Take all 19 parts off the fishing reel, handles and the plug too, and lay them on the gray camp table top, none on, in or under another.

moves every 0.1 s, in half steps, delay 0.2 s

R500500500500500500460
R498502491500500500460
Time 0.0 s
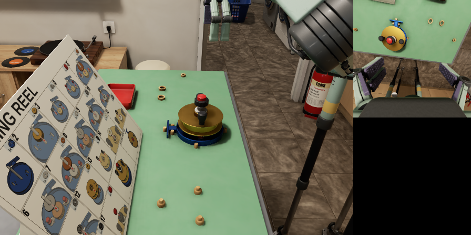C534 R524564441500600500487500599120e560539367

R494504478500500500460e516500488
R488512460500500500460e540494479
R484522439500500500460e547506469
R481538426500500500460e553514464
R477556419500500500460e556522461
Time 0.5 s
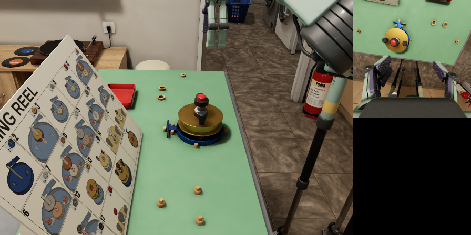C534 R522566436500600500487500599093e564539365

R482566431500500500460e545530466
R486568448500500500464e532534472
R492556470e528512483
R495540486e523496493
R499520496e514490498
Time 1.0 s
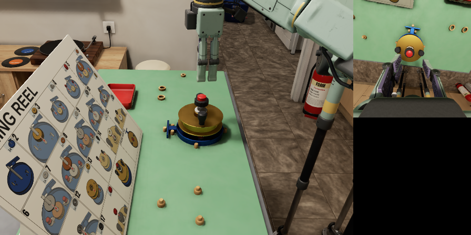C534 R518581419501600501487499599047e576546356

R500508500
R500502500
hold
hold
R499508498
R500524497
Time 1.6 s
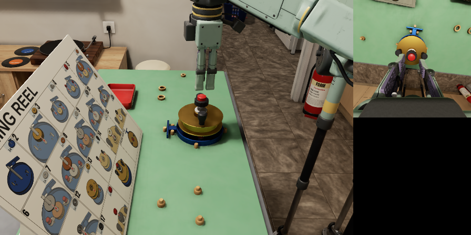C534 R517585418500600500487500599034e579545355

R500536497
R500540500
R500534500498500501500
R500522500498500501479
hold
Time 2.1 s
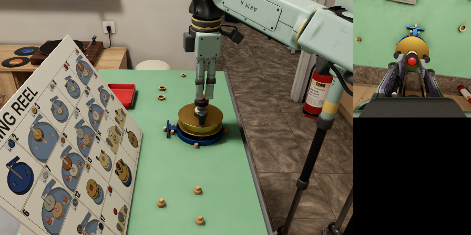C534 R517591417500600500487500599034e579548354

hold
hold
hold
hold
hold
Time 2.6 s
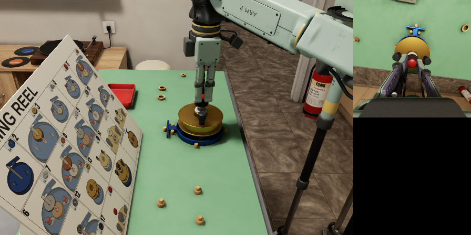C534 R517594417500600500487500599021e579549353

R500496500
R500494500
R500490500
R500492500
R500494500
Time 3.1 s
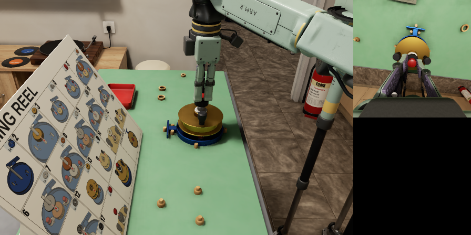C534 R517594417500600499487500599020e579549353

hold
hold
hold
R500492500
R498486504
R491484514500504500500
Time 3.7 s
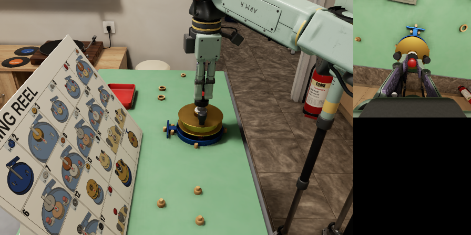C534 R517592417500600499487500599020e579548354

R483488526500508500500
R469502546500514500500
R458520564500518500500
R450540573500522500500e422504539
R453554571501522502500
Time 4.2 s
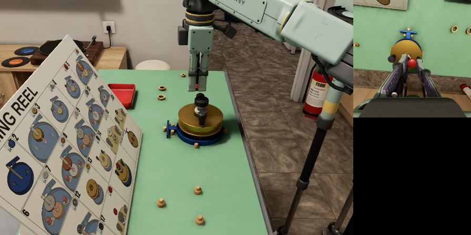C534 R514590423500600499492501600020e573547357

R459566563501524502500
R465574554501524502500
R472578541501522502500
R481576527501520502500
R491562514501516502500
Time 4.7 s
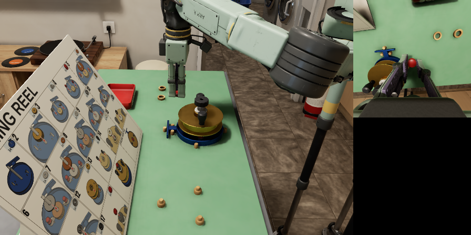C534 R502606441501600499514500599020e554551366

R495544507501512502500
R498526501
R500514500500502500515
R500504500500500500512
hold
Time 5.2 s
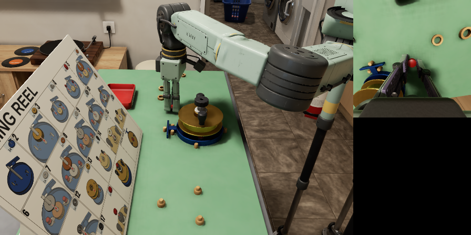C534 R500618443500600500525500597020e549559368

R500500500
hold
hold
R500486500500500500514
R502468499500502500500
R505446493500506500500
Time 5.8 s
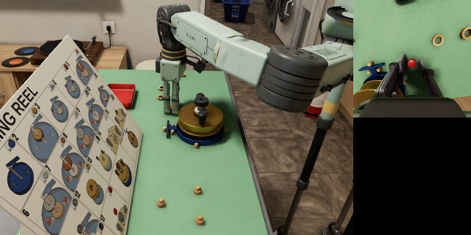C534 R500619443500600500525500597032e549559368

R511432485500512500500
R522422467500518500500
R533422453500522500500
R541430440500526500500
R546440431499528498500
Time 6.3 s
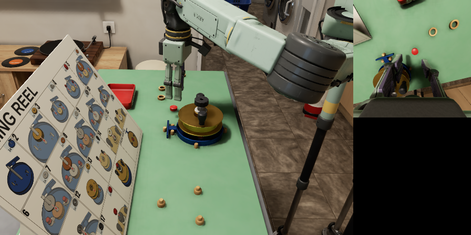C534 R503603439500600500534500594046e553554366

R550458424499528498500
R552474423499526498500
R542496439499522498500
R525514462499516498500
R511528482
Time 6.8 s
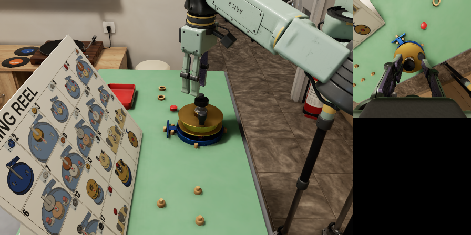C534 R515591421499600500555500583046e570554355

R503530495500504497500
R500524500
R500514500500500500478
R500506500500496500500
R500502500500494500500
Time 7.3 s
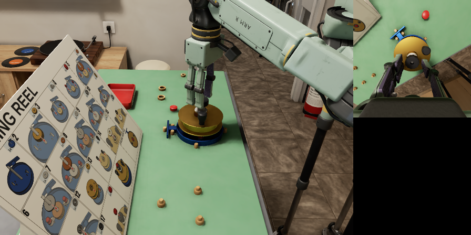C534 R517596417500600500560500580046e575559352

hold
hold
hold
hold
R500500500500500500492
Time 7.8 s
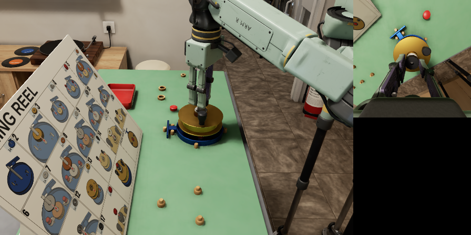C534 R518597418500600500558500581032e575559352

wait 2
R500500500500484500500e506488500
R500500500500464500500
R500500500500436500500
R502500499500414500500
R503500497500392500500e522450507
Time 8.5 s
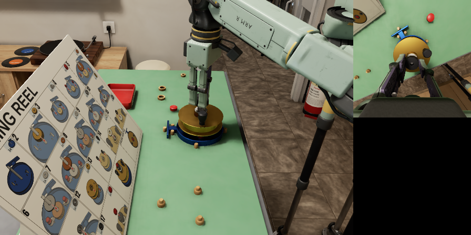C534 R517597418500600500544500590031e576557352

R504500499499380498504
R504500499499376498500
R503500500500378500500e512470508
R504500502502376499500e508482506
R503500503502376499500e501496502
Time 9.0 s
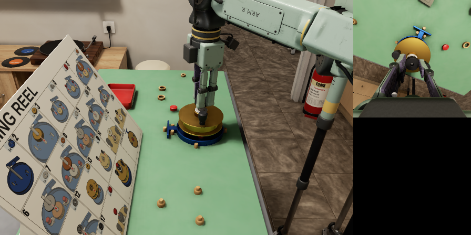C534 R517597417499600500459500591031e581546354

R503500503502374499500e500498500
R501500504500376500500e500496500
R501500504501376502500e499504498
R498500504501374502500e499504498
R498500504503378500500e499504498
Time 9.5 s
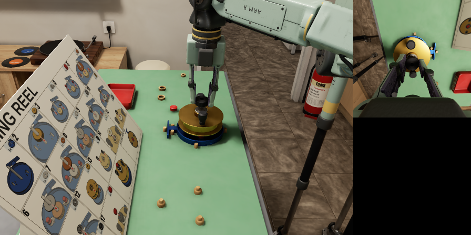C534 R518597417500600499400500494031e582543355

R500500503501376502500e499504498
R498500501501376502500e501496502
R498500501501376502500e500502500
R497500500501374502500e503494503
R497500500500378500500e500500500
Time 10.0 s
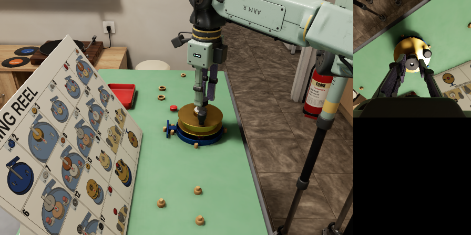C534 R518597417500600500460500408031e582543354

R497500500500376500500e496508498
R497500500498376501500e500500500
R496500498498376501500e500500500
R497500497498374501500e503496500
R497500497500376500500e503496500
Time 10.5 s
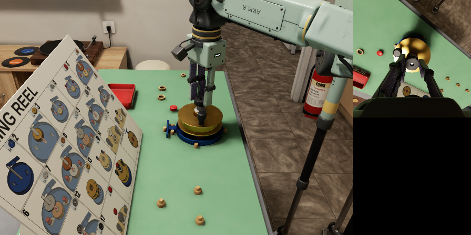C534 R518597418500600500564500423031e582543355

R499500496498374501500e502500499
R500500497498374501500e504494502
R500500497500384500500
R500500497500422500500
hold
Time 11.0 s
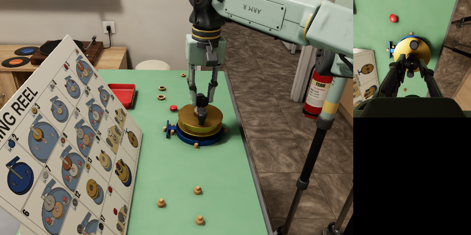C534 R517597418500600500598500521031e582543355

R503500497499494498500
hold
R500500500500500500500
hold
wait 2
R502500499499522498515
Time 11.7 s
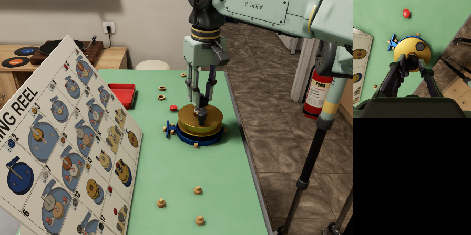C534 R517597418500600501590500543031e584539356

R503500497497548500512
R503500497498582501500
R500500500500610500500
R500502500500624500500e474562486
R500502500500624500500
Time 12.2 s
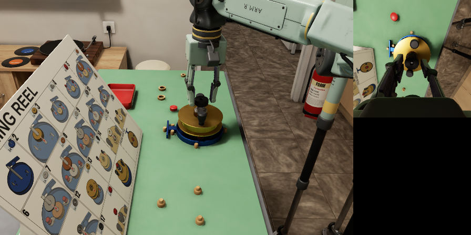C534 R518596417499600500600501502043e583542355

R500502500500626500500e488530495
R498500501499628498500e493506501
R500500500497626500500e498496501
R500500500500624500500e503494500
R500500500500622500500e502500499
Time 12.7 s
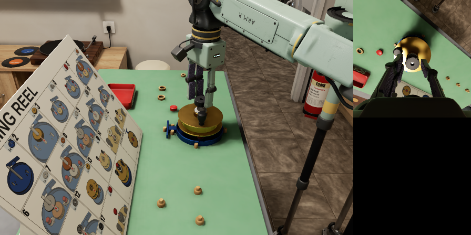C534 R517597418500600500545500411043e578553353

R500500500500626500500e503496500
R500500500500626500500e500502500
R502500499500626500500e503496500
R500500500500626500500e502500499
R500500500500626500500e500500500
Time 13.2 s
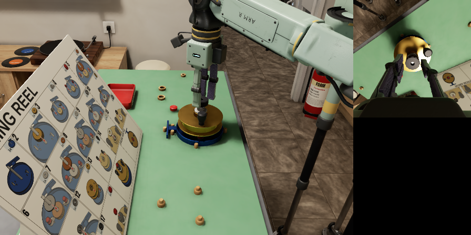C534 R518597417500600500440500420043e578552353

R500500500500628500500e497506500
R500500500500624500500e497506500
R500500500500626500500e501494502
R500500500500624500500e500500500
R500500500500624500500e501494502
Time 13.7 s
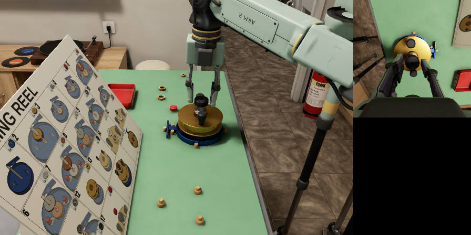C534 R518597417500600500402500520043e578553352

R500500500500628500500e500500500
R500500500500626500500e500498500
R500500500500614500481e500500500
R500500500500554500500
R500500500500484500500
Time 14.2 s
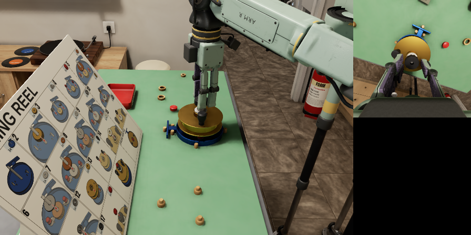C534 R518597417500600500464500593043e578552353

R500500500500424500500e517462507
R500500500500392500500
R500500500500376500500e514464509
R500500500500376500500e508478506
R500500500500374500500e501494502
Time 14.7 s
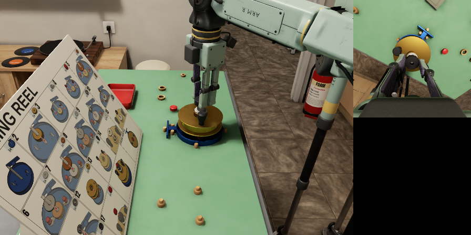C534 R517597417500600500437500578032e581546354

R501500502500374500500e499504498
R501500502500376500500e500500500
R503500500500376500500e500502500
R503500500500372500500e504494502
R503500500500372500500e501496502
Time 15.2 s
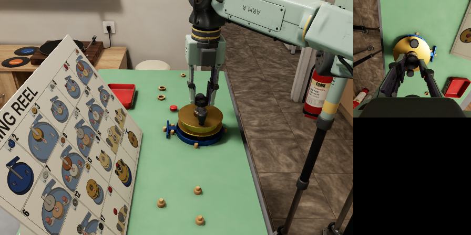C534 R517597417500600500402500479032e582544354

R501500502502376499500e497506497
R501500502502376499500e500500500
R501500502500374500500e502500499
R503500503500376500500e497508497
R503500503500376500500e500498500
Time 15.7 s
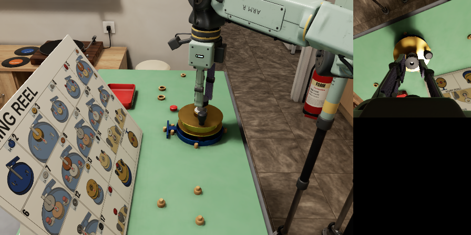C534 R517597417500600500478500402032e582543355

R501500502502376499500e502500499
R501500502503376500500e506496500
R500500503501374502500e500502500
R500500503500374500500e496506498
R500500503500374500500e500498500
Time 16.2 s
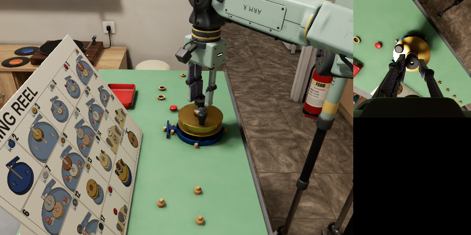C534 R518597417500600500578500437032e582543355

R500500503501374502500
R500500503501384502500e508480506
R498500501500424500500e499502498
R498500501500470500500
hold
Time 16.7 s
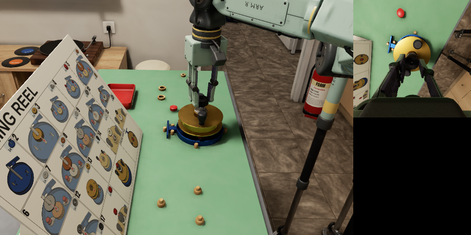C534 R518597417500600499595500531031e584540356

R498500501501500502500
hold
R498500501500504500515
R498500501500524500511
R498500501500548500500
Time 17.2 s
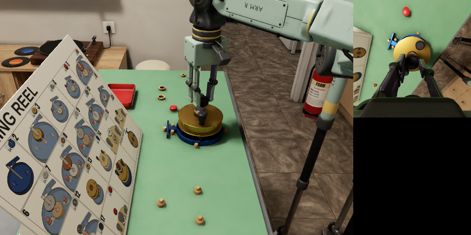C534 R518597417500600500590500544031e583541355

R500500500500582500500
R500500500500610500500e478558484
R500502500500624500500
R500502500500626500500e489530494
R500500500500626500500e496510498
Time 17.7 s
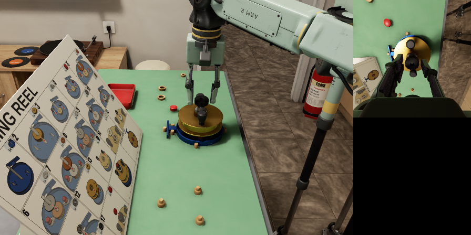C534 R518596417500600500598500480043e580548353

R502500499499624498500e500498500
R500502500500626500500e498500501
R500502500500624500500e498500501
R500500500500626500500e501494502
R500500500500626500500e500500500
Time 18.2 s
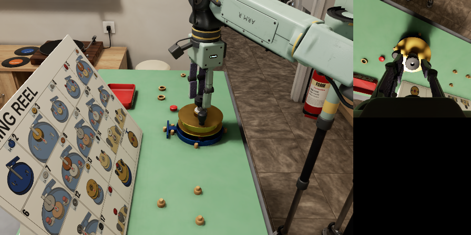C534 R518597418500600500525500403043e578552353

R500500500500624500500e503494500
R500500500500628500500e499506498
R500500500500626500500e500500500
R500500500500624500500e499506498
R499498498500624500500e502500499
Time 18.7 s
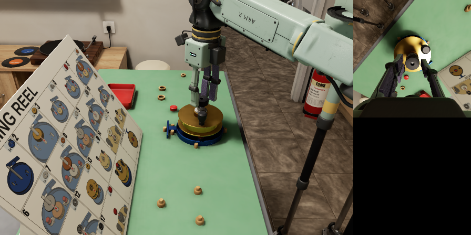C534 R518597418500600500423500436043e578552353

R500500500500626500500e503496500
R500500500500624500500e500502500
R500500500500626500500e503496500
R500500500500624500500e500500500
R500500500500626500500e503494500
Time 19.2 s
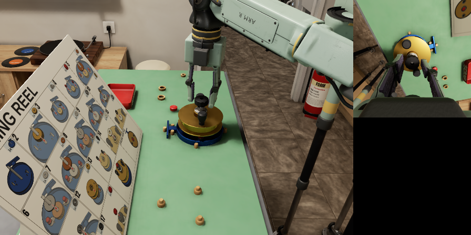C534 R518597417500600500409500541043e578553353

R500500500500626500500e500500500
R500500500500612500481e501496502
R500500500500552500500
R500500500500482500500
R500500500500424500500
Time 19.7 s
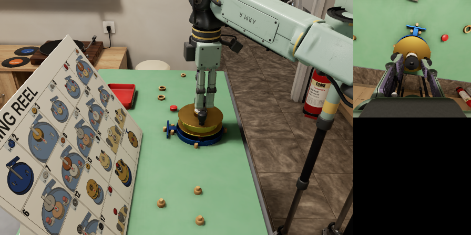C534 R518597417500600500490500599040e579552353

R500500500500390500500e522446513
R500500500500376500500e515462508
R500500500500372500500e505486503
R500500500500374500500e498500501
R500500500500374500500e498502501
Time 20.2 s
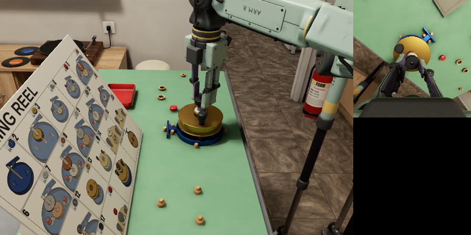C534 R518597417500600500422500563031e582544354

R500500500500376500500e501494502
R500500500500372500500e502498499
R503500500500372500500e499504498
R503500500500374500500e500502500
R501500502500376500500e497502500
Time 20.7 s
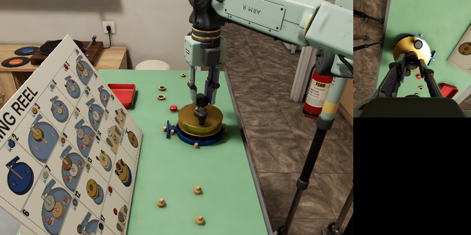C534 R517597417500600500410499456031e582543355

R501500502500374500500e504492502
R501500502500376500500e500498500
R501500502501374502500e500506497
R501500502501374502500e502500499
R501500502501372502500e502502499
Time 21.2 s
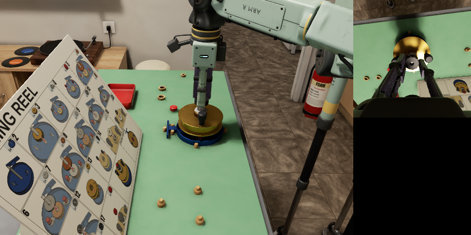C534 R517597417500600499488499401031e582543355

R501500502502376499500e499504498
R500500503503376500500e500502500
R500500503501374502500e500502500
R500500503500374500500e503492503
R500500503501374502500
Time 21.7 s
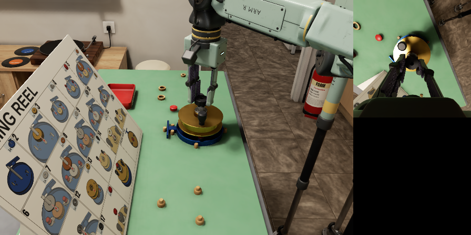C534 R518597417500600500590500456031e582543354

R500500503501382502500e512478505
R500500503500424500500e499502498
R498500501500468500500
hold
hold
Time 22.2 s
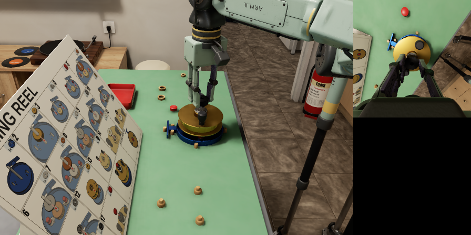C534 R518597417500600500590500543031e583540356

R498500501501524502514
R498500501501550502512
R500500503500584500500
R498500501500610500500e475554487
R500500500500622500500
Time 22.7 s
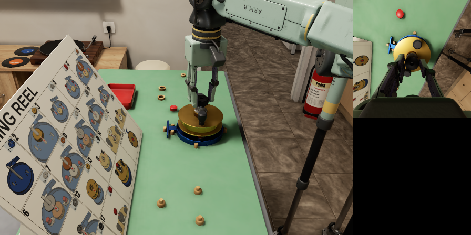C534 R518597417500600500598500522039e583543355

R499502498498626501500e488530495
R500502500498624501500e494510500
R500500500498626501500e498500501
R500500500500624500500e500500500
R502500499499626498500e500498500
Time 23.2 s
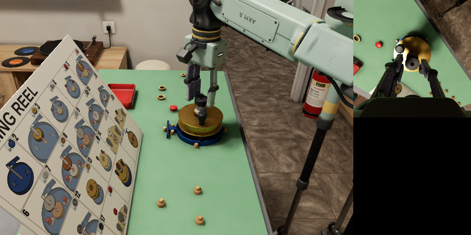C534 R518597418500600500564500423043e578552353

R500500500499626498500e497502500
R500500500500626500500e497506500
R500500500500626500500e503498500
R500500500500624500500e500500500
R500500500500626500500e503494500
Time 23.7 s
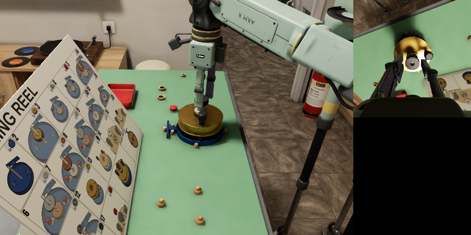C534 R518597417500600500459500409043e578553353

R500500500500626500500e500500500
R500502500500624500500e503496500
R500500500500626500500e501496502
R500500500500626500500e500500500
R500500500500626500500e500500500
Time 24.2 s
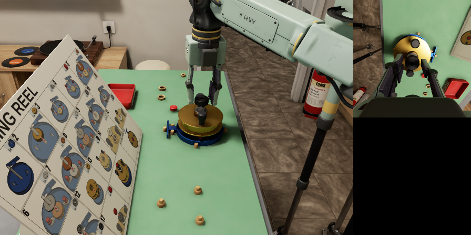C534 R518597417500600500400500497043e578552353

R500500500500624500500e496510498
R500500500500626500500e500500500
R500500500500624500500e497506500
R500500500500612500481e504490502
R500500500500552500500
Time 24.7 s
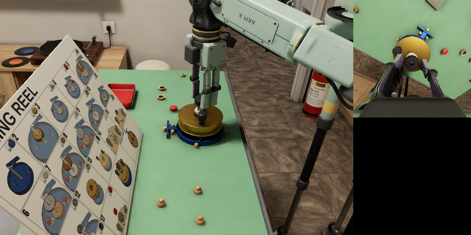C534 R518597418500600500445500584043e578553352

R500500500500484500500
R500500500500424500500
R500500500500392500500
R500500500500376500500e515466508
R500500500500372500500e510480505
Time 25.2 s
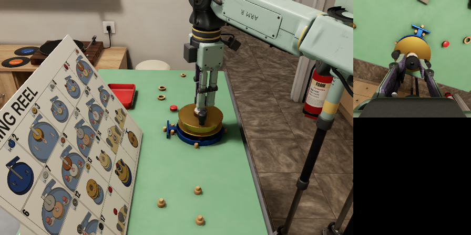C534 R518597417500600500457500590031e580549353

R500500500500372500500e500494503
R500500500500372500500e498500501
R500500500500376500500e498500501
R500500500500376500500e497502500
R500500500500376500500e499502498
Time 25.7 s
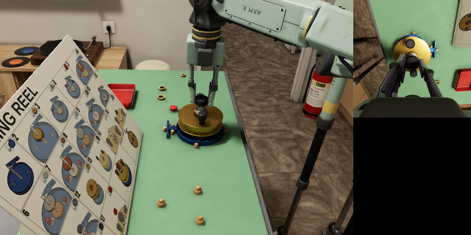C534 R518597417500600500400500499031e582544354

R500500500500376500500e501496502
R500500500500374500500e501498502
R500500500500374500500e500500500
R501500502500376500500e499502498
R501500502500374500500e499502498
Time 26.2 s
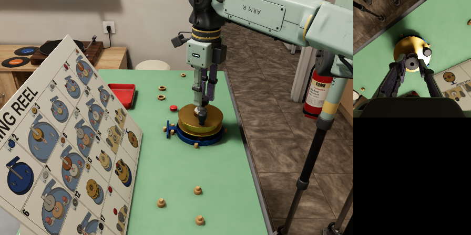C534 R518597417500600500456500410031e582543355

R501500502500372500500e506492500
R501500502501374502500e503500500
R501500502500374500500e499504498
R500500500500376500500e499502498
R501500502501376502500e500502500
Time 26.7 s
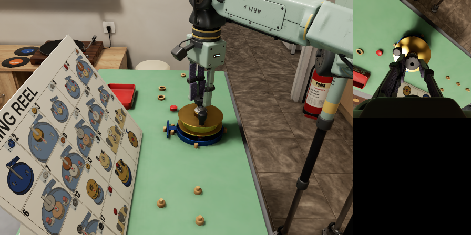C534 R518597417500600500563500422031e582543355

R501500502501374502500e505490503
R501500502500376500500e511472509
R501500502500382500500e507484505
R501500502501424502500
R498500501500470500500
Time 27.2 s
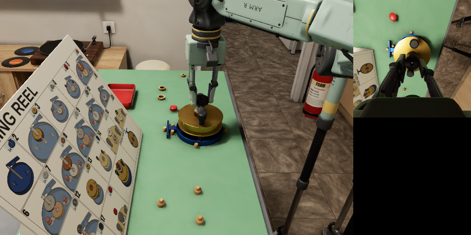C534 R518597417500600500598500522031e583541355

R498500501500494500500
hold
R500500500501504502514
R501500502500524500512
R500500503500548500500e488526492
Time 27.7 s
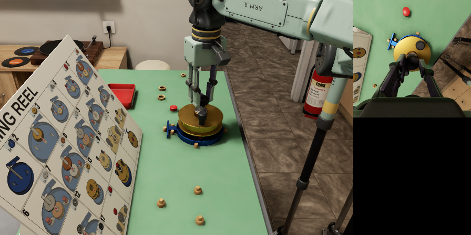C534 R518597417500600500590500543031e583540356

R498500501500582500500
R499502498500608500500
R502500499500622500500e475562487
R500500500498624501500e488528495
R500502500498626501500
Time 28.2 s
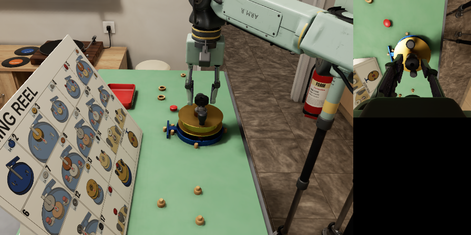C534 R518597418500600500600500490043e580548353

R500500500497628500500e496500501
R500502500499624498500e497504500
R500500500500624500500e504492502
R500500500500626500500e504498499
R500500500500628500500e500498500
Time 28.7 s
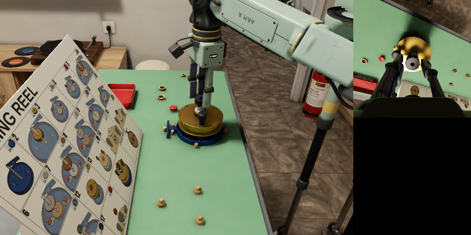C534 R518597418500600500525500403043e578553353

R500502500500624500500e501496502
R500500500500624500500e500502500
R502500499500626500500e503498500
R500500500500628500500e500500500
R500500500500626500500e501494502
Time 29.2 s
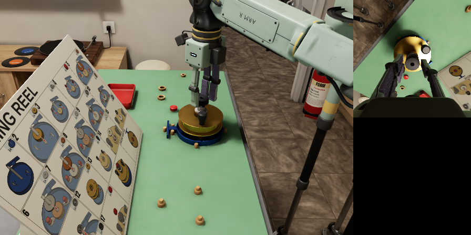C534 R518597418500600500424500435043e578552353

R500500500500624500500e501494502
R499500498500624500500e497504500
R500500500500628500500e497506500
R500500500500626500500e494510500
R500500500498624501500e501496502
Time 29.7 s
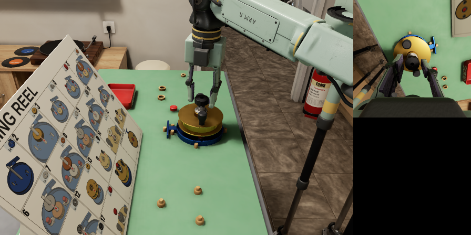C534 R518597417500600500409500541043e579552353

R500500500500626500500e498500501
R500500500500614500481e504490502
R500500500500554500500
R500500500500484500500
R500500500500424500500e515462508
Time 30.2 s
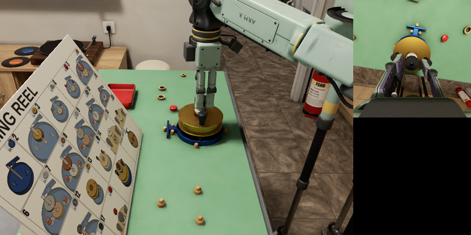C534 R518597418500600500483500598043e578552353

R500500500500390500500
R500500500500378500500e512470508
R500498500500374500500e508484503
R500498500500374500500e501494502
R500498500500376500500e500498500
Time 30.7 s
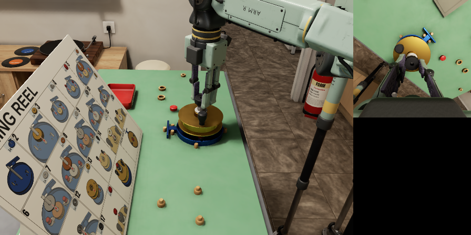C534 R518597417500600500421500562032e582544354

R500498500500376500500e500500500
R500498500500374500500e499504498
R500498500500374500500e500500500
R501498502500374500500e501496502
R501498502500374500500e499504498
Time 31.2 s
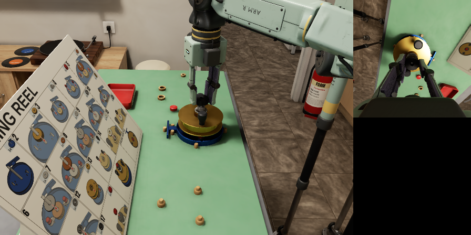C534 R517597417500600500410500457032e582544354

R501498502500374500500e500500500
R501500502500374500500e502498499
R501500502501376502500e502502499
R501500502501376502500e503498500
R501500502500376500500e499502498
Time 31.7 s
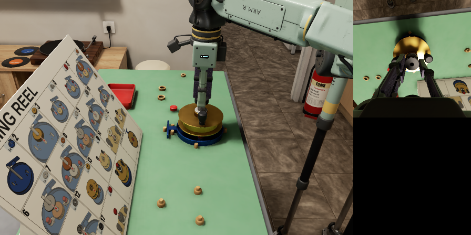C534 R518597417500600500501500400032e582543355

R500500503500376500500e497502500
R498498501502374499500e500500500
R498498501501372502500e499504498
R498496501500374500500e505486503
R498494501500374500500e504486505
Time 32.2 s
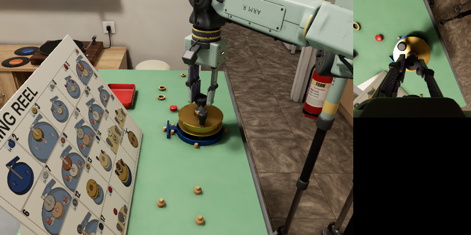C534 R518597417500600500590500456032e582543355

R500494500500380500500e508482506
R500494500500422500500
R499496498500468500500
R499500498
hold
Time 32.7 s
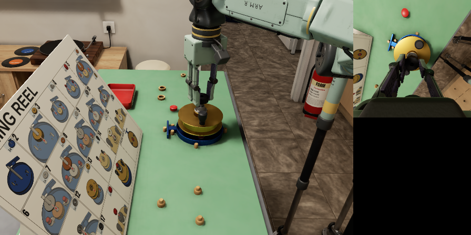C534 R518596418500600500591500541032e583540356

R500498500
R500488500
R500476497498504501500
R501472483498520501500
R501478465500538500500
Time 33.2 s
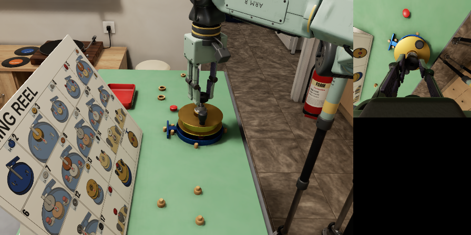C534 R517594418500600500590500543032e583539356

R497494433502562499500e520552472
R495510406500580500500e528574465
R496530395500596500500
R497546394497608500500
R498560403497614500500
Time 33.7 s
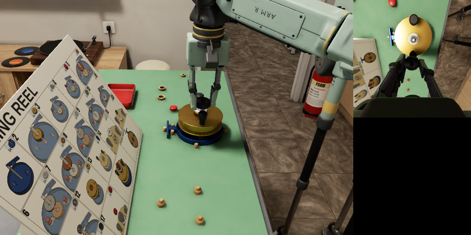C534 R517592402500600501600500494031e588548351

R499572411497614500500
R497578433498606501500e539532490
R499580453498594501500e537494497
R500564476498574501500e523494499
R501548492498556501500e509516498
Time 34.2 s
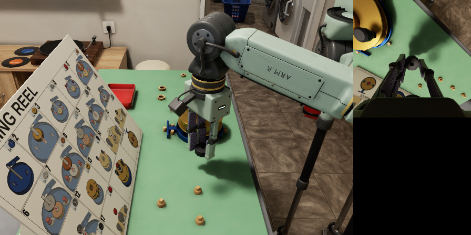C534 R516609380500600501552500415031e597567346

R499528498498532501500
R500516500500512500515
R500506500500502500512
hold
hold
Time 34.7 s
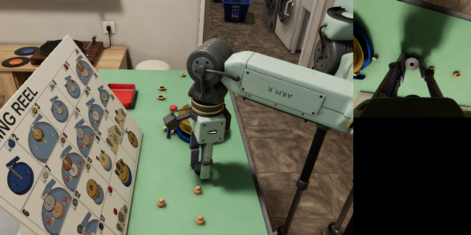C534 R517618378500600500521500402033e600568345

hold
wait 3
R501486502
R500468500
R500442500
R500428503500504500487e498452507
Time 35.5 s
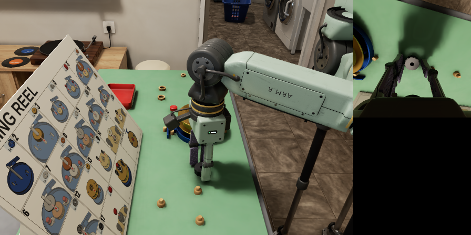C534 R517618378500600500521500402044e600568345

R499418511500530500500e499424514
R501422526500562500500e495430515
R502434557500590500500
R502452584500604500500e465472512
R502470599499614498500e454474514
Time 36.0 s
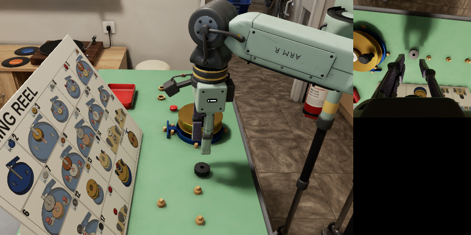C534 R517600381500600500500500400032e599554348

R502482605500618500500e442492513
R503498609502618499500e431508512
R503510601502610499500e439498516
R502522578502598499500e447504515
R501530550500580500500e461522505
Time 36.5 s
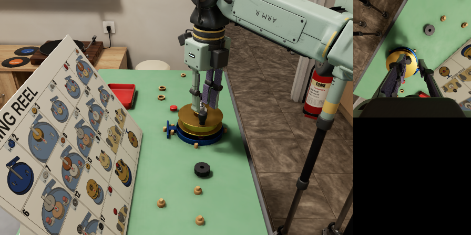C534 R517592405499600500416499446031e587550351

R500538524502550499500
R499536508
R500526500
R502514499501500502479
hold
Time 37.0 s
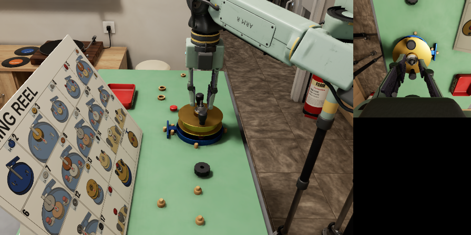C534 R517600418500600500400500502031e577554352

hold
R498498501
hold
hold
hold
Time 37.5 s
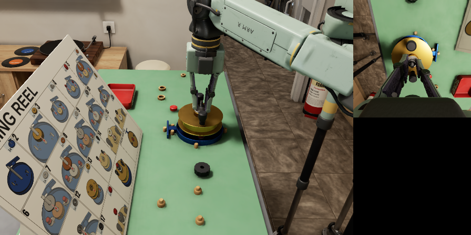C534 R517601417500600500400500502018e578555352

hold
hold
R500486500
R500470500
R500452500
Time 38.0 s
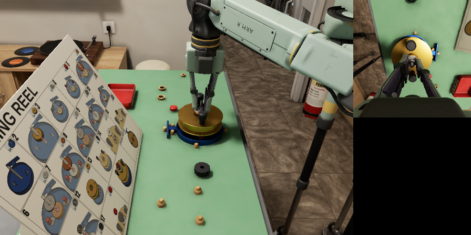C534 R517601418500600500400500502017e578555352

R495446504
R477458520
R456480538
R438506554
R428522563
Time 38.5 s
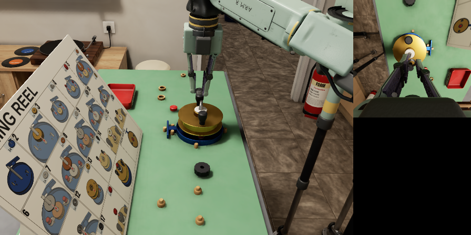C534 R516591419500600500400500502017e576550354

R426540567
R429550565
R435564560
R441572551
R455578540
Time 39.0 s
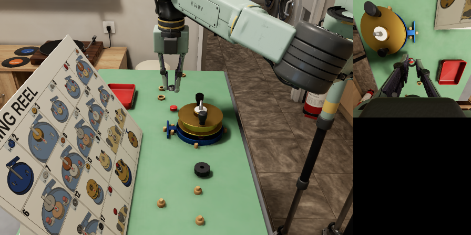C534 R497598436501600500400501502017e555549366

R470576526
R483564515
R494546505
R500528500
R500514500500500500515
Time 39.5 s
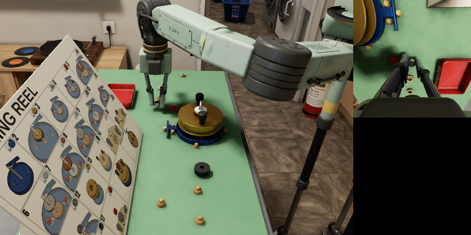C534 R488616444500600500400500502017e544557373

R500506500500500500512
hold
hold
hold
hold
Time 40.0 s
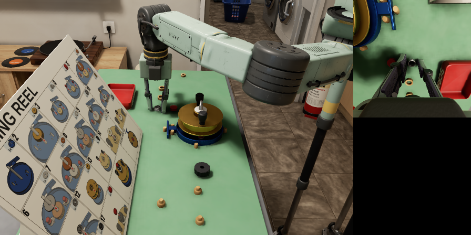C534 R488619444500600500400500502029e544559373

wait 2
R500488500
R502472499500500500503
R507450496500498500500
R516436491
R532426482
R547428475500498500500
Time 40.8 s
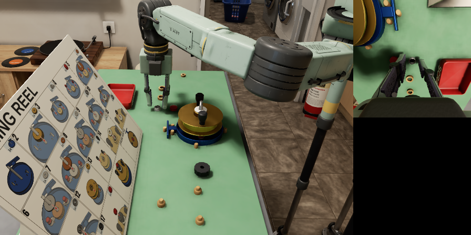C534 R488614443500600500400500502032e545556372

R562432467
R572444464499496498500
R579458460
R581470459499496498500
R569492463
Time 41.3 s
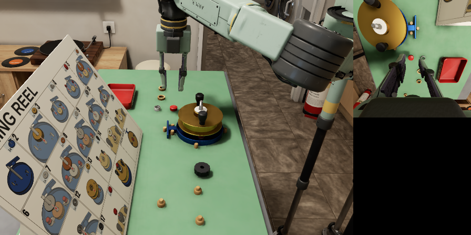C534 R501596437499600500400499500032e556548366

R554514471500498497500
R531540484500498497500
R513556494
R503554500
R500542500
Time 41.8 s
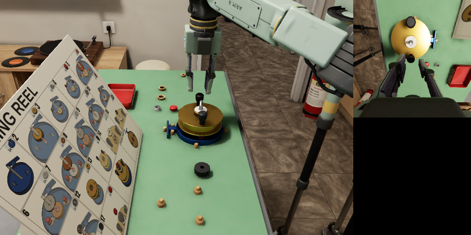C534 R517596429499600500400499497032e570549357

R500526500
R500514500500498500480
R500504500500496500500
R500502500500496500500
R500500500500496500500
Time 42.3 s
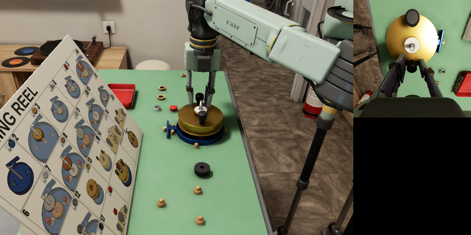C534 R517606429500600500400500497032e570553356

hold
hold
hold
hold
R500502500503500500500
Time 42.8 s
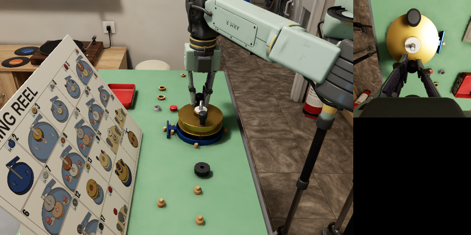C534 R517606429500600500400500494019e570553356

R500502500508500501504
R500504500511500501500
R500504500513500499500
R500502500513500499500
R500502503514500501500
R500504503511500501500
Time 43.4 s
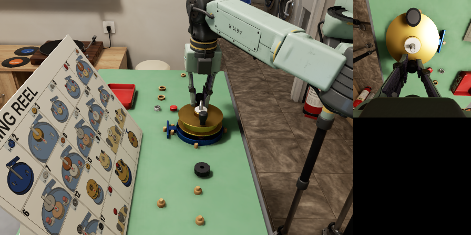C534 R517606429499600505400500494019e572556354

hold
hold
hold
R500498500494500500500
R500492500487500501500
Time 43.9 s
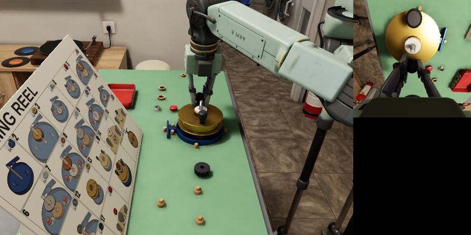C534 R517606429500599511400500494019e574559353

R500484500484500500500
R500474500484500500500
R498460501
R498454507496500498500
R494474524499500498500
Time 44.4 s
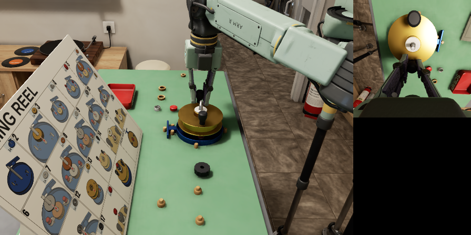C534 R517603429499600502400500494019e571552355

R486502542
R481538557
R480566560
R486580547
R492580531
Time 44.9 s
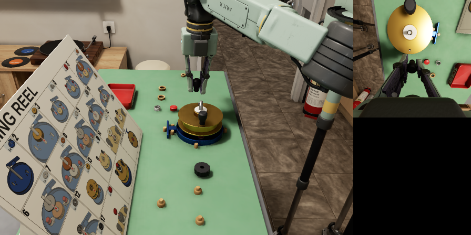C534 R515600436500600499400500494019e563548361

R498568515
R500550506
R500528500
R500516500500500500514
R499506498500500500513
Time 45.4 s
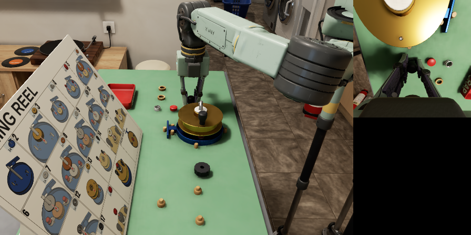C534 R512618444500600500400500494019e555554364

hold
R500500500
hold
hold
hold
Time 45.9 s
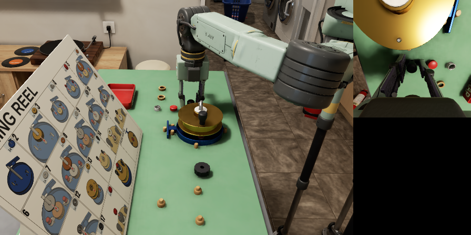C534 R512620444500600500400500494032e555555364

R500486500
R500470500
R500448500
R502430499
R500416497
R501412492
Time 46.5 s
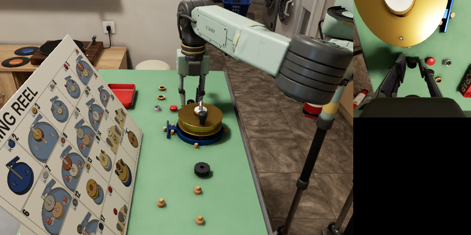C534 R512616444500600500400500494032e556553364

R505428472500502500500
R508444445
R511462419
R512478407
R513490403500502500500
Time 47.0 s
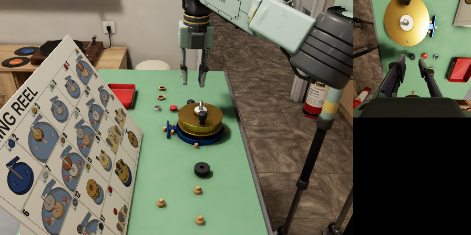C534 R513594438499600500400499495032e562545362

R515500399
R515516407499502498500e569522469
R511530421e565502480
R506544449e545502487
R503550479e519512491
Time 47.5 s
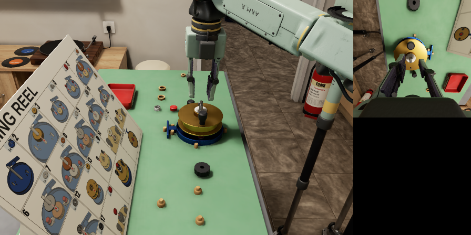C534 R517592413499600501400499496032e581551352

R499550496
R500542500
R500526500
R500514500500500500480
R500506500500498500500
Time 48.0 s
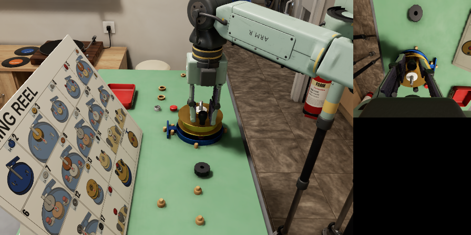C534 R518604406500600500400500496032e587554350

R500502500500496500500
hold
hold
hold
hold
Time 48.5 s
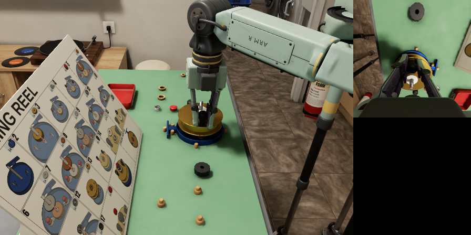C534 R518606406500600500400500495020e587555349

hold
R500500500497500500500
R500502500493500501500
R500502500490500501500
R500502500487500501500
R500504497486500499500
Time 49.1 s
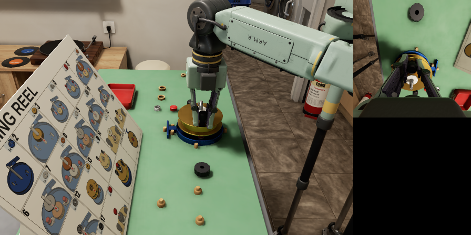C534 R518606406500600498400500495019e587554350

R500504497486500499500
R499504498492498499500
R499504498496500501504
hold
hold
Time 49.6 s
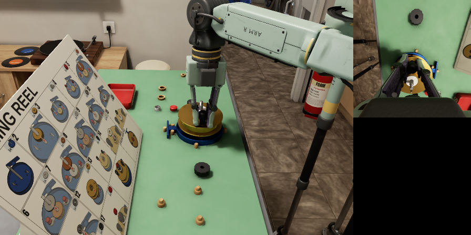C534 R518606406500599489400500494019e584550352

hold
hold
R500500500506500500500
R500492500511500501500
R500482500516500500500
R500472500516500500500
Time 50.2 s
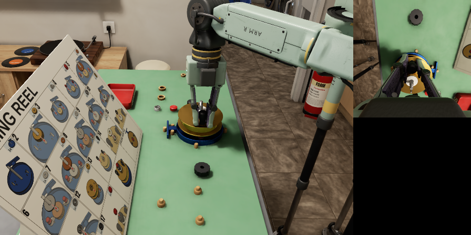C534 R518606406500600490400499495019e584551351

R499462498510500499500
R498456494
R492472475
R483500454
R477538440
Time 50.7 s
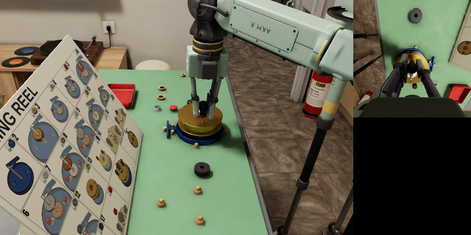C534 R517598406500600500400500495019e587551350

R476566439
R483582456
R489584472
R495568488
R499548496
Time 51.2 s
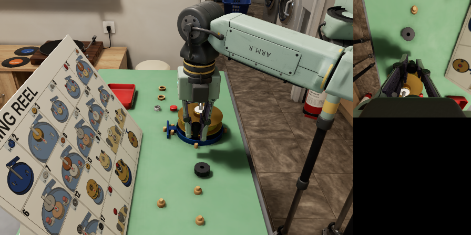C534 R513606394501600500400501495019e590559348

R500528500
R500516500500500500514
R500506500500500500513
hold
hold
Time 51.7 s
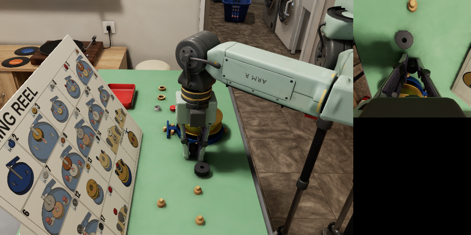C534 R512619391500600500400500495021e590564347

hold
hold
hold
hold
R500488500
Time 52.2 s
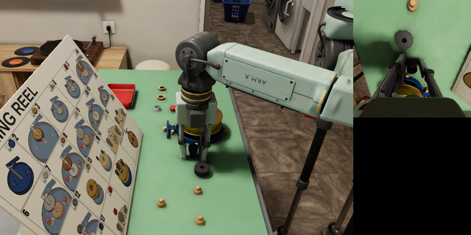C534 R512620391500600500400500495032e590564347

R500472500
R500450500
R501436502500500500512
R503430513
R507432529
R511444552
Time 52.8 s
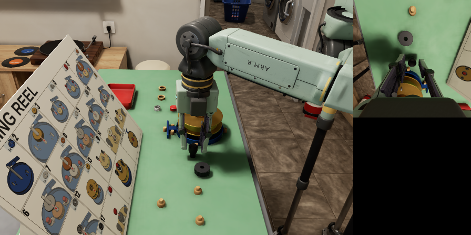C534 R512610392500600500400500495034e590560348

R514458570500502500500
R516476585
R517492586
R514512570502502499500
R512522553
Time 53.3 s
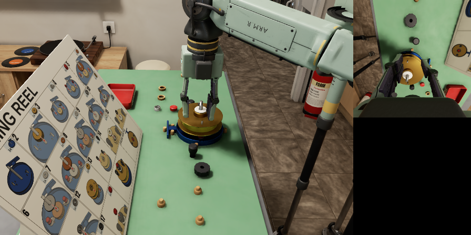C534 R515598403499600499400499495044e585551351

R507524529
R503522513
R500516503
R500510500500500500479
R500504500500498500500
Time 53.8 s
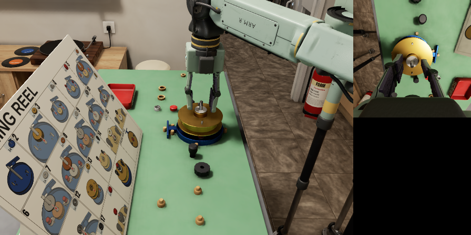C534 R517601417500600500400500496044e579551353

R500502500501496502500
hold
hold
hold
hold
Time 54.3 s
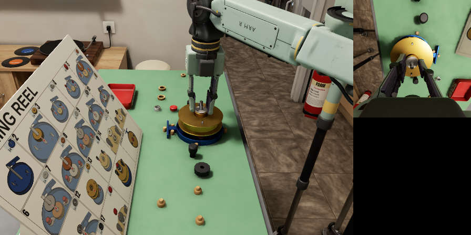C534 R517603418499600500400499495030e580551352

hold
R500488500
R500470500
R500450500
R500442506
R502454527499500498500
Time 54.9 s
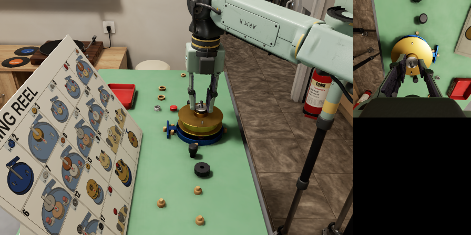C534 R517600418499600500400499495029e580550353

R504474553
R506500580
R508520594
R509538598e427506535
R508550594e420528533
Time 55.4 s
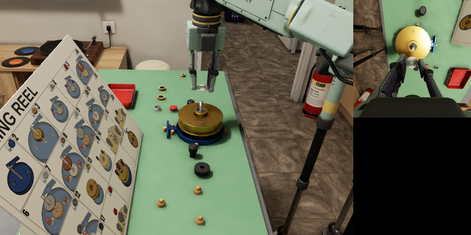C534 R518592427500600499400500495029e574543358

R507562587e424530535
R506572577
R505576557
R503574537
R502562520
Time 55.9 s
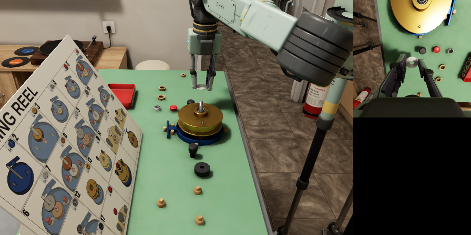C534 R520603449500600499400500495029e555546368

R499544508
R500526500
R500514500501500502514
R500506500500500500512
hold
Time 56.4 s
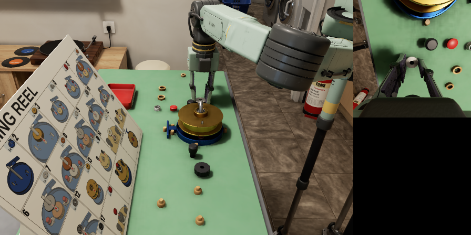C534 R521619456500600500400500495029e549551371

hold
hold
hold
hold
hold
R499486498
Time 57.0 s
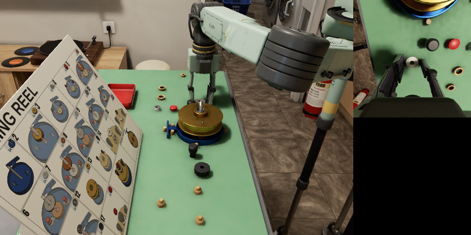C534 R521620456500600500400500495041e549552371

R499470498500500500507
R499450493500502500500
R500436482500506500500
R497432454500510500500
R495440430500514500500
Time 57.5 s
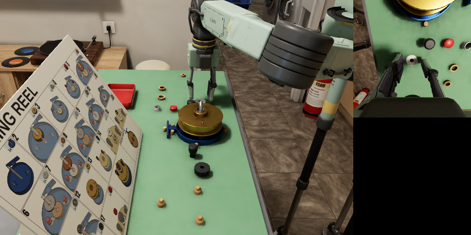C534 R520616456500600500400500495045e550549370

R493454410500516500500
R491466399500518500500
R491480393499520498500
R491494396499520498500
R493512413499518498500
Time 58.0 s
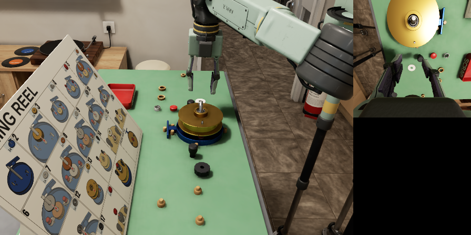C534 R519600437499600501400499508048e565549360

R496524437498516501500
R497528466498512501500
R499526487497508500500
R499520498499504498500
R500512500500502500478
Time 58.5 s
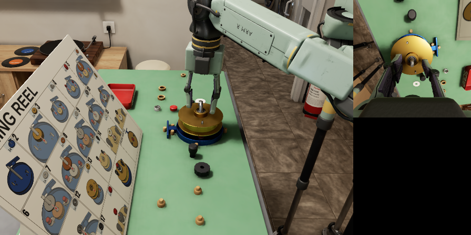C534 R518602418499600501402499522048e577558352

hold
R500500500
hold
hold
hold
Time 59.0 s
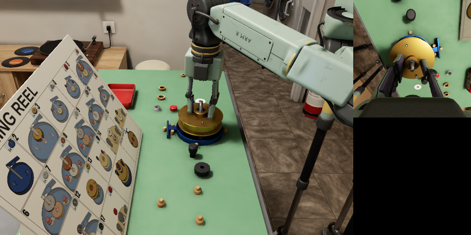C534 R518605418500600500403500525037e577559351

hold
R500500500500500500492
hold
hold
R500496500500484500500
R500492500500470500500
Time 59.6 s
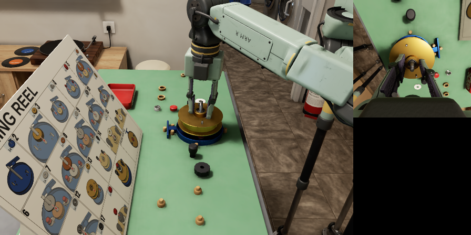C534 R517605418500600500403500524034e577559351

R500484500500462500500
R500480500500464500504
R500486500500476500500
R500492500
hold
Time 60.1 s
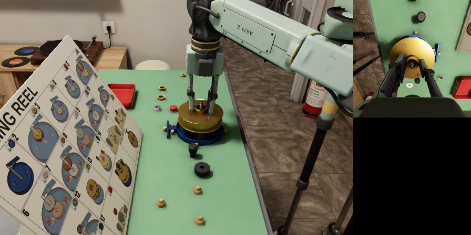C534 R517603418500600500400500498033e578555352

hold
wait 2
R500486500
R500468500
R500442500
R500426500
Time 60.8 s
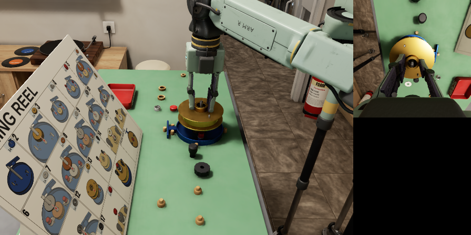C534 R517600418500600500400500497033e578554352

R501420502
R502422509
R505446536
R510474566
R513496590
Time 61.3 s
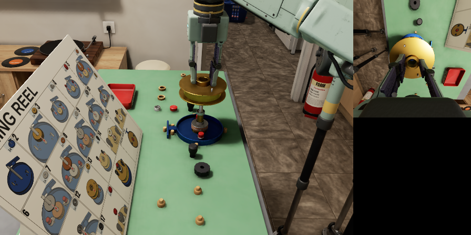C534 R518583418500600500400500497033e578546355

R515506602
R516516606
R516524600e430496545
R516530603e419510550
R516536603e418512556
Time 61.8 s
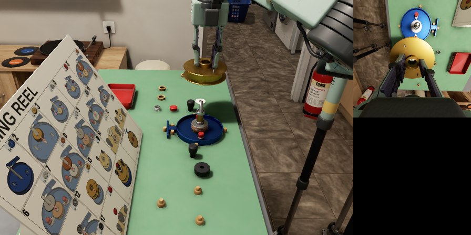C534 R521583443500600499400500497033e566538364

R515542599e417524560
R515548596e421526564
R513556587
R512564580e438528560
R509568562e442552549
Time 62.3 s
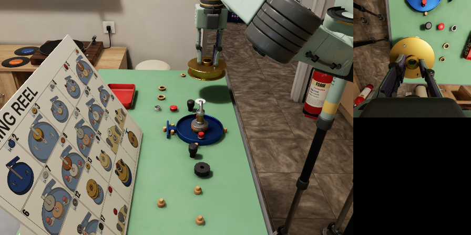C534 R525593469500600499400500497033e545541379

R506568540e457552533
R503558519
R501544507
R498526501
R500514500500500500514
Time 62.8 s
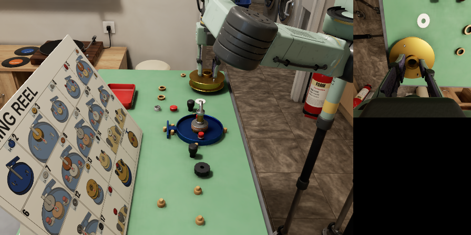C534 R527609480500600500400500497033e533550390

R500506500500500500513
hold
hold
hold
hold
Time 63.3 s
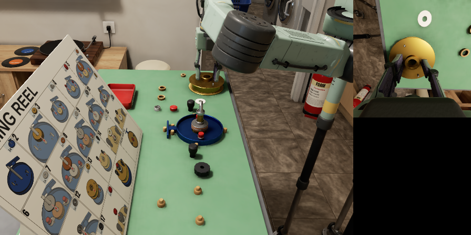C534 R527613481500600500400500497046e532552390

R500484500
R500468500500500500488
R500448497
R499440490
R495444464
R489458433500502500500
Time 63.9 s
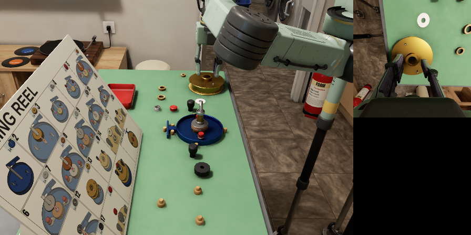C534 R527607480500600500400500497041e533549390

R485474407
R483484393499502498500
R485492388
R483496387e580512424
R482502385500502500500e591504428
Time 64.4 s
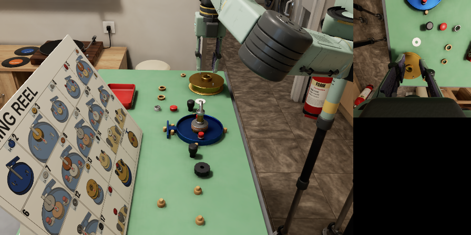C534 R524597462500600501400500498034e545550375

R482506388e585512439
R483512390e584506450
R484518391497502500500e585498457
R486524406e569506466
R489530427
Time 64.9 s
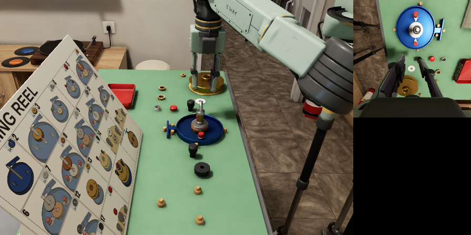C534 R520597433500600501400500499034e567553357

R493528461
R497524484
R499516498
R500510500500502500479
hold
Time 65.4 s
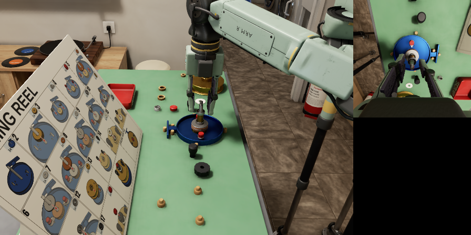C534 R517603418500600500400500500034e578557351

R500500500500500500500
hold
hold
hold
hold
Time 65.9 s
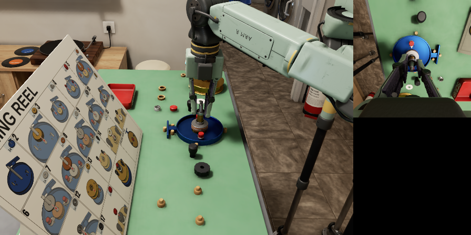C534 R517605417500600500400500501020e578558351

R500500500500500500504
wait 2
R500484500
R500466500
R500442500
R499430496
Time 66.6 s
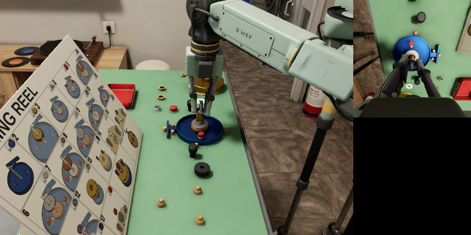C534 R517603417500600500400500501020e578557352

R492442475e515466505
R482466449e531464502
R471490419e537482494
R464506401e532506488
R462520395
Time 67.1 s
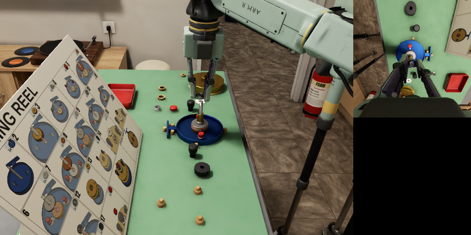C534 R515590410500600500400500501020e581549353

R462530393
R462540393e519514491
R463546400e516500497
R465554406e509510495
R469566413
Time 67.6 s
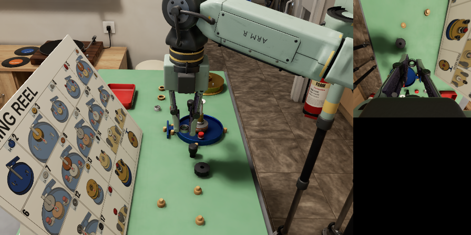C534 R505597383501600501400501501020e587553350

R476574433
R483574456
R490562477
R496548493
R500530500
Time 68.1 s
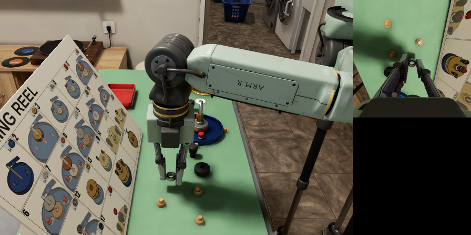C534 R499614366500600501400500501020e587560348

R500516500500500500514
R500506500500500500512
hold
hold
hold
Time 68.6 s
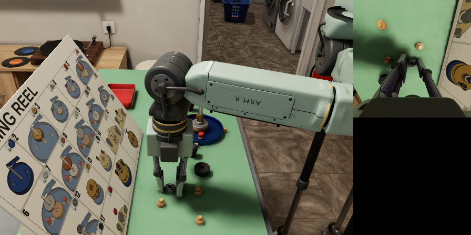C534 R499620365500600500400500501025e587563348

hold
R500486500
R498468501500500500496
R502450506
R506438516
R513434536
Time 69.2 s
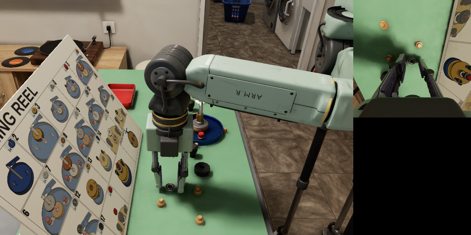C534 R499615366500600500400500501031e587562348

R522434558
R528442577
R530452583
R531462590500498500500
R535470594
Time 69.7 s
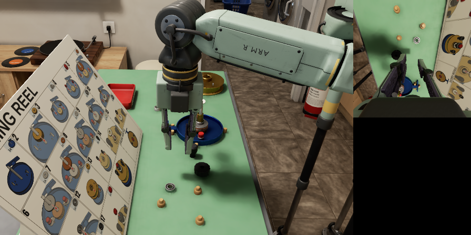C534 R504600379500600500400500501028e588553350

R535476597
R535482597
R535490597
R533500596
R526514575
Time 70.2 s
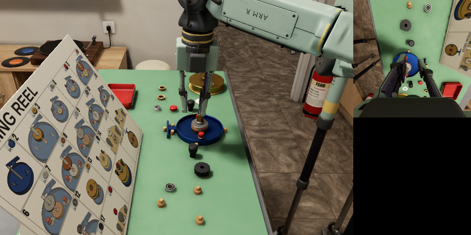C534 R512593403499600499400499500028e587546352

R518530554
R508554525
R502570509
R500566500
R500546500
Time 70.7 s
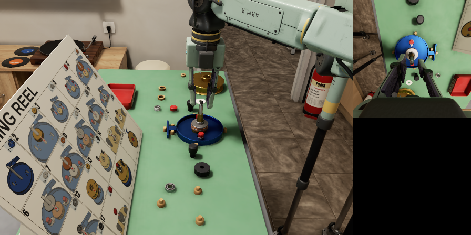C534 R517598418500600499400500500028e581544354

R500528500
R500514500500500500480
hold
hold
hold
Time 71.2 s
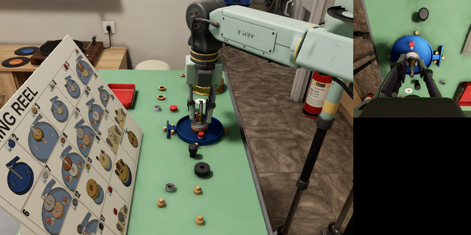C534 R517610418500600500400500500026e580549353

hold
hold
hold
hold
R500484500500500500504
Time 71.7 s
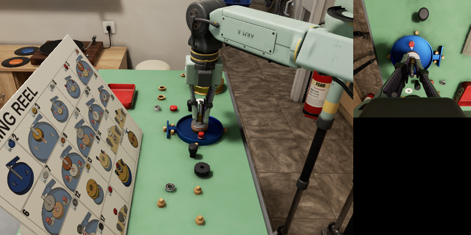C534 R517610418500600500400500500014e580549353

R500466500
R502442499
R500426500
R500416503
R497418508
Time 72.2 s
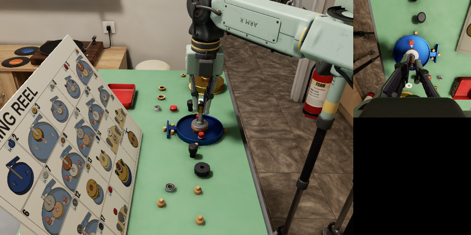C534 R517601418500600500400500500013e581547353

R492448531
R485478559e447490525
R477510584e420510530
R475528596e411510538
R475544596e415510543
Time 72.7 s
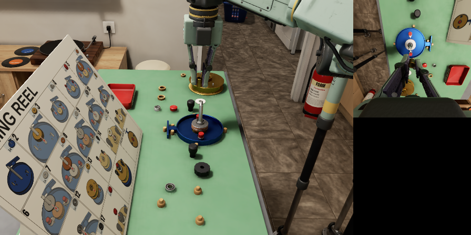C534 R515587426500600500400500500013e577539358

R476556591e412534540
R479568582e418548537
R481576572
R487580554
R490578538
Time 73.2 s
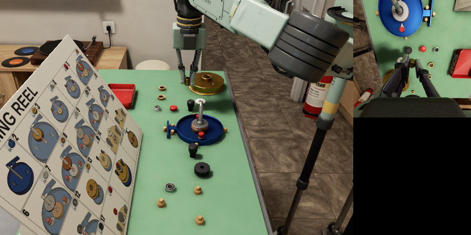C534 R510599447500600499400500500013e553546369

R496566520
R498548507
R500528500
R500516500501500502514
R500506500500500500512
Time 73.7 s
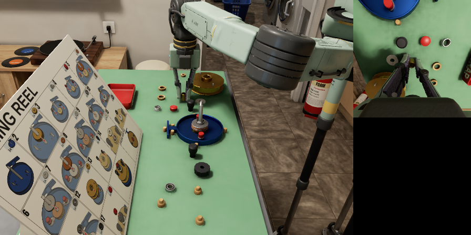C534 R507617456500600500400500500013e545553374

hold
hold
hold
hold
R500488500
R500472500500500500508
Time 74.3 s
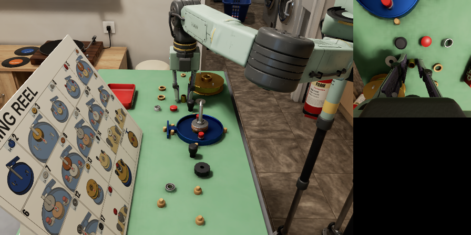C534 R507619456500600500400500500026e544554374

R502450496
R502436487
R508430467
R513430446
R519440428
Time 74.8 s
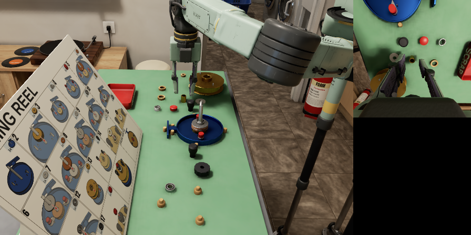C534 R508610455500600500400500500034e546550373

R523450416
R523464411
R525476407
R526490405
R523504411
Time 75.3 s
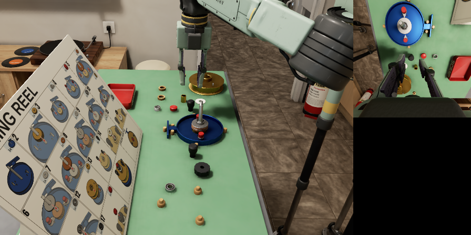C534 R512595437499600500400499500034e563546362

R517524437
R509544465499498498500
R502564487
R500576494
R500566500
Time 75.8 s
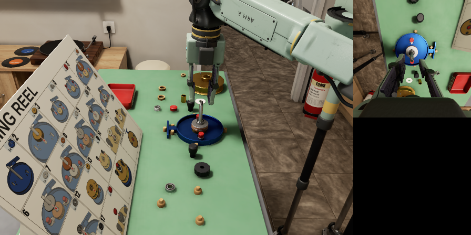C534 R517598418500600500400500499034e578553353

R501546502
R500524500
R500512500501500502479
hold
hold
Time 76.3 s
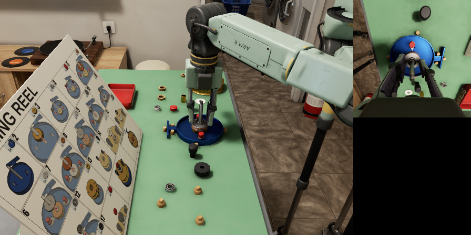C534 R518612418500600500400500499034e578559351

hold
hold
hold
hold
hold
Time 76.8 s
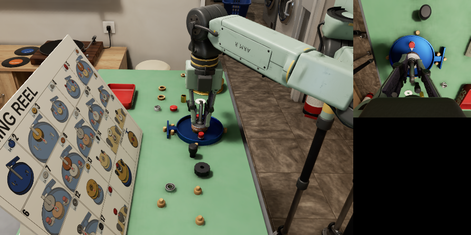C534 R517613418500600500400500499020e578560351

R500486500500500500504
R500470500
R500446500
R500430500
R499414498
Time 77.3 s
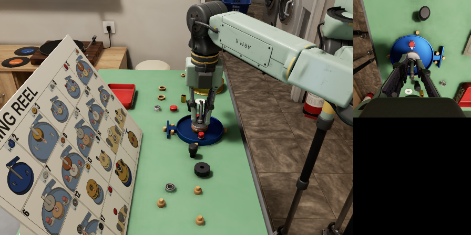C534 R517610418499600500400499499020e578558351

R497414497
R490440485
R478470469
R462502448
R452524433e513496497
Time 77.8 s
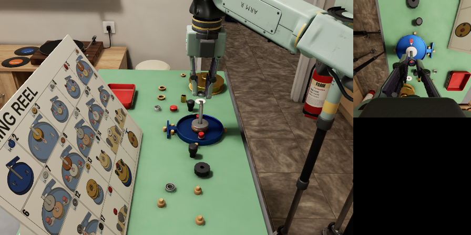C534 R517591417499600500400499499020e579550353

R451544429e513498497
R453556432e508514493
R459568441
R461578446498500501500
R473580460
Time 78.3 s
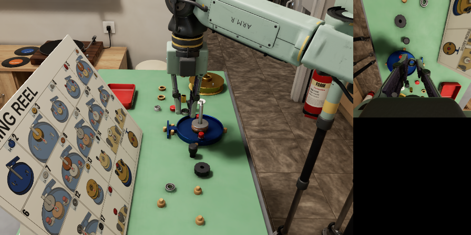C534 R506597401500600501400500499020e580551352

R483576475
R491562487
R496544495
R499526498
R500514500500500500514
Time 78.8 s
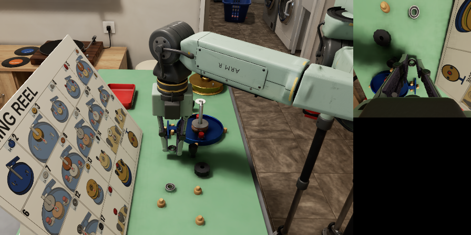C534 R500615392500600500400500499020e579561350

R500504500500500500512
hold
hold
hold
hold
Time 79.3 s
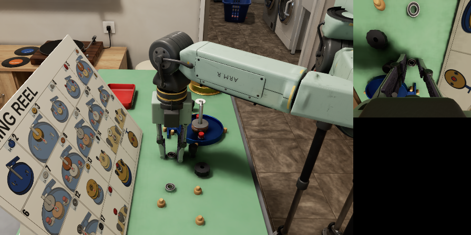C534 R499620392500600500400500499031e579563350

R500486500500500500524
R500468500
R501442502
R504426505
R514418519
R527422540
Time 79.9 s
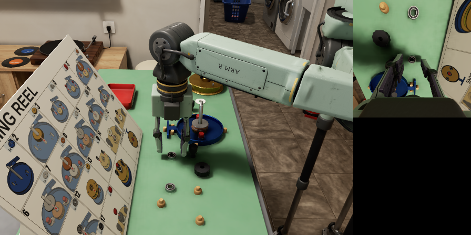C534 R499613392500600500400500499047e579560350

R543436561
R553452576
R560472583
R560492583
R547520565
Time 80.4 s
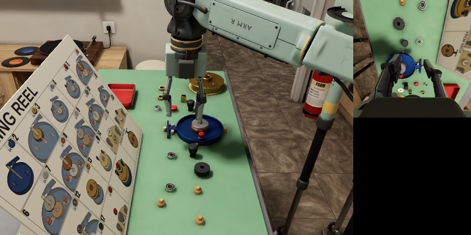C534 R507595403499600500400499499056e581550353

R530544543
R513568521
R502580506
R500572500
R500552500
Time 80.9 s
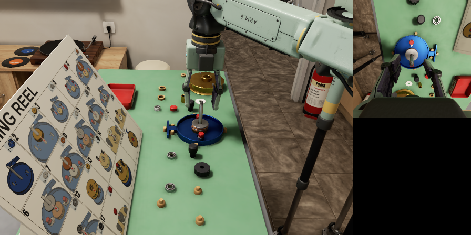C534 R517600417500600499400500499056e580549353

R501528502
R500514500500500500479
R500506500500496500500
R500502500500494500500
hold
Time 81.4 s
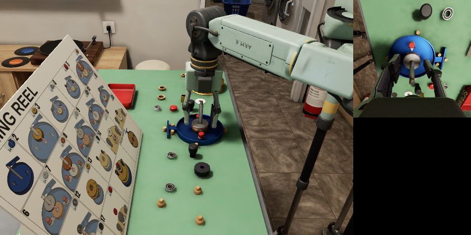C534 R518614418500600500400500499056e579555352

hold
hold
hold
R500486500
R500466500
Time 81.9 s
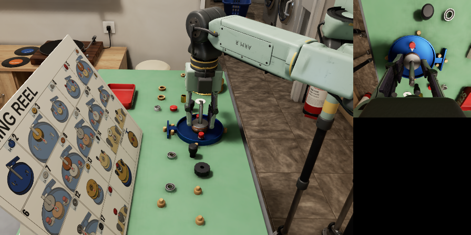C534 R518614418500600500400500496042e579555352

R500438500
R500420500
R500406497
R503410492
R513438470
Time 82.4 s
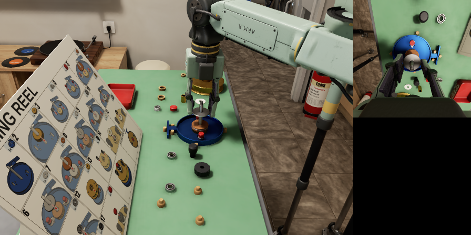C534 R518603418500600500400500496042e580550353

R524472442
R534502417
R542522402e591536471
R542540399e603518481
R542552402e601518488
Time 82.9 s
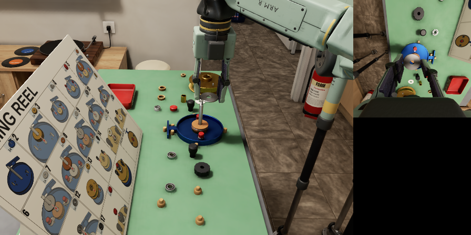C534 R522590407500600500400500496042e590548351

R537564412e587532490
R534574420e571550491
R527580439
R518580460
R507566481
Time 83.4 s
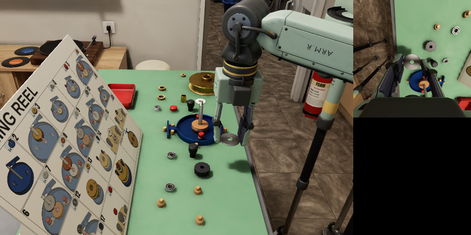C534 R532604383500600501400500496042e614557347

R502548493
R502528499
R500516500500500500515
R500506500500500500512
hold
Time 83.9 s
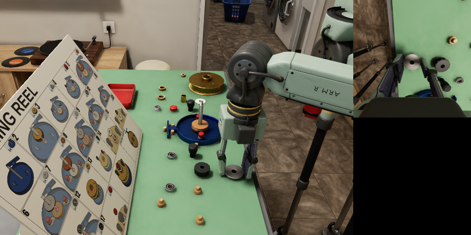C534 R534619378500600500400500496042e619565346

hold
hold
hold
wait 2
R500486500
R500472500500500500503
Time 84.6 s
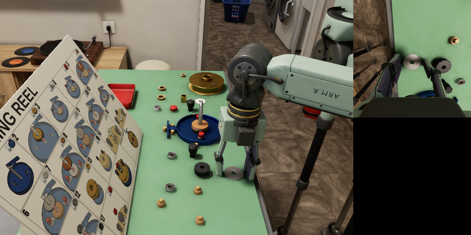C534 R534620378500600500400500496054e619566346

R498456504
R493450514
R483452539
R475456562500502500500
R465468581
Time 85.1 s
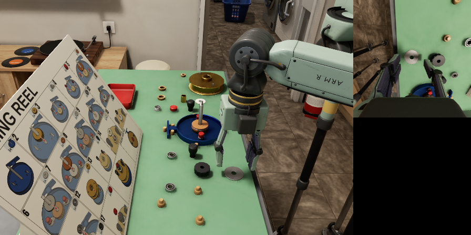C534 R534612379500600500400500496057e618562346

R463478588500502500500
R461488592
R460496594
R461508592501502502500
R463518585
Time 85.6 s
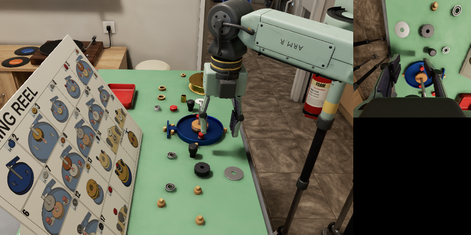C534 R526605399500600499400500498057e599553348

R475526562
R485532537
R493536514
R498534504
R500524500500502500500
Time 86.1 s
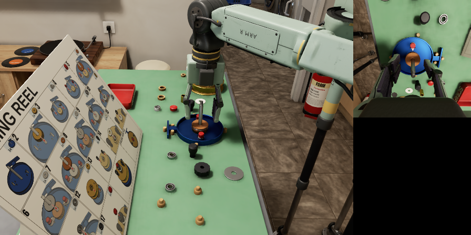C534 R518609417500600499400500499057e581551352

R500514500500500500478
R500506500
R500502500500496500500
R500500500500496500500
hold
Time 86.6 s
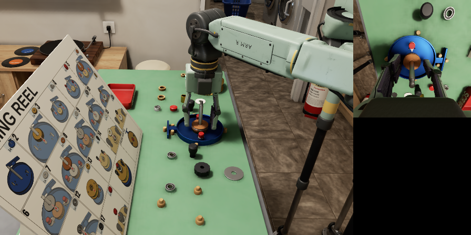C534 R518615418500600500400500499055e579553352

hold
hold
hold
R500484500
R500466500
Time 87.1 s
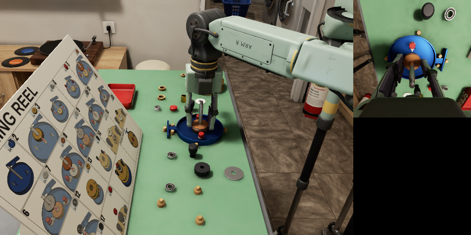C534 R518615418500600500400500497042e579553352

R500440500
R500420497
R500406497
R496406493
R486434472
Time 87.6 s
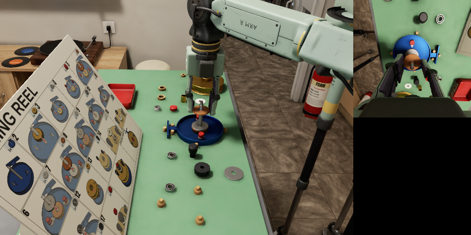C534 R518604418499600500400499497042e581548353

R474468446
R461502420
R455522404
R454540402
R455552404
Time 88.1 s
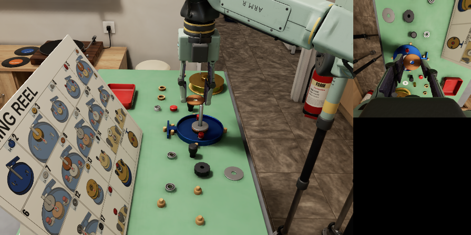C534 R512591405500600500400500497042e583545353

R458564412
R463574421
R471582440
R480582459
R490566480
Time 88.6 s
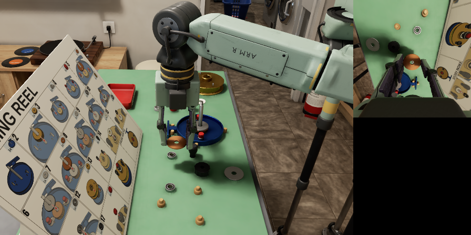C534 R501606382500600500400500497042e584556350

R496548493
R499532498
R500518500500500500514
R500506500500500500512
hold
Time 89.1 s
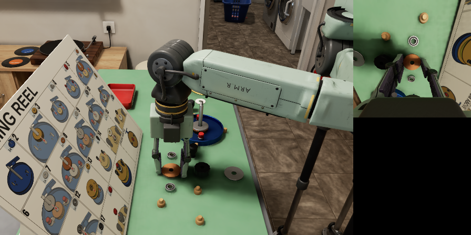C534 R499620378500600500400500497042e584564348

hold
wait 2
R500486500
R500470500
R501452502
R505444509
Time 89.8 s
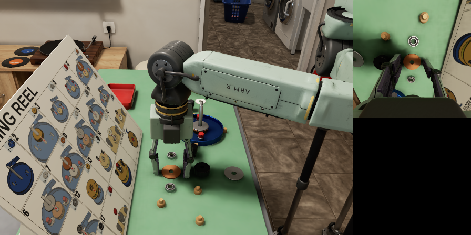C534 R499619379500600500400500497054e584564348

R516446534
R529454560
R537468579500502500500
R542478591
R545490596
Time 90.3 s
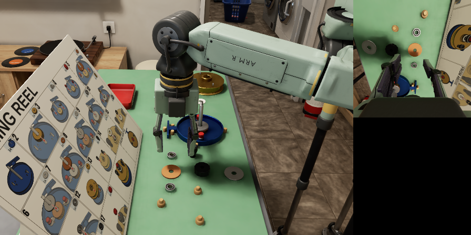C534 R501607383500600500400500497054e585557349

R545500596
R544512592502502499500
R541522586
R530534564
R515540535
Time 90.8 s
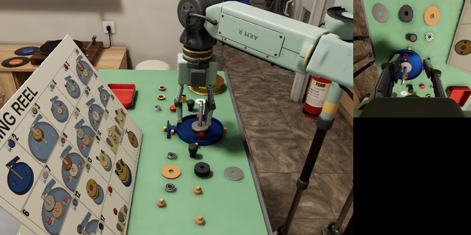C534 R512604406499600499400499498054e583552351

R506542513
R501538504
R500526500
R500516500500500500481
R499506498500498500500
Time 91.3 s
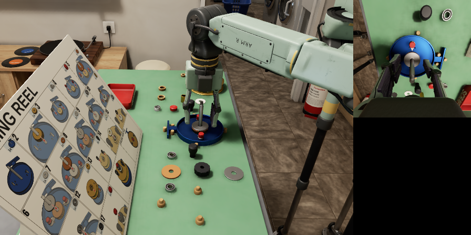C534 R518614418500600500400500499054e579555352

R500502500500496500500
hold
R500500500500498500500
hold
hold
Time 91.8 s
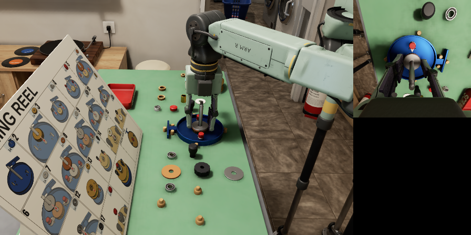C534 R518616418500600500400500497043e579556351

R500486500
R500470500
R500444500
R500426500
R500408500
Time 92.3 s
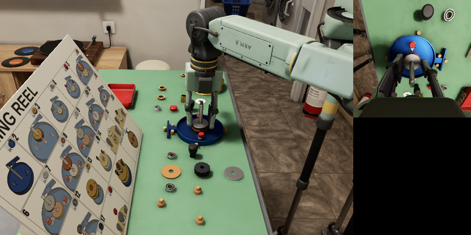C534 R518613418500600500400500496042e579554352

R500404497
R505422485
R509452468
R517482437
R524498415
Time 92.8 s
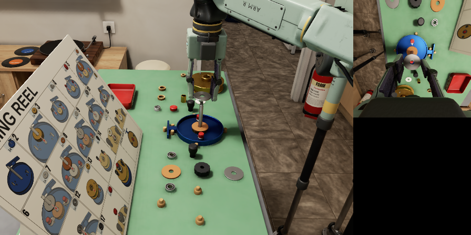C534 R518592417500600500400500496042e581545354

R529512400
R529520400500500500500e586516483
R528528401e588500492
R528534401e580510494
R526540405e567530492
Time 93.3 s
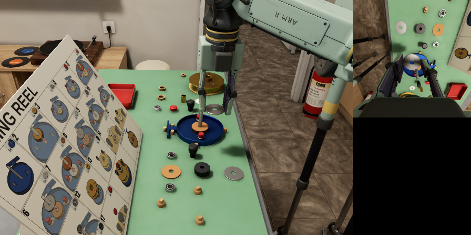C534 R524591396500600501400500496042e599551349

R524548409
R524556415
R522564425
R518570442
R511570461
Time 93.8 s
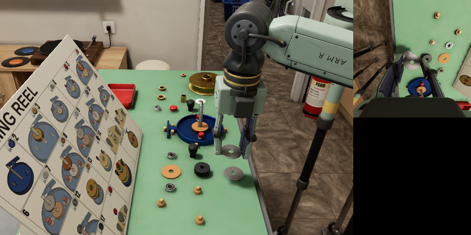C534 R531603372500600501400500497042e616558347

R504558480
R502542493
R500524500
R500514500500500500515
R500506500500500500512
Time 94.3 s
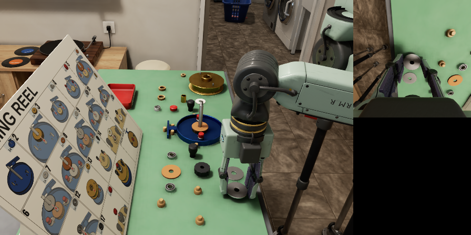C534 R533618363500600500400500497042e622567346

hold
hold
hold
hold
hold
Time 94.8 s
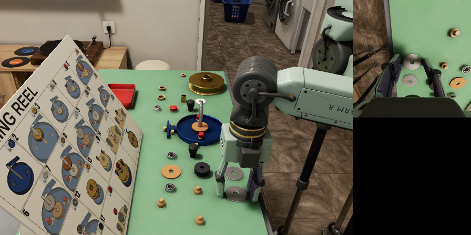C534 R533620363500600500400500496054e622568346

hold
R500486500
R500472500
R498460504
R496458514
R489460542
R480464571500502500500
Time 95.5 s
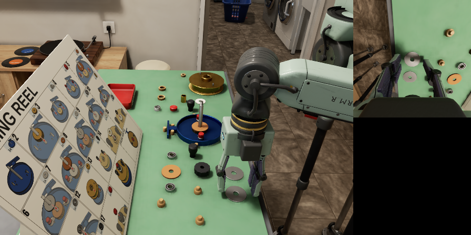C534 R533615363500600500400500496054e621565346

R474476589
R472484596500502500500
R472492596
R471496597500502500500
R471502600
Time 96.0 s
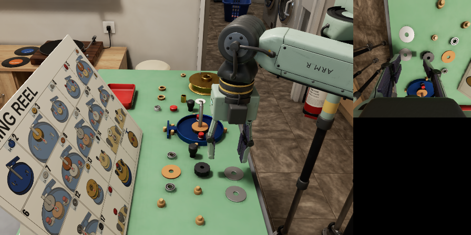C534 R528607381500600500400500498054e611559346

R472506599503502500500
R472512599503504500500
R473518593
R480524571
R485528550
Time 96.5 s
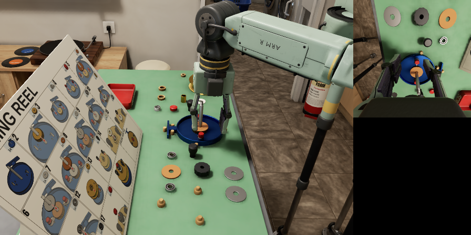C534 R522608404500600500400500499054e590554349

R494530524
R498528510
R500520500
R499512498500500500481
R500506500500498500500
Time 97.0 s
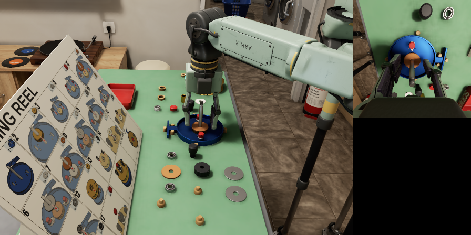C534 R518615418500600500400500500054e579555352

R500502500500496500500
R500500500500496500500
hold
hold
hold
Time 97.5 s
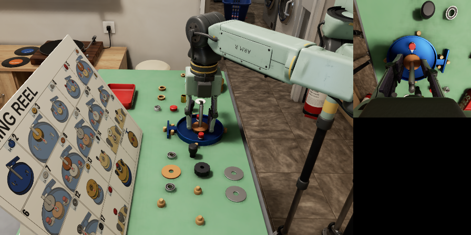C534 R518617418500600500400500498043e579555351

hold
R500486500
R500468500
R500442500
R502424499
R500404500
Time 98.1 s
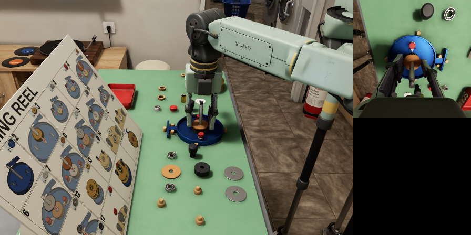C534 R518615418500600500400500498042e579554352

R500400497
R502420485
R508448467
R514476434
R520492408
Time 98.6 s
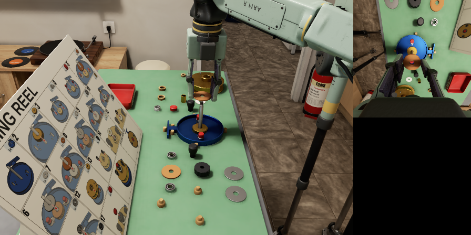C534 R518592416500600500400500498042e582545354

R522506395
R523514392e582514484
R524520394e584498493
R524522394e580506494
R524528397
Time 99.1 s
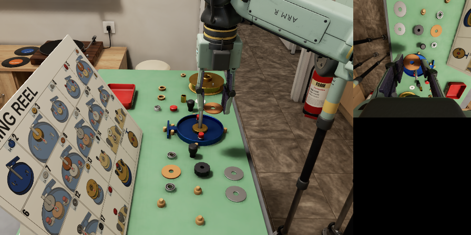C534 R523590394500600501400500498042e598550349

R524534397e561518497
R522538401e556500504
R522544401e549510502
R522554406e538526498
R518562415
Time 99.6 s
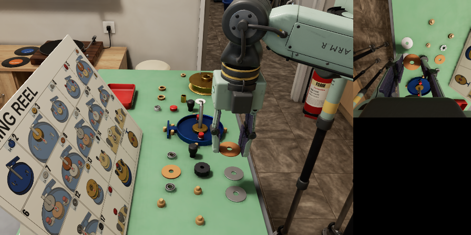C534 R529597368500600501400500498042e616552348

R513566436
R510568457
R503560479498500501500
R500542494
R500526500
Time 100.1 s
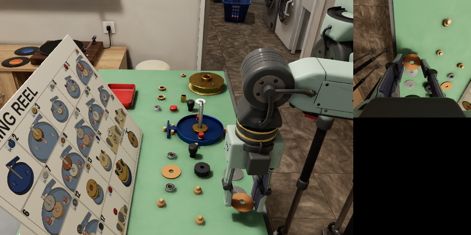C534 R533613348500600501400500498042e623561347

R500514500500500500515
R500506500500500500512
hold
hold
hold
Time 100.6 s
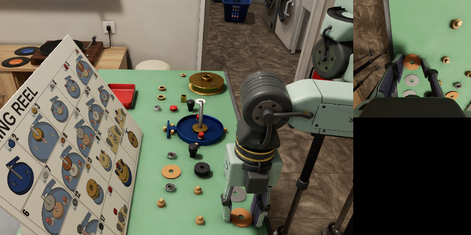C534 R533620347500600500400500498045e624564347

hold
hold
hold
hold
R500486500
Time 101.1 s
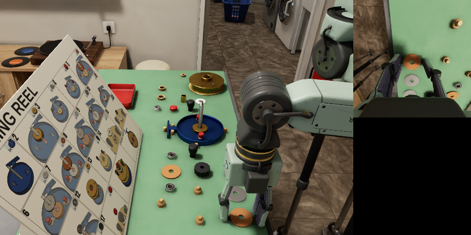C534 R533620348500600500400500498054e624564347

R498472501500500500496
R498460507
R497458518
R490460549
R482468580
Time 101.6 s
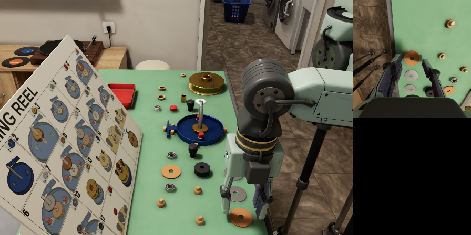C534 R533615348500600500400500498050e623562347

R477476598500502500500
R476484606
R476490609
R476494606502502499500
R476496609
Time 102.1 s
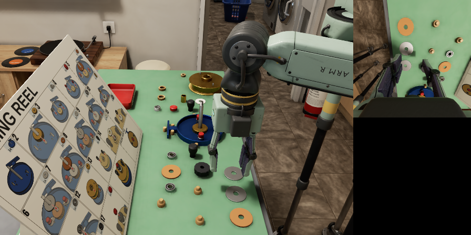C534 R528607370500600499400500498050e616556347

R478500605
R478504605501502502500
R475508607
R476514606
R478520599
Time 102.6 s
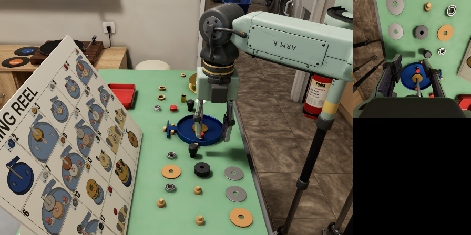C534 R522607398500600499400500500050e600550349

R484526573502502499500
R488532547
R496536520
R498536507501500502500
R500526500
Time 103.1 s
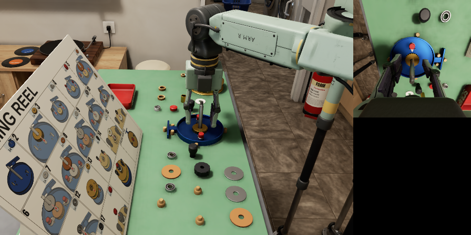C534 R518613417501600500400501501050e581548353

R499514498501500502479
hold
hold
hold
hold
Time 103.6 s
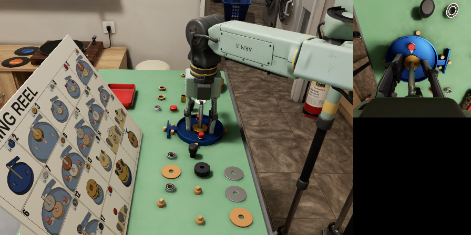C534 R518618417500600500400500501042e580551352

hold
hold
hold
R500484500
R500466500
R500442500
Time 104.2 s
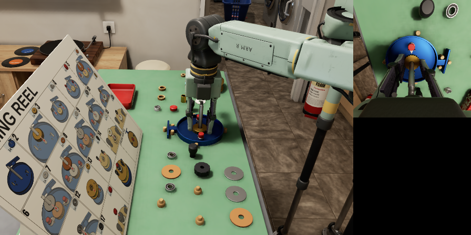C534 R517618417500600500400500501036e580551352

R500424500
R500404500
R501398502
R504408505
R508432515
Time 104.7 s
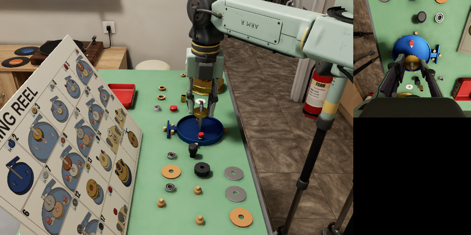C534 R517602417499600500400499501035e582545354

R520462541e475498508
R532492570e461506510
R541518586e455504515
R545534591e441518517
R544546589e435520520
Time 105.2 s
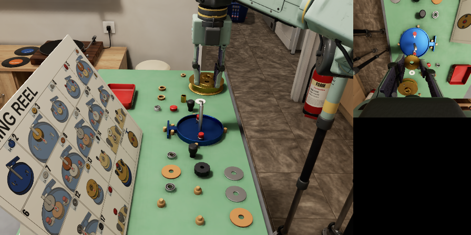C534 R521587425500600500400500501036e579540357

R541558586e435516525
R537568579e427534526
R532574567e430540527
R525582553
R518576535
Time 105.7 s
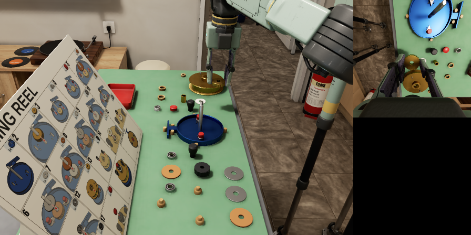C534 R532600448500600499400500501036e563544363

R510562518
R504546507
R500526500
R500514500500500500514
R500506500500500500512
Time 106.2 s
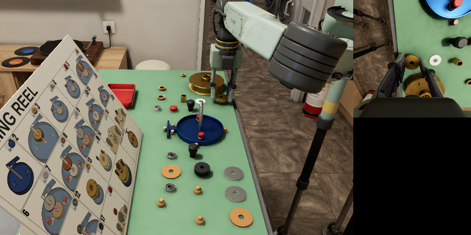C534 R536618456500600500400500501036e553550367

hold
hold
hold
hold
R500486500
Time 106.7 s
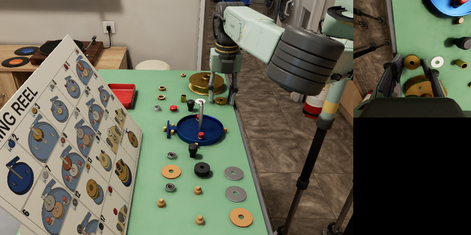C534 R536620456500600500400500501048e553551367

R499472498500500500476
R495462494
R490460485
R477460464
R463468442
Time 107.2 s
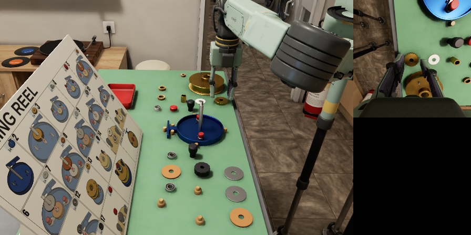C534 R536614455500600500400500501037e554549367

R454480429
R450490424
R449502420
R451514426
R460526439
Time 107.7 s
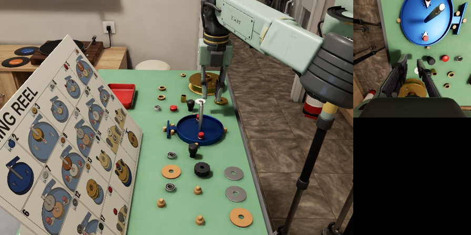C534 R525607439500600501400500501024e565551359

R473530460
R487530479
R495526491
R499520498
R500512500498500501484
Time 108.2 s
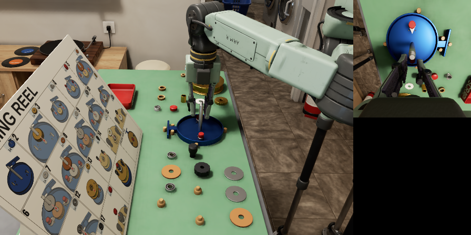C534 R518613428500600501400500501024e571558354

R501504502498498501500
R500502500500494500500
R498502501
hold
hold
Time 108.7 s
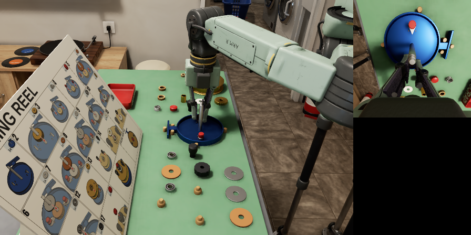C534 R518616428500600500400500498012e570558354

hold
hold
R501500502497500500500
R501500502494500500500
R501500502492500499500
R501500502492500499500
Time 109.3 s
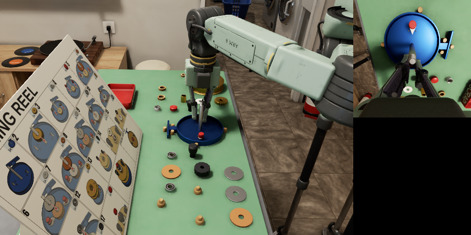C534 R518616428500600499400500498012e570558354

hold
hold
hold
R500498500503500500500
R500494500506500500500
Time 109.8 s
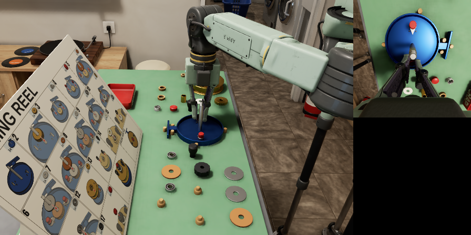C534 R518616428500600494400500498012e568555356

R499484498508500501500
R500474500507500499500
R505466509504500499500
R511466522
R524478551
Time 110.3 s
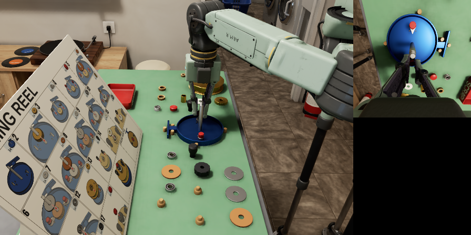C534 R518612428500600499400500498012e570556355

R534500572
R530526567
R521544545
R510548523
R505542509503500500500
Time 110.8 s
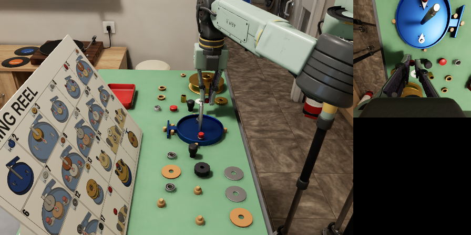C534 R524612441500600499400500498012e563552360

R501528502
R499516498500500500515
R500506500500500500512
hold
hold
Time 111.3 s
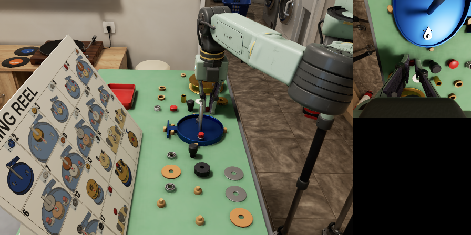C534 R525620443500600500400500498012e560556360

hold
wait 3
R500488500
R500474500
R499456498500506500500
R496448493500514500500
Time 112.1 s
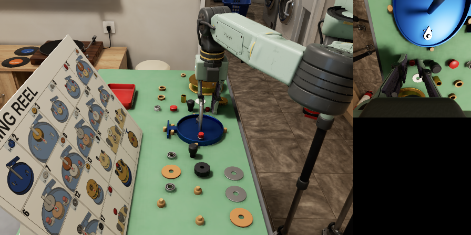C534 R525619443500600500400500498024e560555360

R488452474500524500500
R479468455500530500500
R472488437500532500500
R471510430499530498500
R477528443499526498500
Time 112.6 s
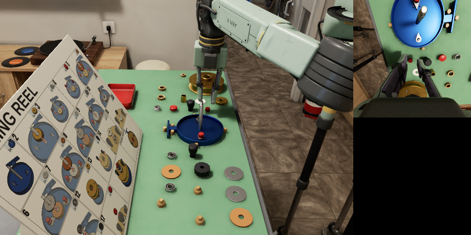C534 R523609440500600500401500510024e565554358

R484538464500520500500
R491538484498510501500
R496534495
R500522500
R501512502500500500485
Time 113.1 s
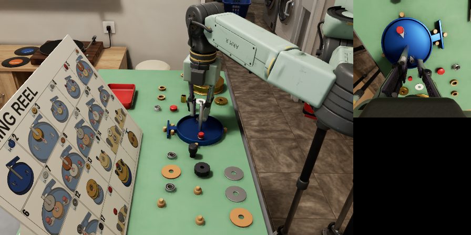C534 R517614426500600500406500533024e570562353

R500506500500498500500
R500502500500496500500
R500500500500496500500
hold
hold
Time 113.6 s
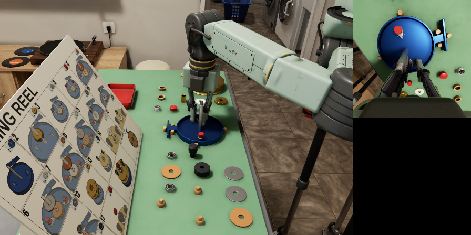C534 R517618426500600500405500532017e570563353

R500500500500500500494
hold
hold
R500484500
R500466500500498500500
R501446502500494500500
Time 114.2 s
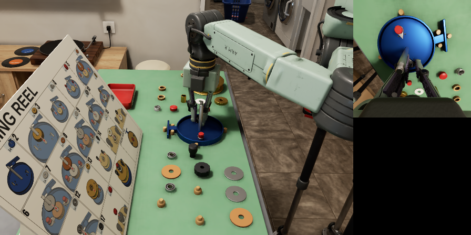C534 R517618426500600500405500531014e570563353

R508438506500488500500
R528446526500480500500
R551466546500476500500
R568498563500474500500
R574524566502472499500
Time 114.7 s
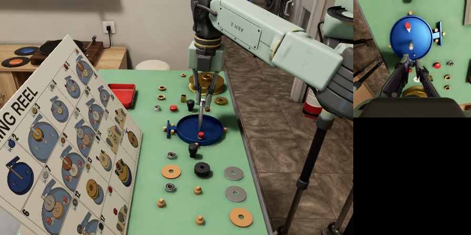C534 R520605428500600500403500523014e571556355

R563548554502476499500
R543560537502482499500
R521554518
R507544508
R501528502
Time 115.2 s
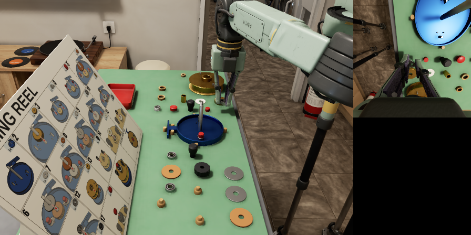C534 R536614443500600499400500501014e567551358

R500516500500500500515
R500506500500500500512
hold
hold
hold
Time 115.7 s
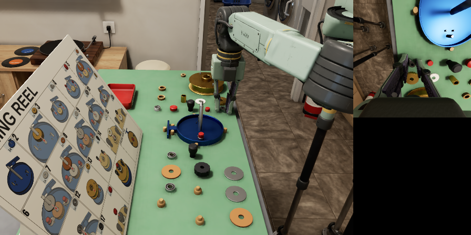C534 R536619443500600500400500501020e566553358

hold
R500486500
R500470500
R500446500
R500428500500500500497
R499418498
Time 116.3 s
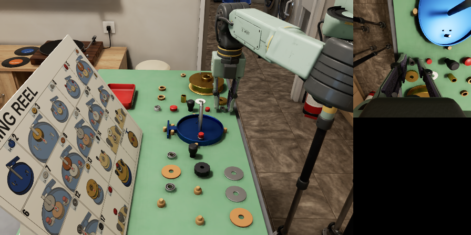C534 R536616443500600500400500501026e566552358

R495416491
R484428466
R471446443
R461466422
R453478410
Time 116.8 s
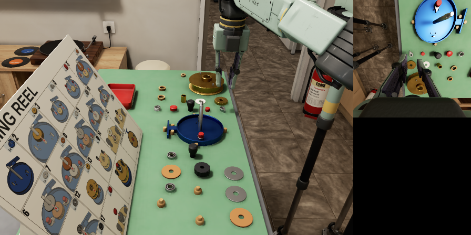C534 R535596441499600500400499501023e571546358

R451490407e545514479
R451502407e548498485
R453514410e539504487
R460528421
R475550450
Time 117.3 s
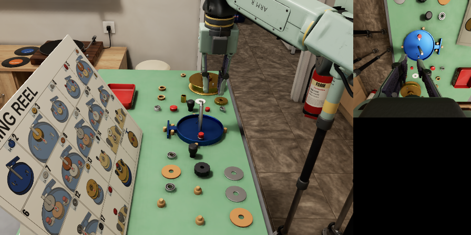C534 R523591419500600501400500501023e582549352

R487568476
R495580494
R499582498
R500566500
R500546500
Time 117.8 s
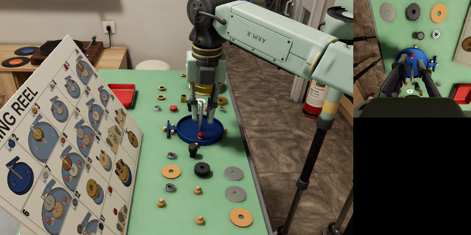C534 R517605407500600500400500501023e585557349

R501526502
R501514502500500500484
R500506500500498500500
R499502498500494500500
hold
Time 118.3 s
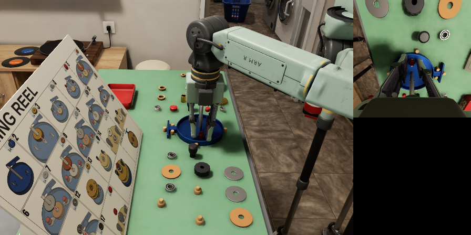C534 R518616407500600500400500501022e585563348

hold
R500500500503500500500
R499500498506500500500
R499500498508500501504
R500500500508500501500
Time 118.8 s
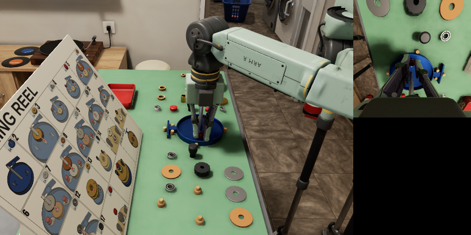C534 R518616407500600501400500498012e586563348

R500500500
R500500500503500500500
hold
hold
hold
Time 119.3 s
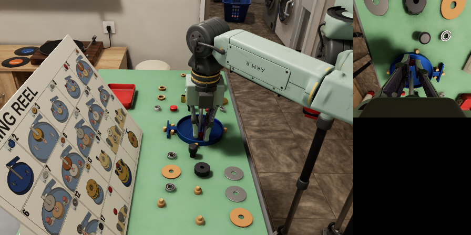C534 R517616407500600506400500498012e588565347

hold
R500498500497500500500
R500494500494500500500
R501484502492500499500
R501474502492500499500
R503466492
R509466476
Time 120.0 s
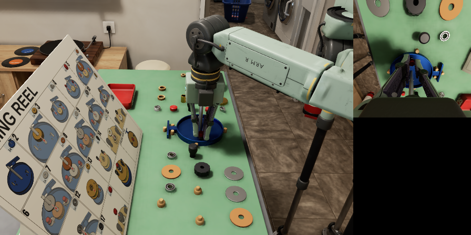C534 R518614407500600502400500498012e586563348

R522480449500500500500
R532500427
R530526431
R523544450
R510548478
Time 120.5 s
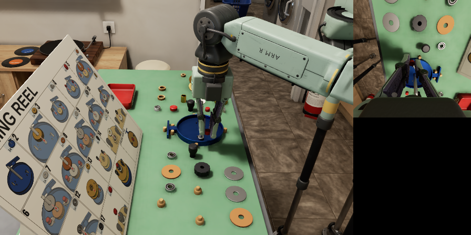C534 R520608400500600500400500498012e595561347

R503542492
R500530497
R500516500500500500514
R500506500500500500512
hold
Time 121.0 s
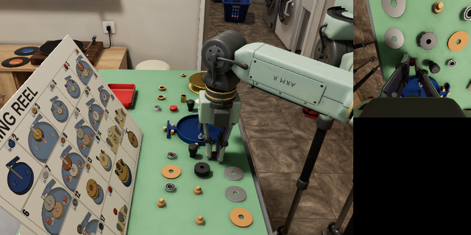C534 R524619391500600500400500498012e602567345

hold
hold
hold
R500486500
R500472500
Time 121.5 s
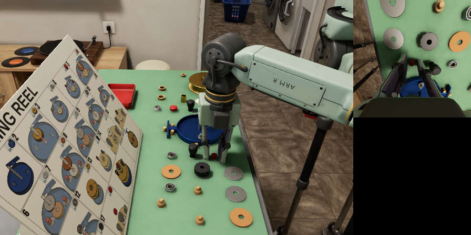C534 R524620391500600500400500498024e602568345

R500458503500494500500
R497450508500488500500
R488452526500480500500
R480466547500476500500
R473490563500474500500
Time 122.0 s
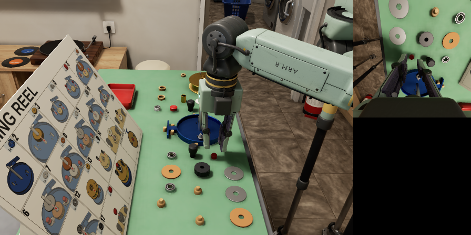C534 R524610392500600500400500492024e601563346

R468508570500472500500
R477528555500478500500
R485536537500484500500
R493538517501490502500
R497534505
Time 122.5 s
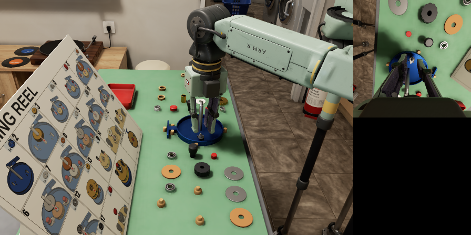C534 R518611407500600499404500471024e587557349

R500524500
R502514499500500500485
R502504499500498500500
R500502500500496500500
hold
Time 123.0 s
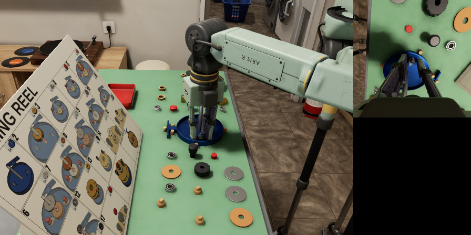C534 R517618408500600500405500468022e585560349

hold
hold
R500500500500500500494
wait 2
R500488500
R500472500
R500452500
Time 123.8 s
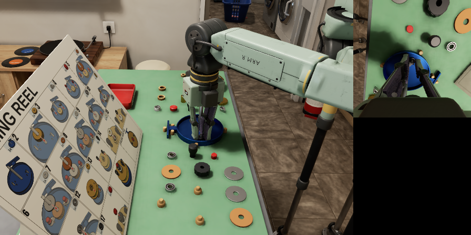C534 R517618408500600500406500466014e585559349

R503442497
R515446487500506500500
R532460472500514500500
R550480456500522500500
R560500447502528499500
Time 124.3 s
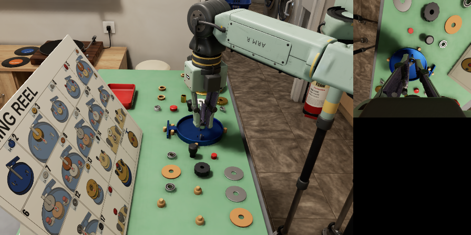C534 R518606407500600500405500468014e587554349

R563520445500532497500
R559536449499532498500e586528491
R544550462499526498500e572510498
R530554474500520500500e549512502
R514546488
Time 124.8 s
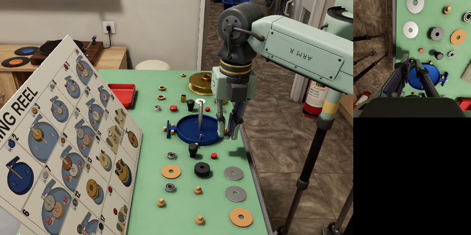C534 R533608395500600500400500492014e608561346

R506538495500504500500
R500524500
R500512500500500500514
R500504500500500500512
hold
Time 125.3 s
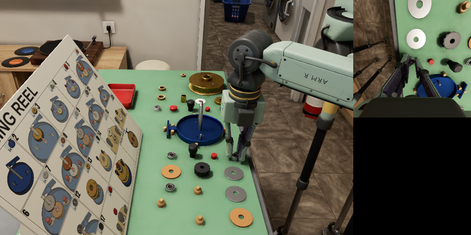C534 R537618391500600500400500501014e615565346

hold
hold
hold
R500488500
R500472500500500500540
R500448500500500500540
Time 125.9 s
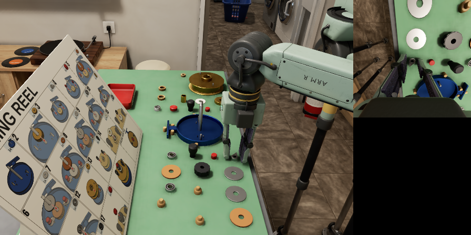C534 R537619391500600500400500501026e615565345

R498432501500500500540
R498416507500500500540
R495410515500500500540
R490406525499500498540
R488410532499500498540
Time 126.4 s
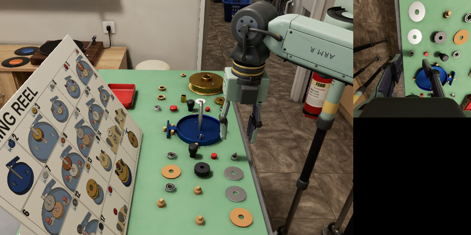C534 R537602392500600500400500501055e614558347

R486412539500500500540
R486414542500500500540
R488424537502500499534
R491434529
R493450517
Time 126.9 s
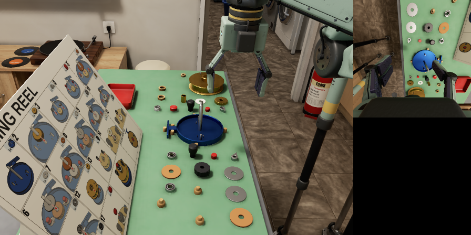C534 R534581400500600499400500501094e606544351

R497464508
R500482503
hold
hold
hold
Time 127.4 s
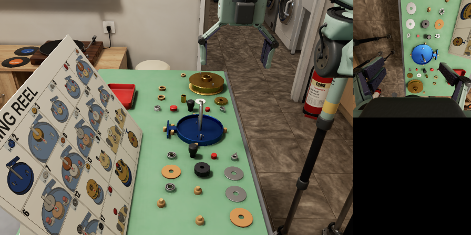C534 R532569404500600500400500501120e601537354

hold
hold
hold
hold
hold
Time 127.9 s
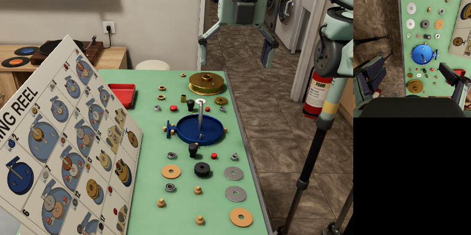C534 R532569404500600500400500501120e601537354

hold
hold
hold
hold
hold
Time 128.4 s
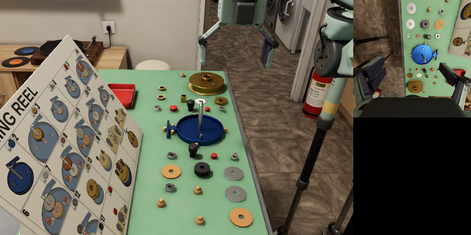C534 R532569404500600500400500501120e601537354

done
